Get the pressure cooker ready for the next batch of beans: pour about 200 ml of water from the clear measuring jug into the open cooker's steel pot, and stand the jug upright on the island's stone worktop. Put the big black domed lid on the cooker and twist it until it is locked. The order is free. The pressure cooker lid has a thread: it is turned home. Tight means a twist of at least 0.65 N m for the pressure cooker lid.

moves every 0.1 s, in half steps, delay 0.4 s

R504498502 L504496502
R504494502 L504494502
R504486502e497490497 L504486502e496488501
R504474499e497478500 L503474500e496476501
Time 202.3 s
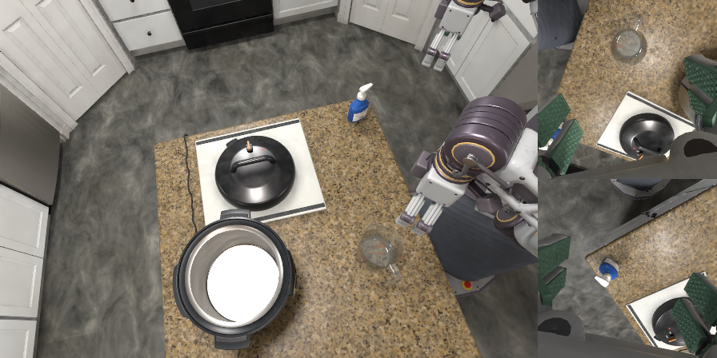C564 R601661415500600500446500416112e674650466 L565650307500600500446500416112e640641260

R504464499e497466500 L503462500e497464500
R504456502e496460498 L506456500e497458503
R504446502e497456494 L504446502e494454505
R504444502e496456493 L504444502e494454505
R503450500e496458496 L504450502e496456504
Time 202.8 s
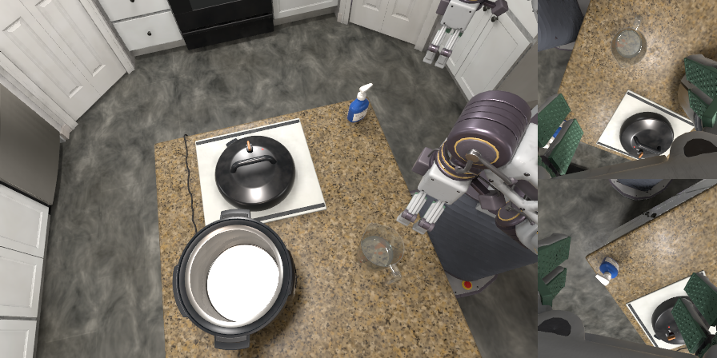C564 R601657414500600500446500416112e674646466 L565645307500600500446500416112e640636260

R503456500e496460498 L506454500e497456503
R503456500e497458500 L503454500e497456503
R504454502e497458500 L503454500e496456501
R504456502e497458500 L504456502e497456500
R506456500e497458500 L506456500e497456500
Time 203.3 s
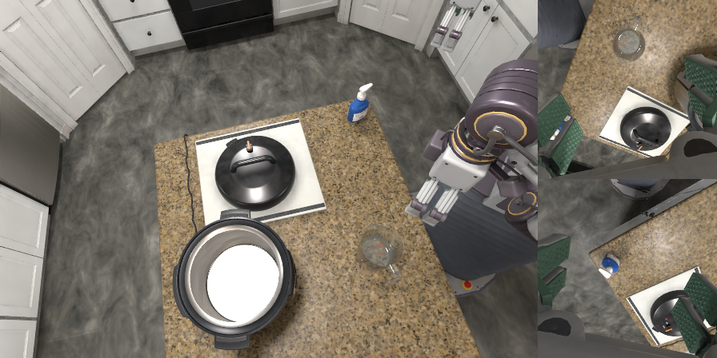C564 R600644415500600500446500416112e673634465 L565633307500600500446500416112e640625261

R506456500e497458500 L506454500e496456501
R504454502e497456497 L504452502e494456503
R503454500e497458497 L504452502e496456504
R503454500e496458498 L504454502e497456503
R504456502e497458500 L504456502e497456500
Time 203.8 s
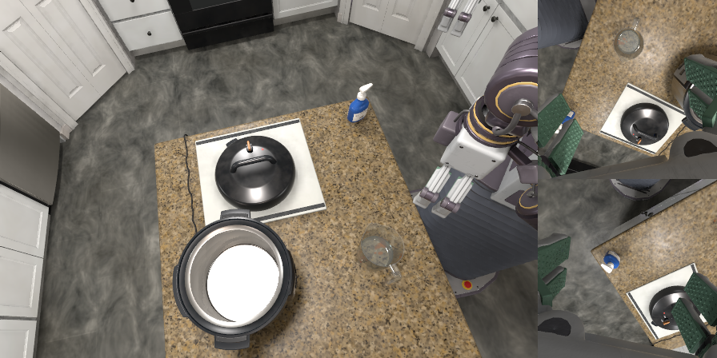C564 R601634415500600500446500416112e674625465 L565623307500600500446500416112e640615261

R504454502e497456500 L504454502e496454501
R506452500e496456498 L506452500e496454501
R506452500e496456498 L506452500e496454501
R504456502e497458500 L504456499e496456501
R504464502e497460503 L503462500e497458500
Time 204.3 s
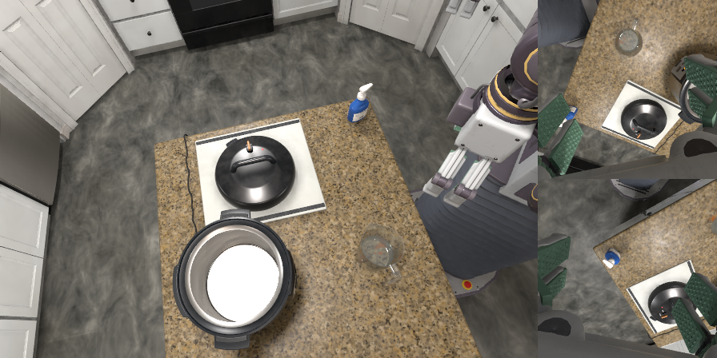C564 R600622415500600500446500416112e674611465 L565610307500600500446500416112e640602261

R504474502e497468506 L504472502e497466497
R504486502
L504494502
hold
hold
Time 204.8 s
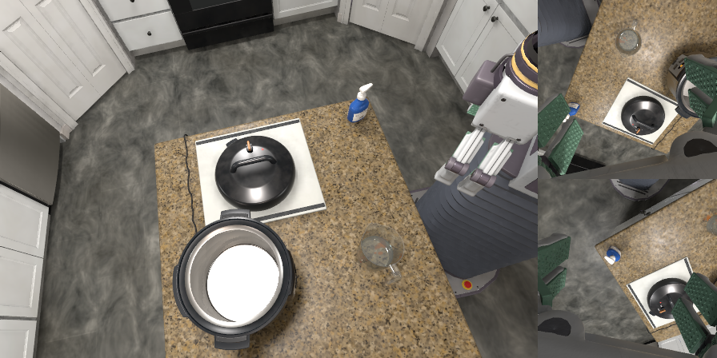C564 R601612415500600500446500416112e674601466 L565600307500600500446500416112e640591260

hold
L504506499501506499489
L504518496503512497479
L503534489503520494500
L502548484506528492481
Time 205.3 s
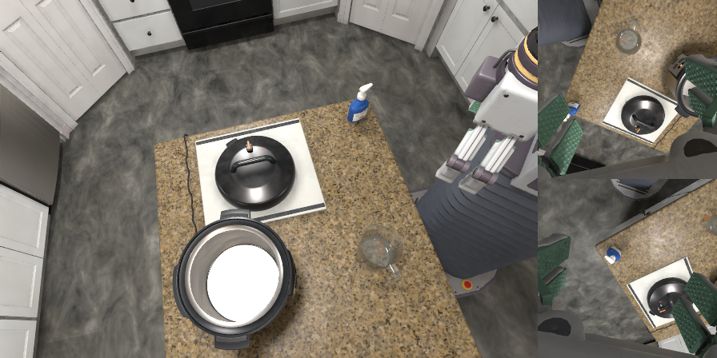C564 R600612415500600500446500416112e674600466 L565600307500600500446500416112e640591260

L501568480510538488500e469550452
L498584477512548486487
L499598473515556486500e461576446
L500608470518560484487e465582448
L498610469520562484500e469582455
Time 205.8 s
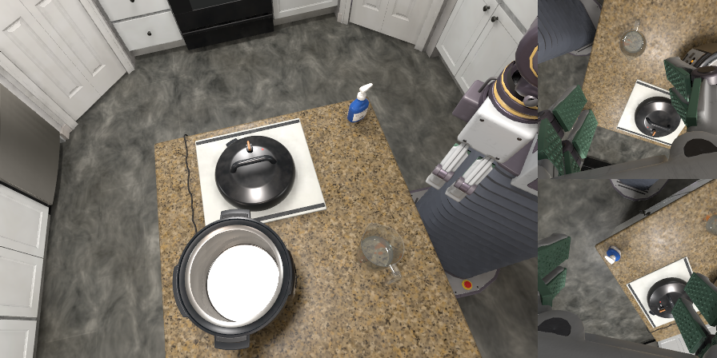C564 R601611415500600500446500416112e674600466 L565609305505600503433506426081e637596254

L498608469522562485486e472578461
L498610469526560487500e477578467
L498608472527560488487
L497606470529560490500e484560480
L497606470531560490500
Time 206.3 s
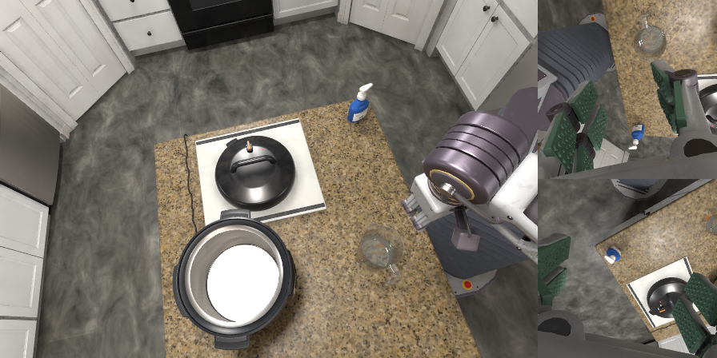C564 R600611415500600500446500416112e674600466 L563640296525596513406527478052e628621238

L497606470533558491500
L495608472534556493500
L494606470537554493500
L495604469538552494500
L497606470541548497500
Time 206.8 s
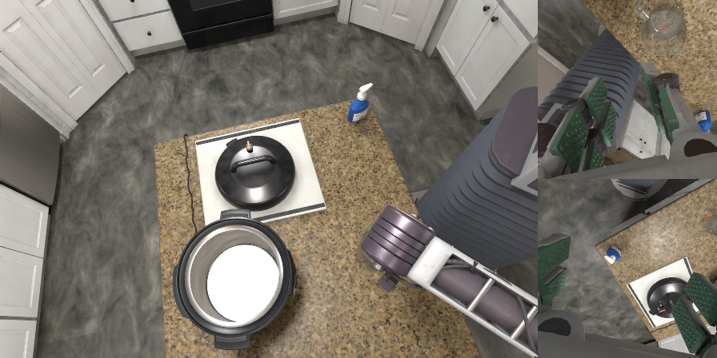C564 R601611415500600500446500416112e674600467 L561669288544587521414534537039e626635232

L497610473541546497500
L497608476537540498500
L501602480531534498500
L505598485526526498500
L507596490520520501500
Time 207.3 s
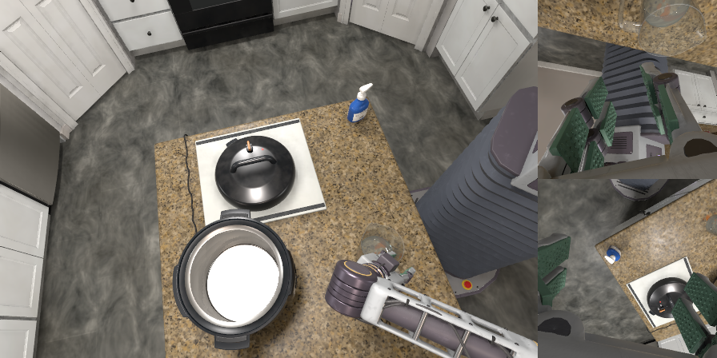C564 R601611415500600500446500416112e674600467 L559699280559576528442516580039e621643232

L509586495513512502500
L511574500504506502500
L510558505
L507544504
L504530502500500503500
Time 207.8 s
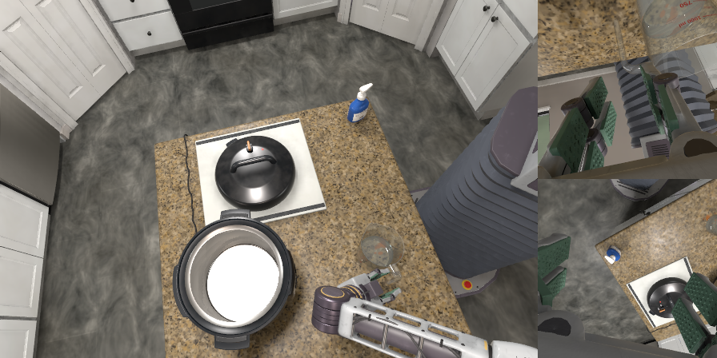C564 R600611415500600500446500416112e674600467 L559723276567568529461498592039e614648234

L506518500
L506506500
hold
L503496500
hold
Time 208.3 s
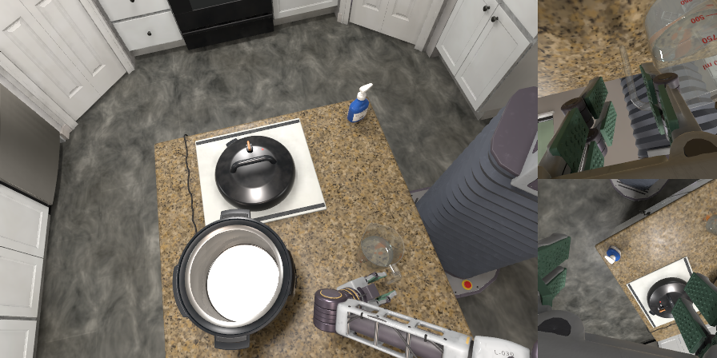C564 R601611415500600500446500416112e674600467 L561736277567568529463497593039e610652236

hold
hold
L504496502
L507494502
L506492500
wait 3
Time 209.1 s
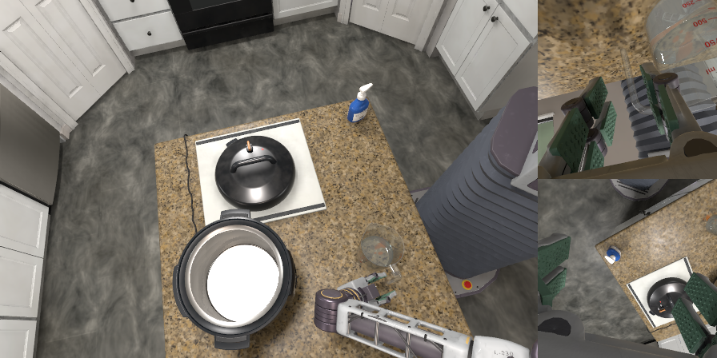C564 R600611415500600500446500416112e674600467 L561737277567568529463497593039e610652236

L507504504
L512512507
L522522512
L528530515
L532534517
L533534518
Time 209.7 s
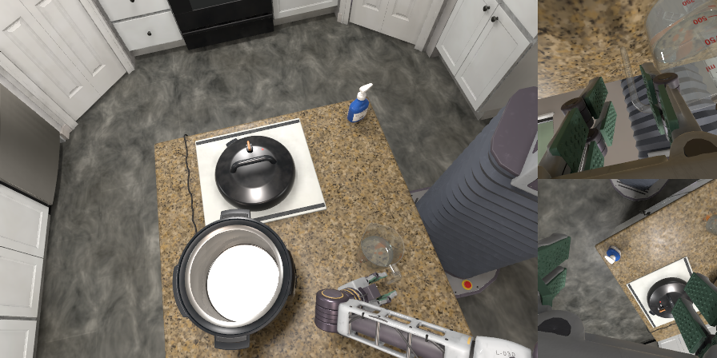C564 R601611415500600500446500416112e674600467 L561737277567569529463497593039e610651235

L533532515
L534530512
L531524510
L525518512
L518512508
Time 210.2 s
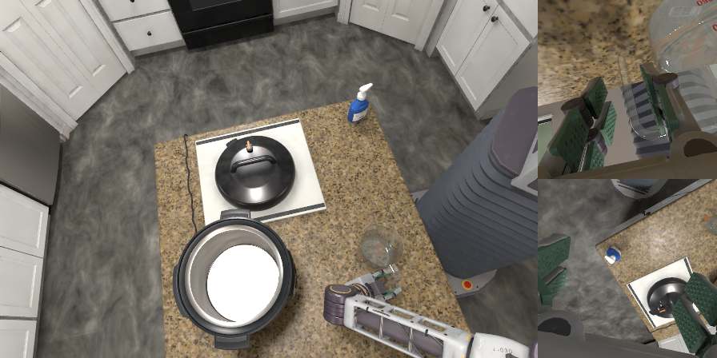C564 R601611415500600500446500416112e674600467 L568746281567568529463497593039e610652236

L513506505
hold
L504498502
L504498502500500500461
hold
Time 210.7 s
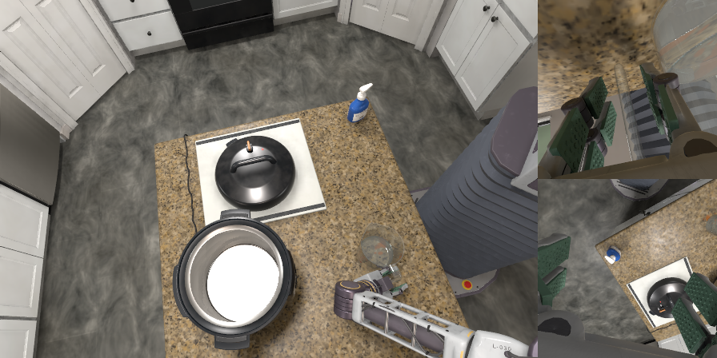C564 R601611415500600500446500416112e674600467 L574753284567568529463497593039e610651235

L503496500
hold
hold
hold
L503494500
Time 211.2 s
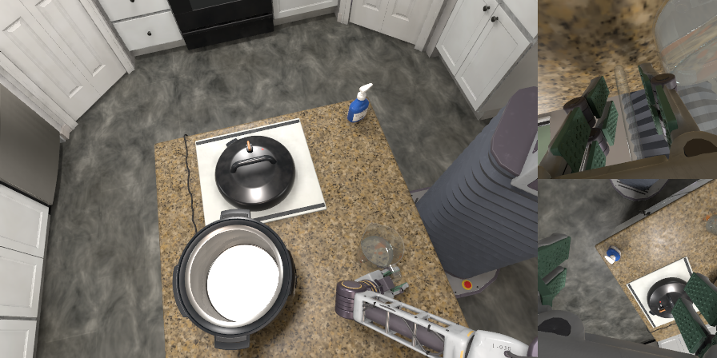C564 R601611415500600500446500416112e674600467 L575753284567568529463497593029e610651235

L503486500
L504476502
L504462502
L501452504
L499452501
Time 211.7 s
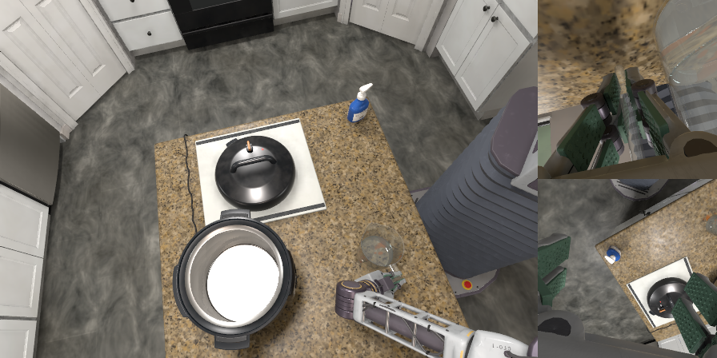C564 R601611415500600500446500416112e674600467 L575753284567568529463497593009e610651235

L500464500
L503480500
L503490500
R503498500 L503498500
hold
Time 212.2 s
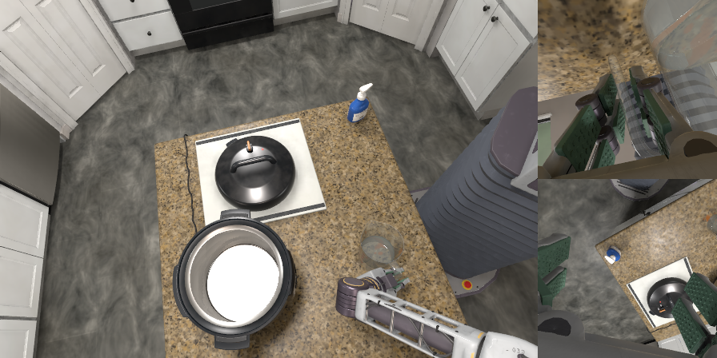C564 R601611415500600500446500416112e674600467 L575744284567569528463498593020e614648234

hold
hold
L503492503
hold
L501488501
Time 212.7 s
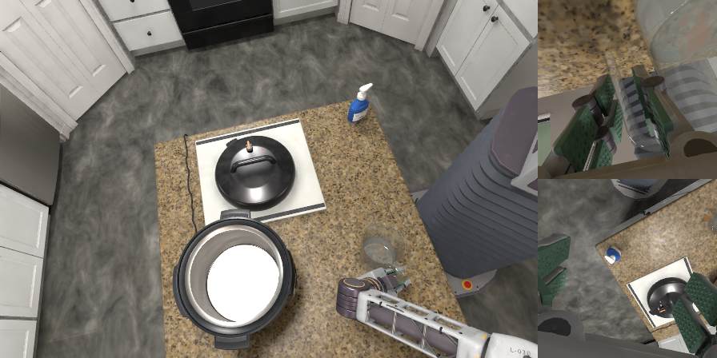C564 R600611415500600500446500416112e674600466 L575743284567568529463497593023e614647234

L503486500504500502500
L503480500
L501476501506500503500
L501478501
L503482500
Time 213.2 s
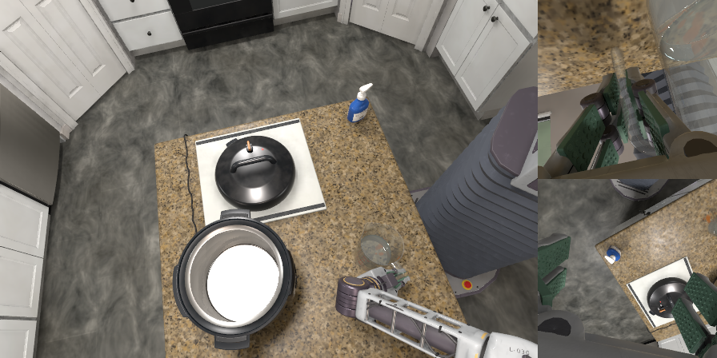C564 R600611415500600500446500416112e674600467 L575743284567568528463499593010e614647234

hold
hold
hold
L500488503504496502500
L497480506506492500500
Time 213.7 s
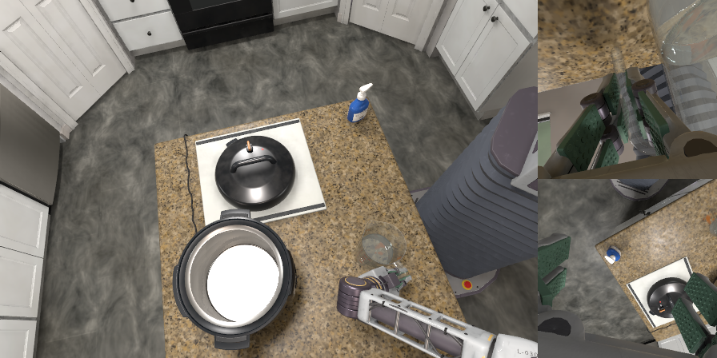C564 R600611415500600500446500416112e674600467 L575739284567568529463497593010e616646234

L493466510506486500500
L490456515504480499500
L485446519504472499500
L481440521504468499500
L479436522504468499500
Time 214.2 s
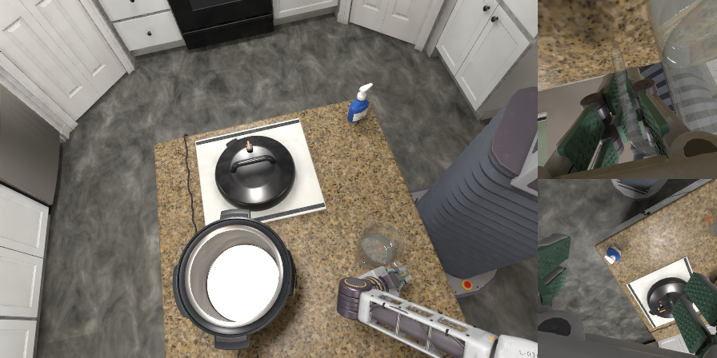C564 R600611415500600500446500416112e674600467 L574737285566568532459497591010e617645233

L481438523503468500500e526492492
L481438526504466502500
L481440526504466502500
L478440526504468502500
L476440528503468503500
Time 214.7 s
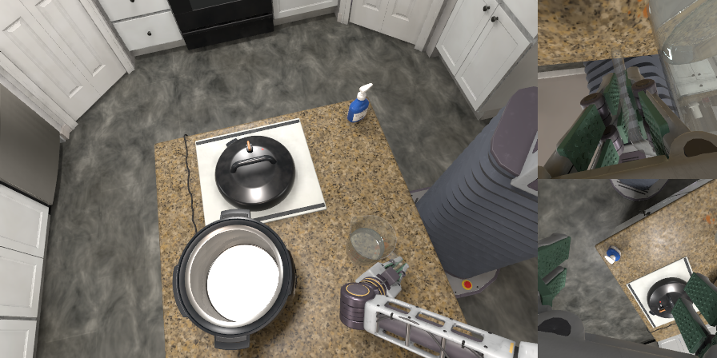C564 R600611415500600500446500416112e674600467 L569724290557566549437497577010e623641231

L474440527501468501500
L472440529501468499500
L472442532502468496500
L471442530502468496500
L471444527499470493500
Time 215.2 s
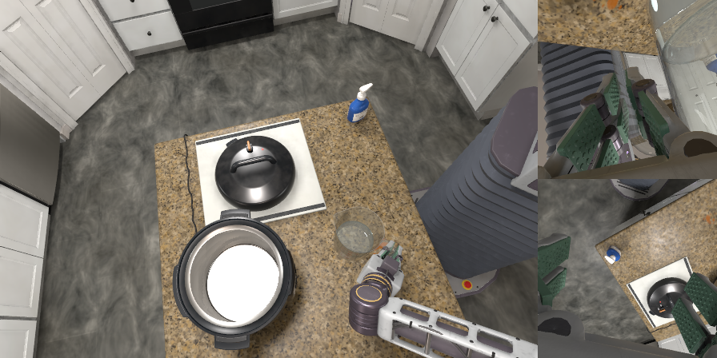C564 R600611415500600500446500416112e674600467 L562709296540566564416497555010e631637230

L469444529499470490500e496514498
L469446529500470489500
L467446529500472489500e486526497
L465446524502472487500e482526498
L464446526502472487500
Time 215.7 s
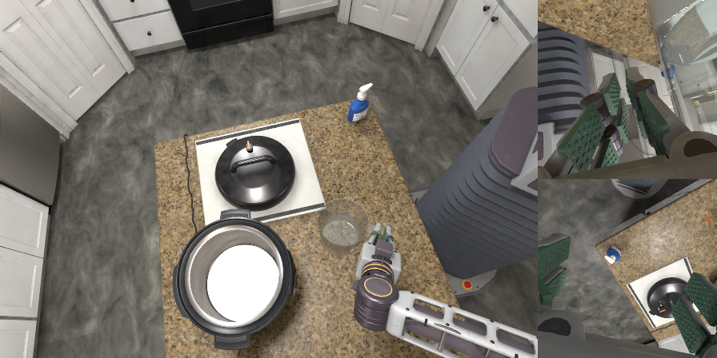C564 R600611415500600500446500416112e674600467 L555697303527565571405504532010e633635230

L462448524502472487500
L461448526503472489500
L458448526503470489500
L458450526505470487500
L455454523505472487500
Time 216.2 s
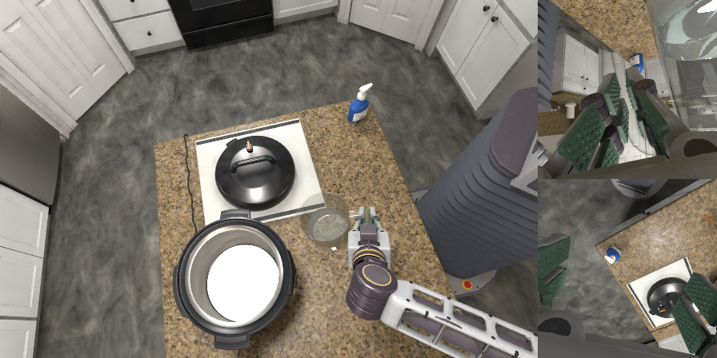C564 R600611415500600500446500416112e674600466 L544684311516562577402521503010e629640230

L454460521506472489500
L453466520506470489500
L453470520506470489500
L453474520509472489500
L453480517509472489500
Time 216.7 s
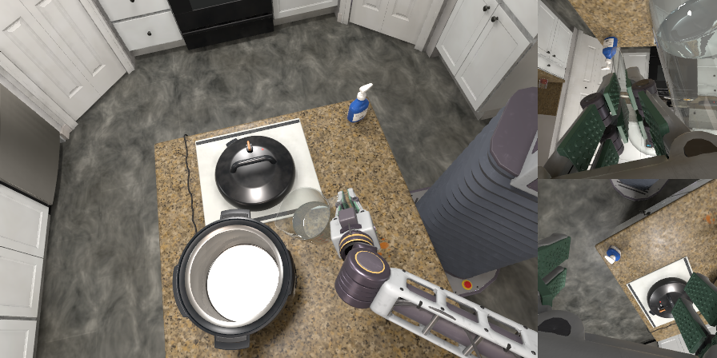C564 R600611415500600500446500416112e674600466 L532672317504558581408535480010e623641232

L451482515509470489500
L450480514507470490500
L449482512510472490500
L449484510510470490500
L450484505510470490500
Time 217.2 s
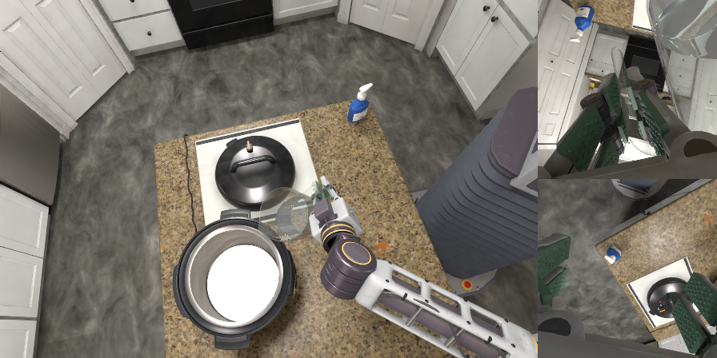C564 R600611415500600500446500416112e674600466 L518667322490553584422548460010e617643234

L450484503510470490500
L450484503512472492500
L453484503513472493500
L460484499513476493500
L469484496514480492500
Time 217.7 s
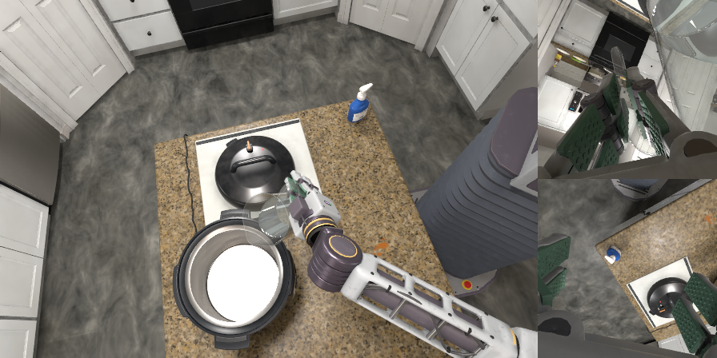C564 R600611415500600500446500416112e674600466 L503664324473547584441561447010e611646236

L480486494514486492500
L488488490514492492500
L495490486514498492500
L498492486514500492500
L498492486514500492500
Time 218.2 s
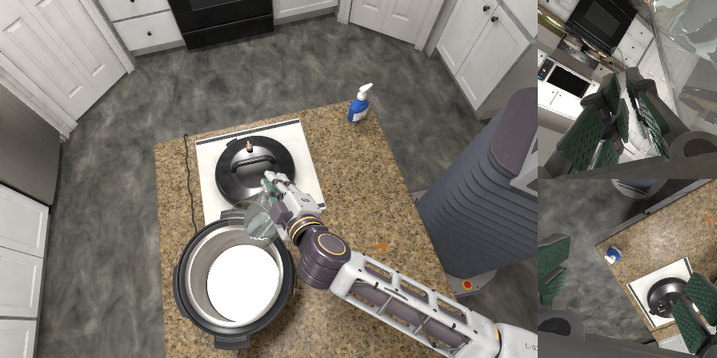C564 R600611415500600500446500416112e674600466 L492662324460540583457571445010e608648237

L498494486516500491500
L495492483514500492500
L496494481514500492500
L498494483513498493500
L500498489509498495500
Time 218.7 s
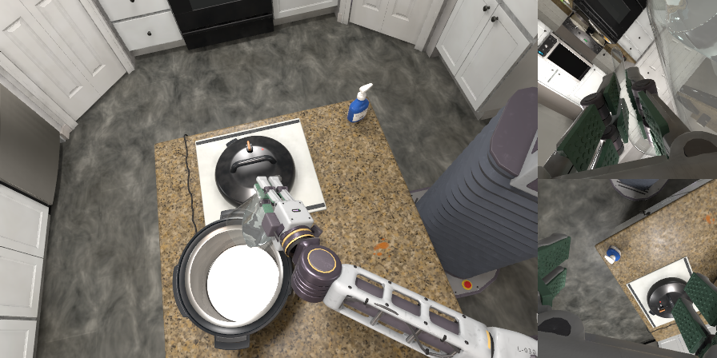C564 R600611415500600500446500416112e674600466 L489661321461530587466583456010e607650237

L500494492507500496500
L503494494506502497500
L503494497504500499500
hold
L504494499500500500500
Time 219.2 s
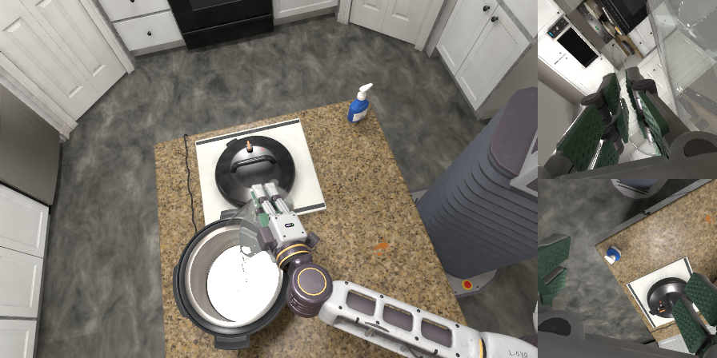C564 R600611415500600500446500416112e674600466 L487661316462522590472590466010e606653237

hold
hold
L504494502
hold
hold
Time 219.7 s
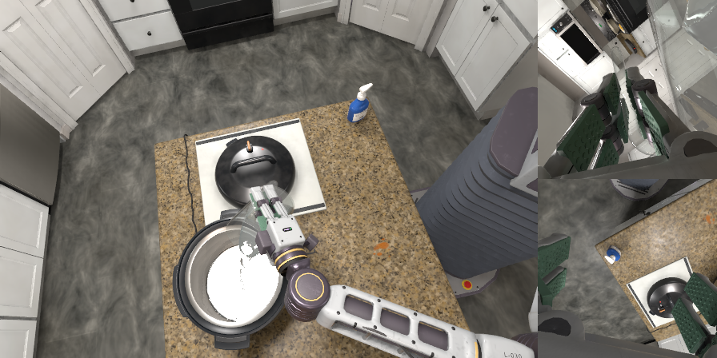C564 R600611415500600500446500416112e674600466 L486661316463520591473591469010e606654237

hold
hold
hold
hold
L506494500
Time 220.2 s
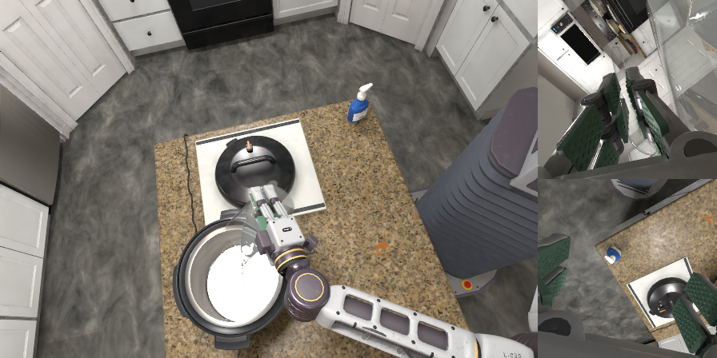C564 R600611415500600500446500416112e674600466 L486661316463520591473591469010e606654237

hold
hold
L507494502e493514501
L507494504497500503500
L510492510493500504500
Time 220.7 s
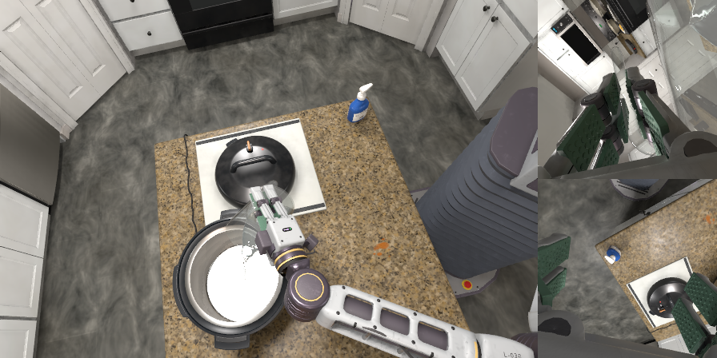C564 R600611415500600500446500416112e674600466 L486661316463520591473591469010e606654237

L515494516486500508500
L518494522481500512500
L519496526475500515500
L520496528473502515500
L523498525473502515500
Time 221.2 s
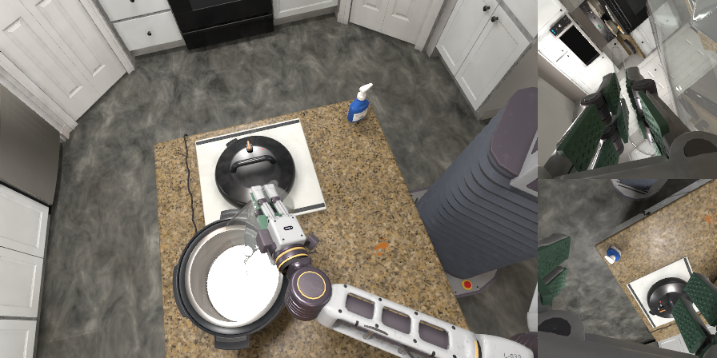C564 R600611415500600500446500416112e674600466 L487661317462523590472590466010e607655237

L526500522474506516500
L536502518475510515500
L546504514477516513500
L556504510480522513500
L562504508483526514500
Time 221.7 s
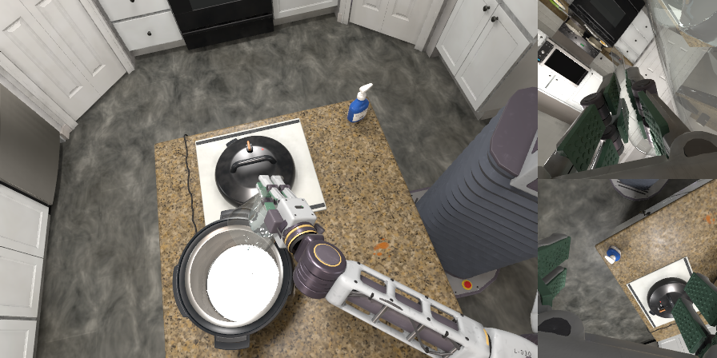C564 R600611415500600500446500416112e674600466 L491662323459538583461575447010e608654236

L566506506483526514500
L565506505484526515500
L566508504484526515500
L568510502484526515500
L566514501485526516500
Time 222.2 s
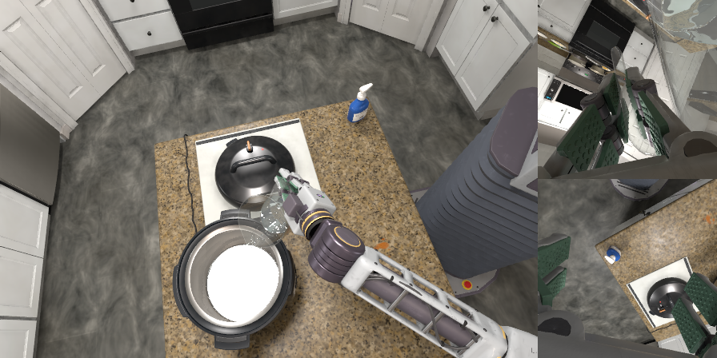C564 R600611415500600500446500416112e674600466 L504664326468548581443559443010e613652234

L565516496485528516500
L564520495487528518500
L563524491487526518500
L561534489488526519500
L561542489488526519500
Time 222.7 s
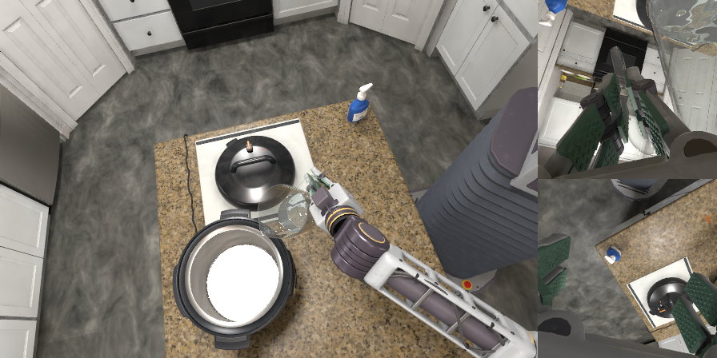C564 R600611415500600500446500416112e674600466 L520668327479556580424542451010e621649231

L560548491490526518500
L560550488491526520500
L558554486492526521500
L559556484492526521500
L557558482492526521500
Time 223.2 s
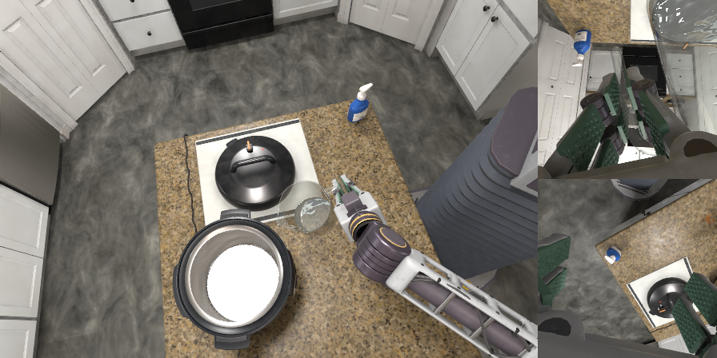C564 R600611415500600500446500416112e674600466 L534677325488561579410526466010e628648229

L556558481494526520500
L553562481497528517500
L553566481497530514500
L554568479498530510500
L556566475498532507500
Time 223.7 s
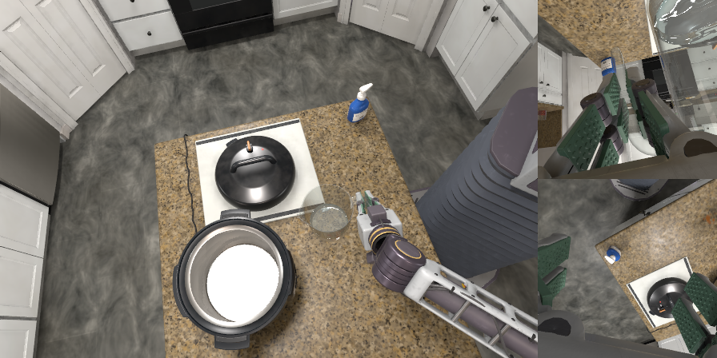C564 R600611415500600500446500416112e674600466 L550694321495564576401506489010e641649226

L557568476498532504500
L554568479497532503500
L550566480499532501500
L543564479499530501500
L537558481500526503500
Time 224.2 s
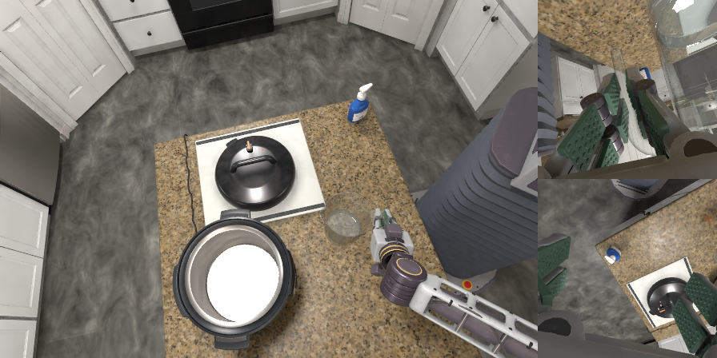C564 R600611415500600500446500416112e674600466 L562711316509565576401498514010e644651226

L532554484498520504500e480512502
L526550490498516504500
L520550492500512503500
L514548492500508503500
L510544496500506503500
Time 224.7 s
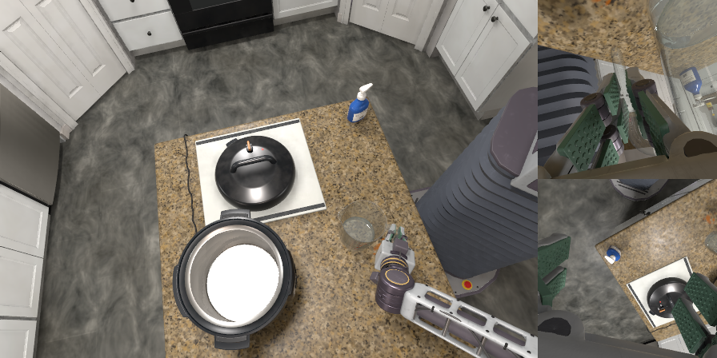C564 R600611415500600500446500416112e674600466 L574731310531565570409498542010e638653226

L504534499
L504524499
L503512500
L504504499
hold
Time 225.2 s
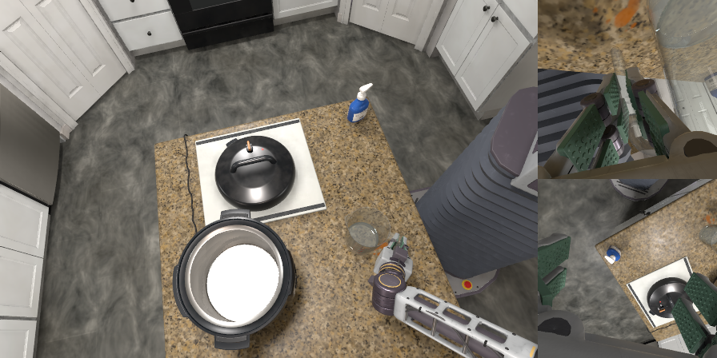C564 R600611415500600500446500416112e674600466 L578743308536566566413498550010e633654227

hold
hold
hold
L501498501499498501526
hold
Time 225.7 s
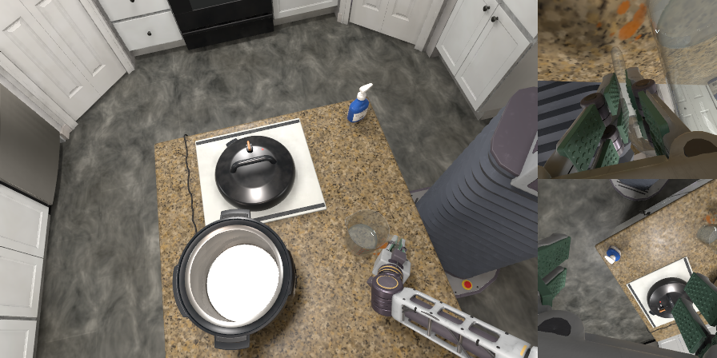C564 R601611415500600500446500416112e674600466 L578747308536565567413497550010e631655227

L503500500499500501500
hold
hold
hold
hold
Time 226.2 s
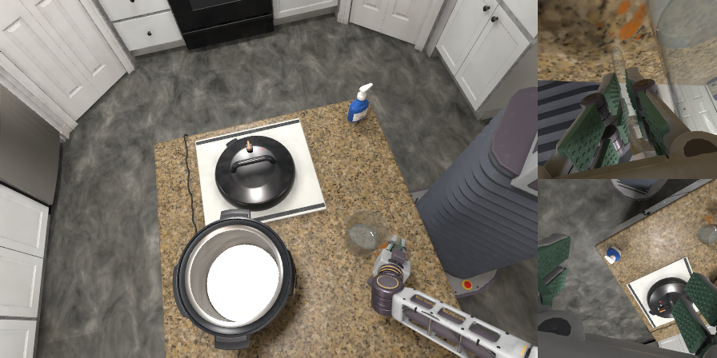C564 R601611415500600500446500416112e674600466 L578747308536565567413497549010e631655227

hold
L500492497
L499488490
L492480480
L486472467
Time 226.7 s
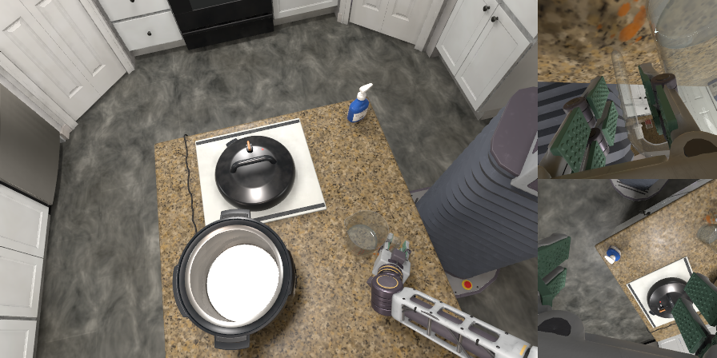C564 R600611415500600500446500416112e674600466 L578748308536566566413497550036e631655227

L480460458
L476448454
L476434457
L480418464
L484404477500500500503
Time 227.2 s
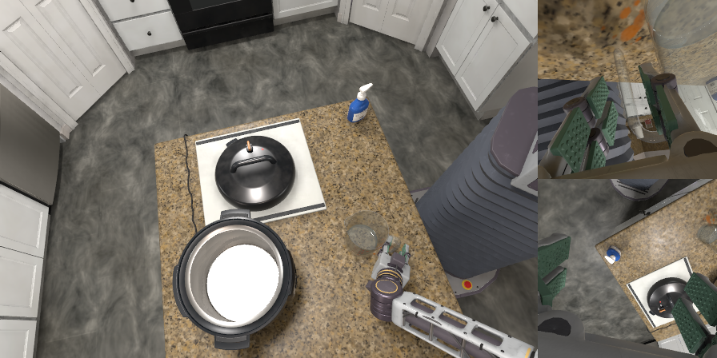C564 R600611415500600500446500416112e674600466 L576744304536566566413497550036e633654227

L486396491498502504500e520500498
L478406512495502510506
L468430533492504518500
L450456558489508527506
L435482574485510536500
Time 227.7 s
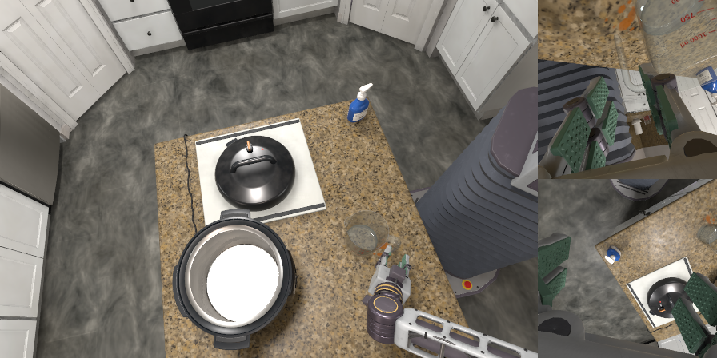C564 R600611415500600500446500416112e674600466 L570727293535566566413497549038e639652226

L426496588480510540506
L423504594479512545500
L423506597477512546505
L423504597474512546500
L423502597473512544506
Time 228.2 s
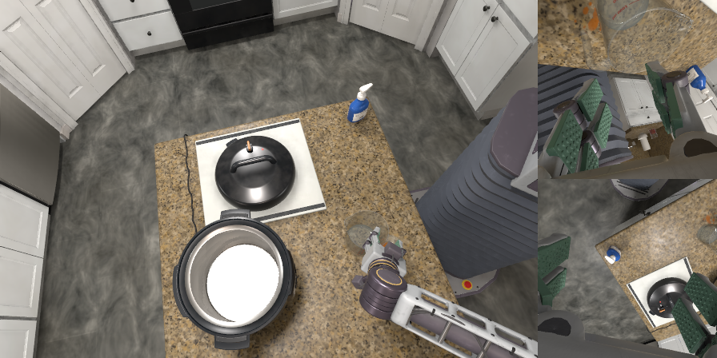C564 R600611415500600500446500416112e674601466 L556711305522579557419483556052e631653227

L422504595473514544500
L423504594473514542506
L426504594472514540500
L425502592472514540503e400526586
L425504590470514539500
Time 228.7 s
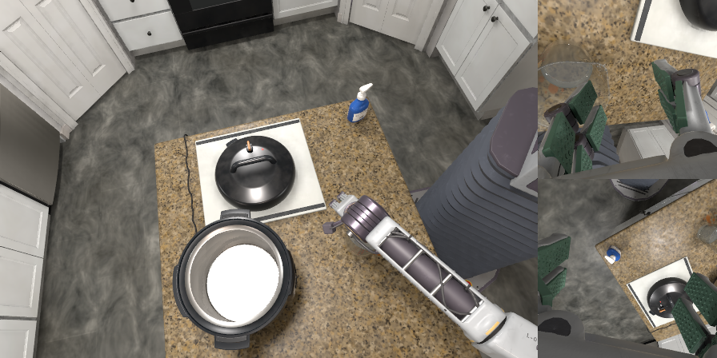C564 R601611415500600500446500416112e674601466 L535713330494593536436469570066e606658237

L426502588469512537500
L431506587469512534500
L431502587469512534500e431516614
L429500585466512534500
L429498585464512534500
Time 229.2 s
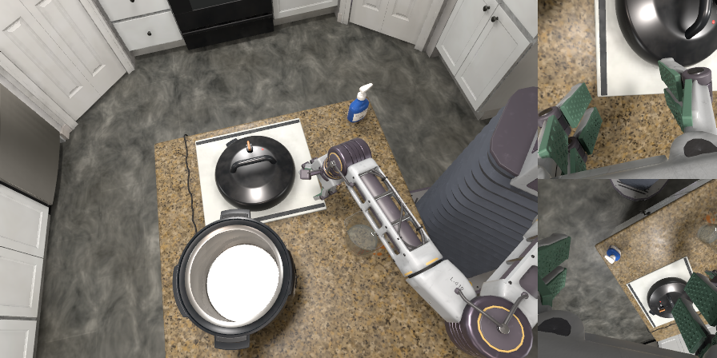C564 R600611415500600500446500416112e674600466 L516714351469594516455470584074e585663254

L435500580466510531500
L444500572469510529500
L460498554477508522500
L475498537484506515500
L488498517491502508500
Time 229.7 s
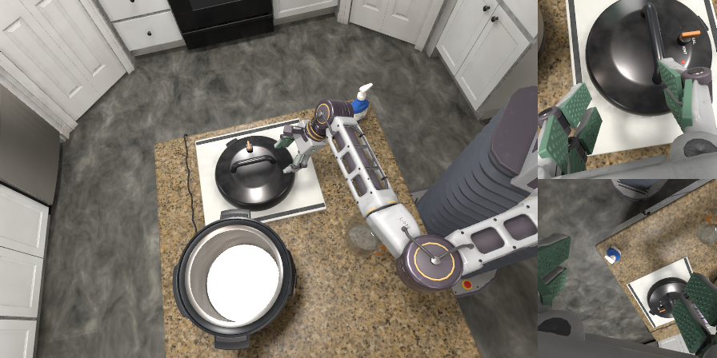C564 R600611415500600500446500416112e674600466 L497716373444583495470486595074e569668283

L498498504
hold
hold
hold
hold
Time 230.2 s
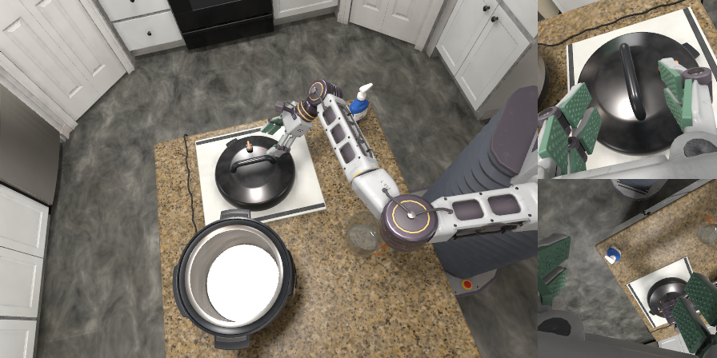C564 R600611415500600500446500416112e674600466 L486716385432571484477500597074e564669301

hold
L501498501
hold
hold
hold
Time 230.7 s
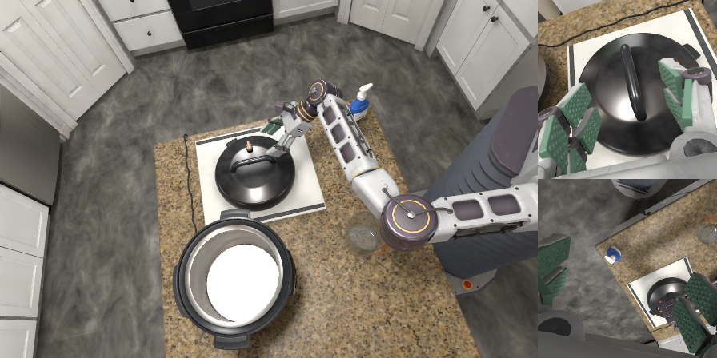C564 R600611415500600500446500416112e674600466 L486716385431571484477500597074e564669301

L500502500500502500493
L494510497500502500486e498500507
L487522495
L482532495500498500492
L477536496
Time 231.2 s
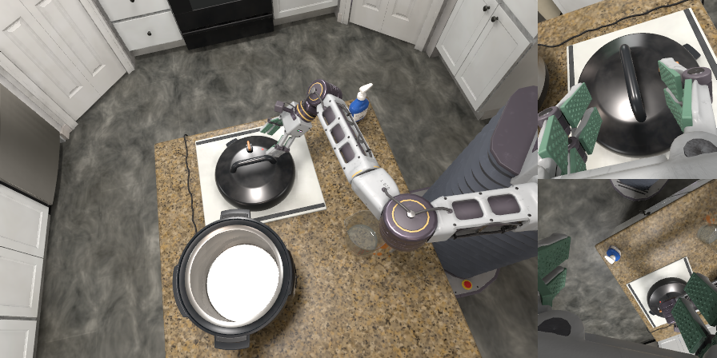C564 R600611415500600500446500416112e674600466 L486717385431571484477500597074e564669301

L476540495
L478538494
L480536494500502503495
L483534494
L485534495
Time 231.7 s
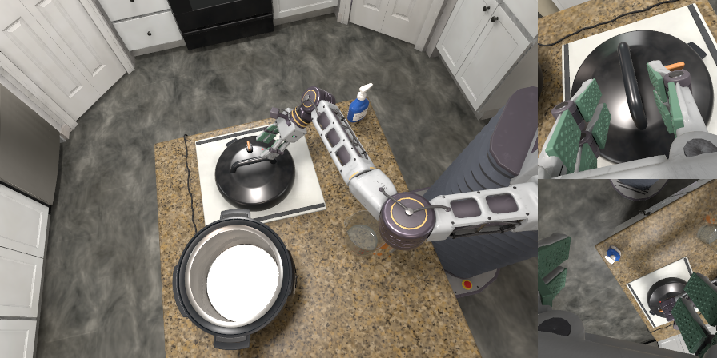C564 R600611415500600500446500416112e674600466 L481725384432571483477500597053e564672304

L486530497
L489528497500500500500
L493520498
L497512500
L501504499
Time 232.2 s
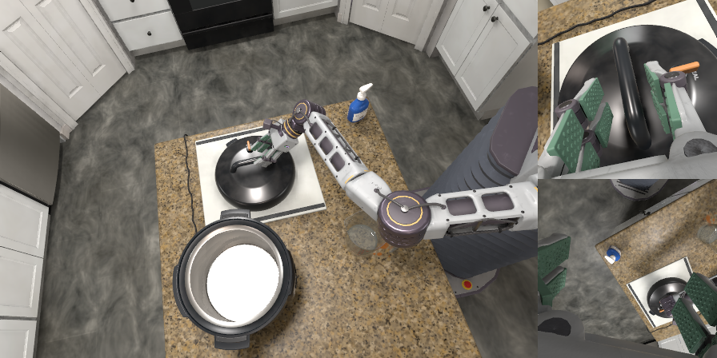C564 R601611415500600500446500416112e674600466 L475735383431570484477500597048e565676306

hold
L503496500
L503496500500500500460
L503496500500500500460
L504496502500500500460
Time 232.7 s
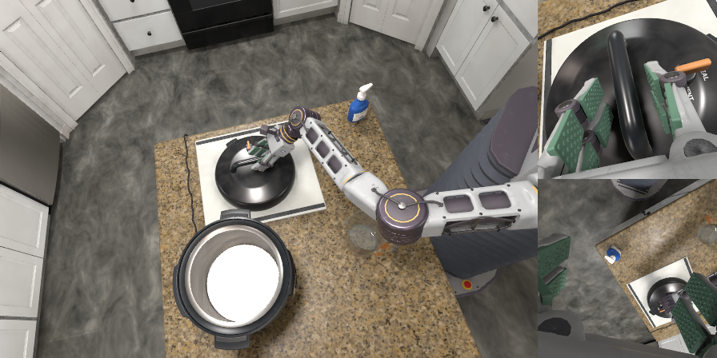C564 R600611415500600500446500416112e674600466 L473740382431571484477500597048e565677307

L503496500500500500467
hold
hold
L503494500
L503488500
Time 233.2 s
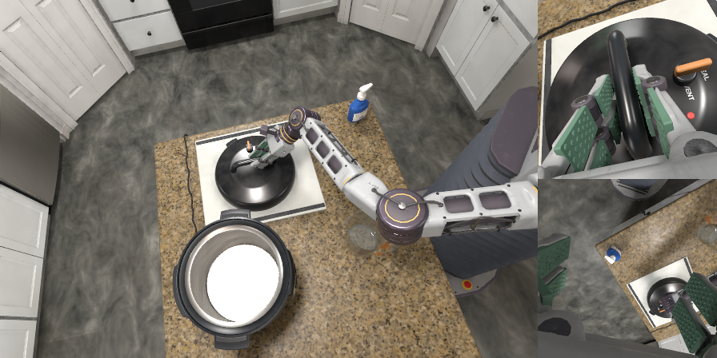C564 R600611415500600500446500416112e674600466 L473740382431571484477500597021e565677307

L503478500
L503462500
L503446500
L504448502
L507456502e497484506
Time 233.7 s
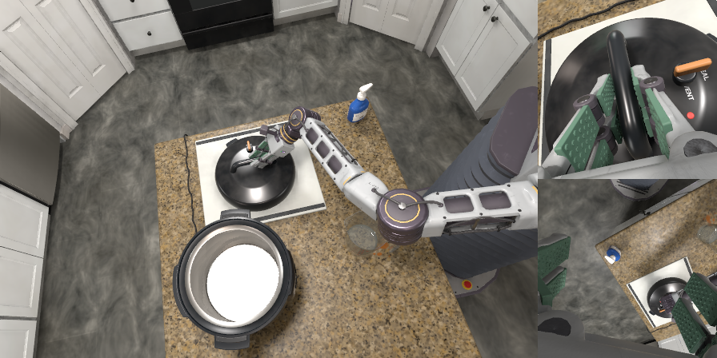C564 R600611415500600500446500416112e674600466 L473740382431571484477500597021e565677307

L507472502
hold
hold
L504490502
L506488500500500506500
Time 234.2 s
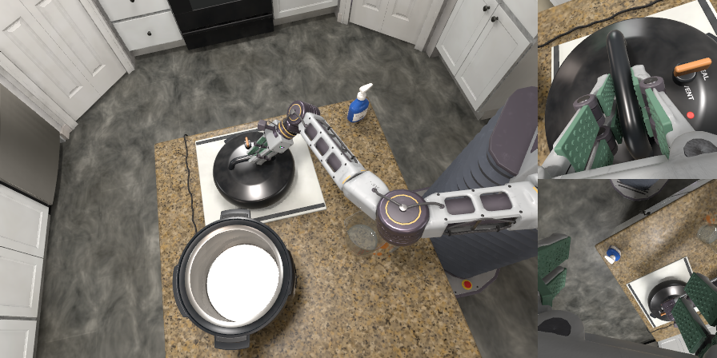C564 R601611415500600500446500416112e674600466 L472732382432571484477500597021e564673306

hold
L507482502500498503500
L506472500
L506452500500496503500
L506432497500494503500
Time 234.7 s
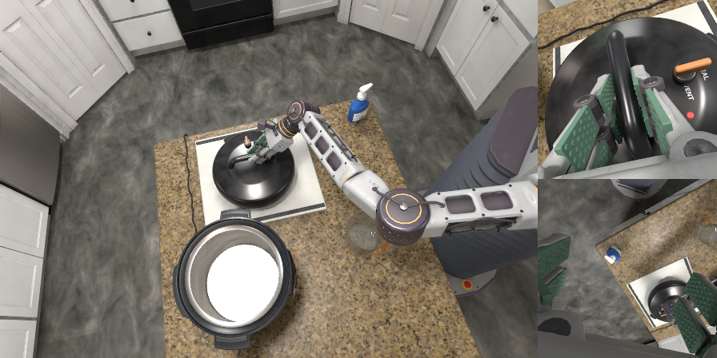C564 R600611415500600500446500416112e674600466 L472732382431570484477500597021e564674306

L507412496500492503500
L504394496500490503500
L506386495500488503500
L506384492500486503500e495456521
L505386487500486503500
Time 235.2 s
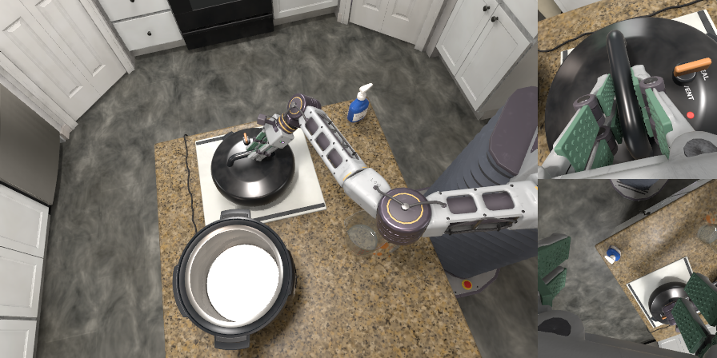C564 R600611415500600500446500416112e674600466 L472723382432571481473500596021e564670306

L503386483500484503500
L504388475500482503500
L505394465500480506500
L504412449498478504500
L501430434500476503500
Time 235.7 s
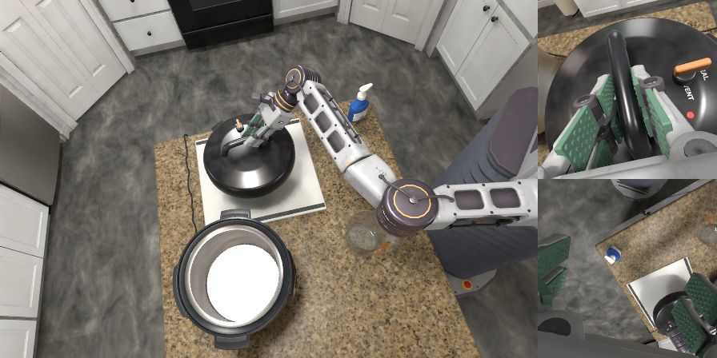C564 R600611415500600500446500416112e674601466 L472696379435571473462500593021e563659308

L497452418500476503500
L493470405500478503500e502490468
L496484399499480501500
L499488394499480501500
L501494395499480501500
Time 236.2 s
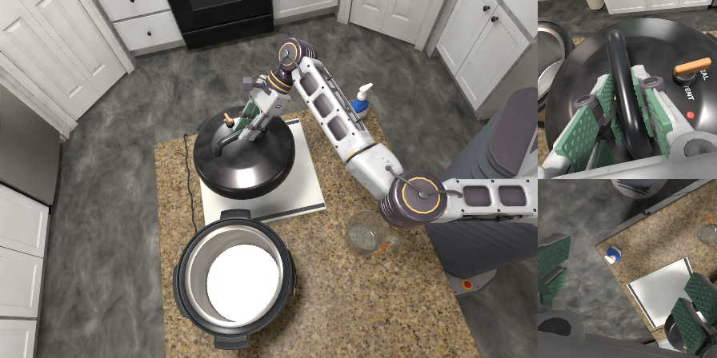C564 R600611415500600500446500416112e674600466 L472675366441571461445500583021e564653306

L498492395500480503500
L496490397500480503500
L495492398497480503500
L496494399497480503500e508498473
L496498399499480501500
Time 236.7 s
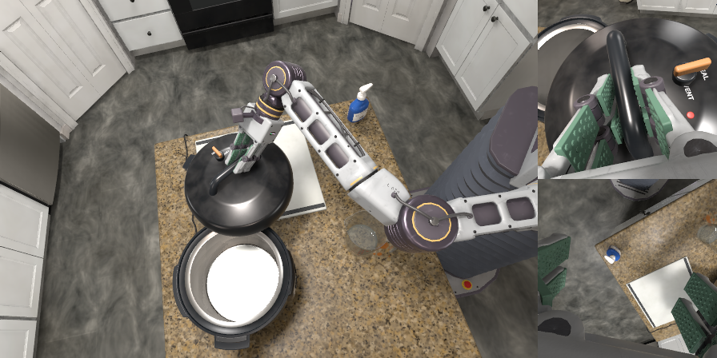C564 R600611414500600500446500416112e674600466 L470674341448571452432500573021e565653294

L498502395499480501500
L499504397499482501500
L500506404499482501500
L501504417499484501500
L504500436499488501500
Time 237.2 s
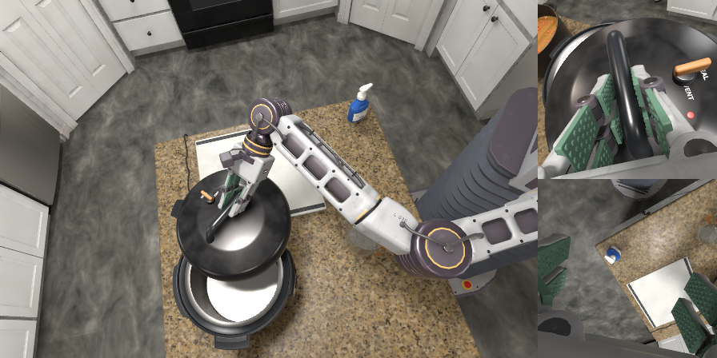C564 R600612415500600500446500416112e674601466 L467675311459571443419500558021e569654281

L506498459497492503500
L505494479
L506492495499498501500
hold
hold
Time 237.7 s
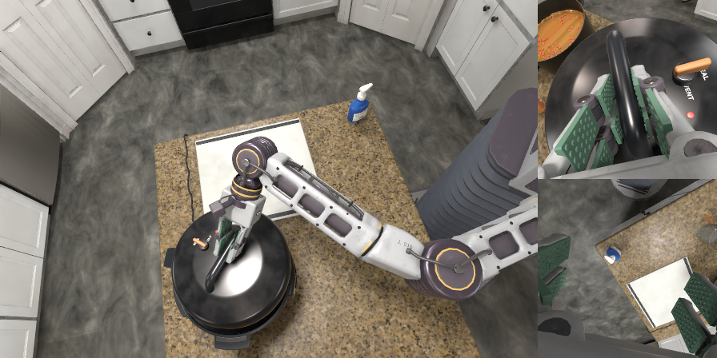C564 R600611414500600500446500416112e674601466 L466679290467571438412499547021e571656275

hold
hold
hold
L507488502
L508486503
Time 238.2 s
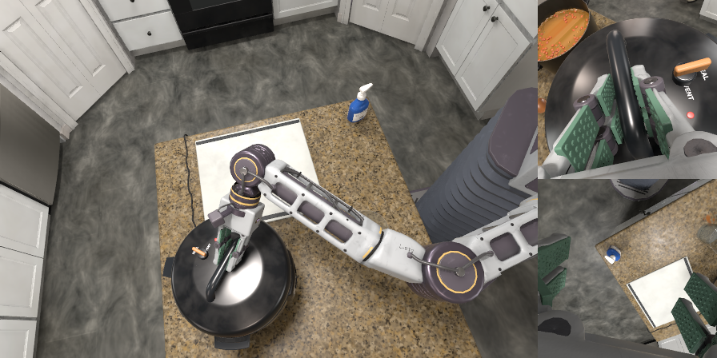C564 R600611415500600500446500416112e674601466 L466679287468571437411499545021e572656274

hold
hold
hold
L504494502496500501500
L503498503
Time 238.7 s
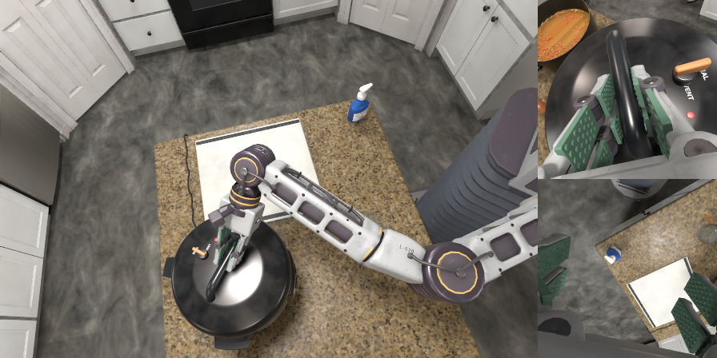C564 R600611415500600500446500416112e674601466 L466679287468571437411499545021e572656274

L504504504
L504506504
L505506506e495498510
L507504504
L506500503
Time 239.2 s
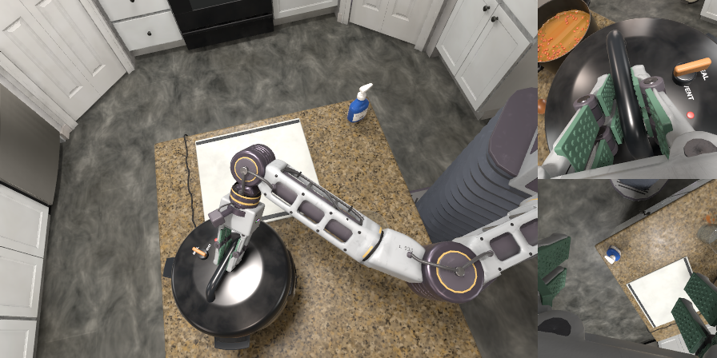C564 R600611415500600500446500416112e674601466 L466680287468570437411500545021e572656275

L507500502499502501500
L510496499500510500500
L511496495500520500500
L514496495500526500500
L516496496500528500500
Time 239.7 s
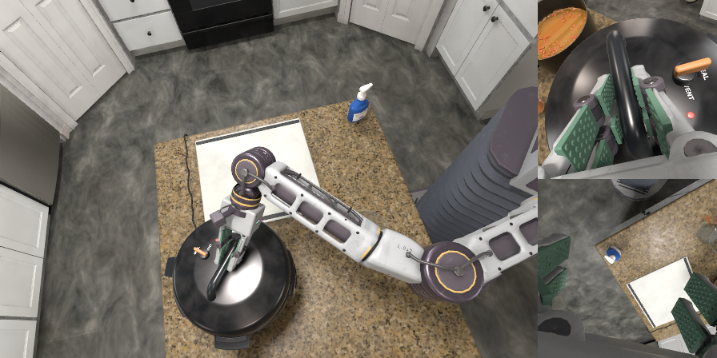C564 R600611415500600500446500416112e674600467 L465683288467570437411500545021e572656274

L513496499500526500500
L511496500499526499500
L510496499499526499500
L510496496499528499500
L510496496499528499500
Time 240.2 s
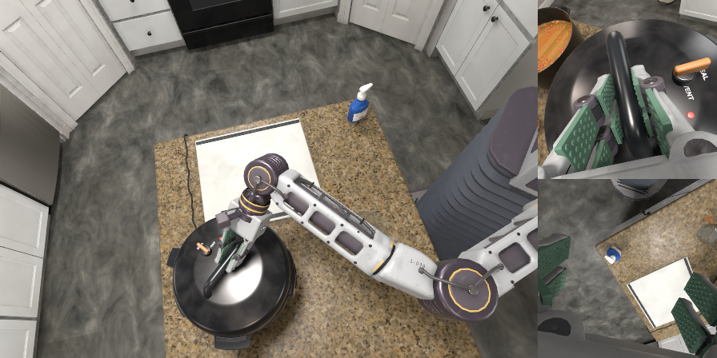C564 R600611415500600500446500416112e674600467 L466683287456570444421499561021e577657266

L511496495499528499500
L510496496499530499500
L510496496499530499500
L510496496500530500500
L510496496500528500500
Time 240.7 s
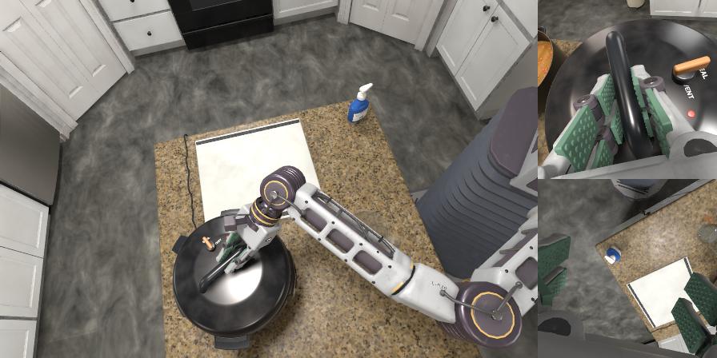C564 R600611415500600500446500416112e674600467 L467683286443570457439500580021e585658255

L509496497499518499500
L507496499499510499500
hold
hold
L507494499
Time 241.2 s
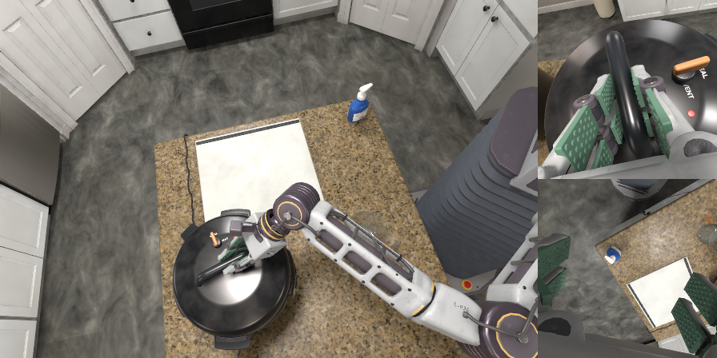C564 R600611415500600500446500416112e674600467 L468683285435570470458499591021e590659249

L509490497
L509488497
L507486499
hold
L507484499
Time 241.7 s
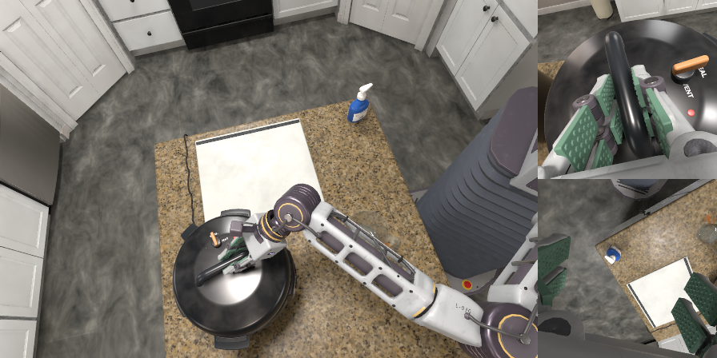C564 R600611415500600500446500416112e674600466 L468683285435570470458500591021e591659249

hold
hold
L506490497501510499528
hold
hold
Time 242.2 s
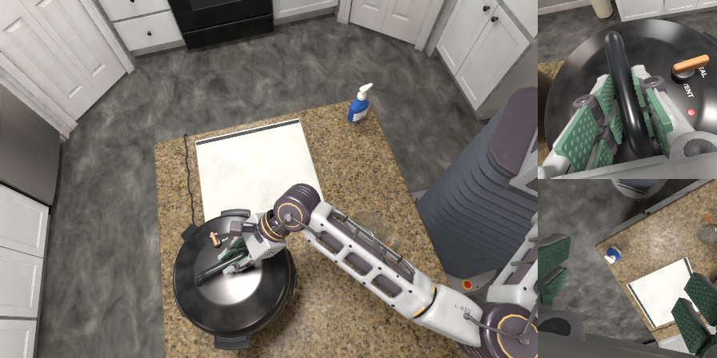C564 R600611415500600500446500416112e674600467 L468683285435570470458500591022e590659249

hold
L501500501
hold
L503492503500500500500
L508482503
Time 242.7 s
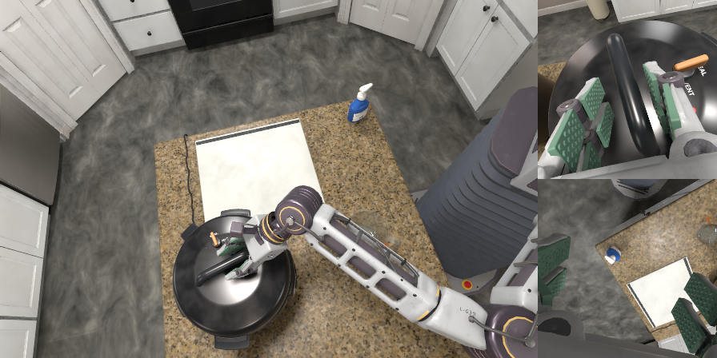C564 R601611414500600500446500416112e674600467 L468682284434570473461500592049e591658248

L513468505
L515454505
L521442508500500500517
L531432512
L539424518500500500530
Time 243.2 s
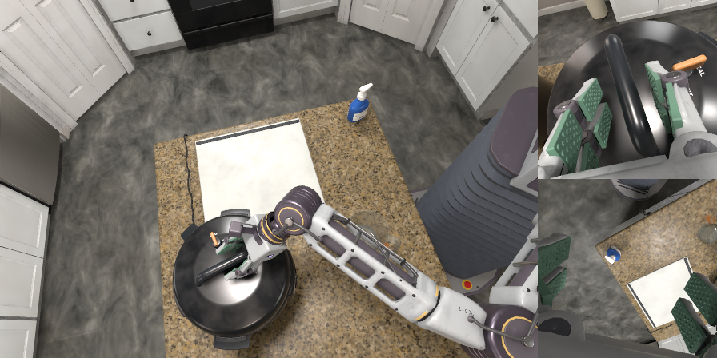C564 R600611415500600500446500416112e674600466 L468681285434571473462500593050e591658248

L552418523
L556420524
L554428523
L545444518
L532460511
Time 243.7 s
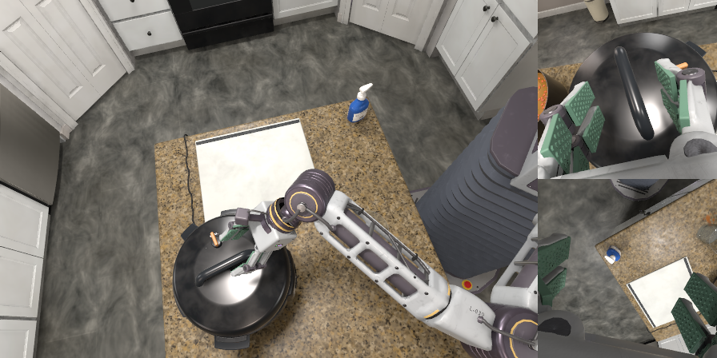C564 R600611415500600500446500416112e674600466 L474667288434570473462500593077e591657248

L520476506
hold
hold
hold
hold
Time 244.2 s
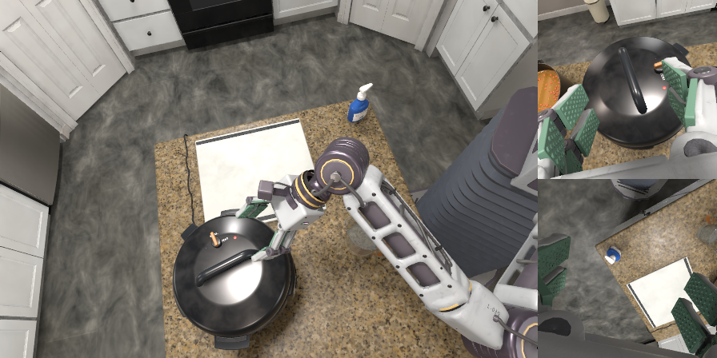C564 R601611415500600500446500416112e674600466 L485651292434570473462500593080e592655248

hold
hold
hold
L503496503
hold
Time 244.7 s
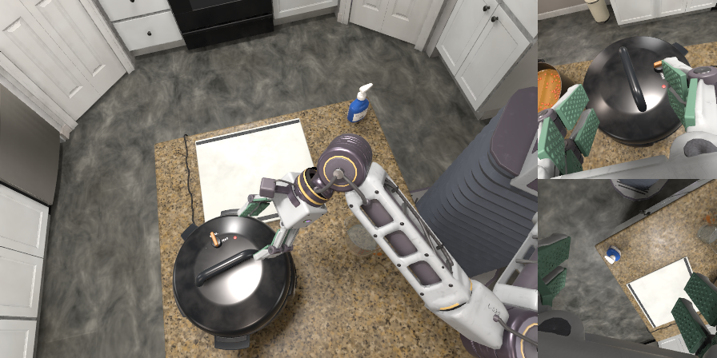C564 R600611415500600500446500416112e674600466 L486651293434571473462500593080e591655248

hold
hold
hold
hold
hold
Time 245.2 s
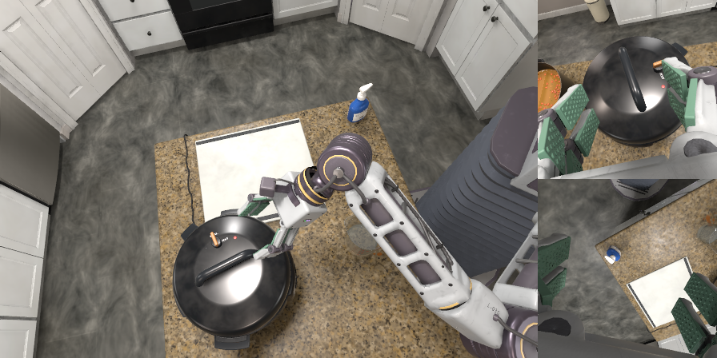C564 R600611415500600500446500416112e674600466 L486651293434571473462500593080e591655248

hold
hold
hold
hold
hold
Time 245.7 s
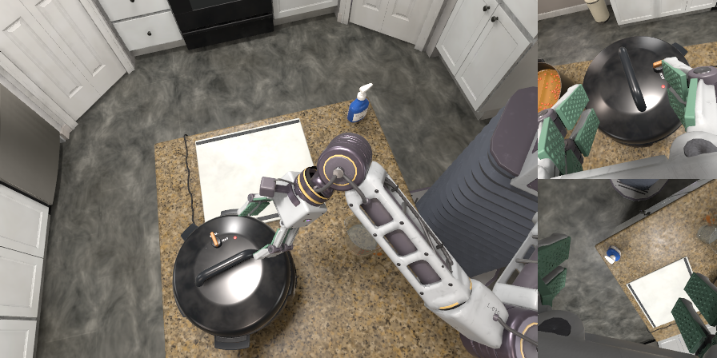C564 R600611415500600500446500416112e674600466 L486651293434571473462500593080e591655248

hold
hold
hold
hold
hold
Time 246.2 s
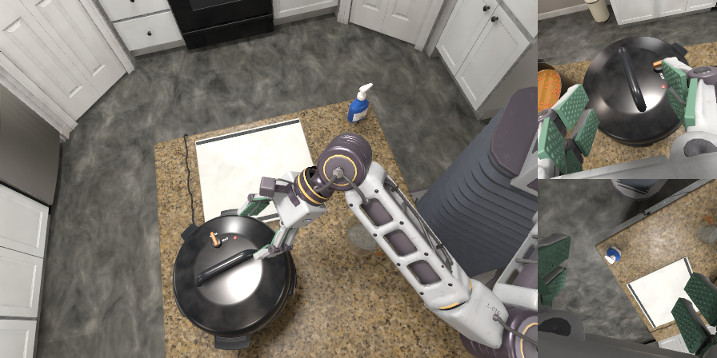C564 R600611415500600500446500416112e674600466 L486651293434571473462500593080e591655248

hold
hold
hold
hold
hold
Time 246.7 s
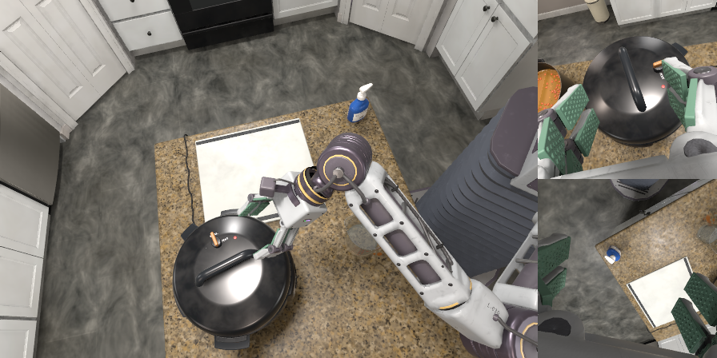C564 R600611415500600500446500416112e674600466 L486651293434571473462500593080e591655248

done
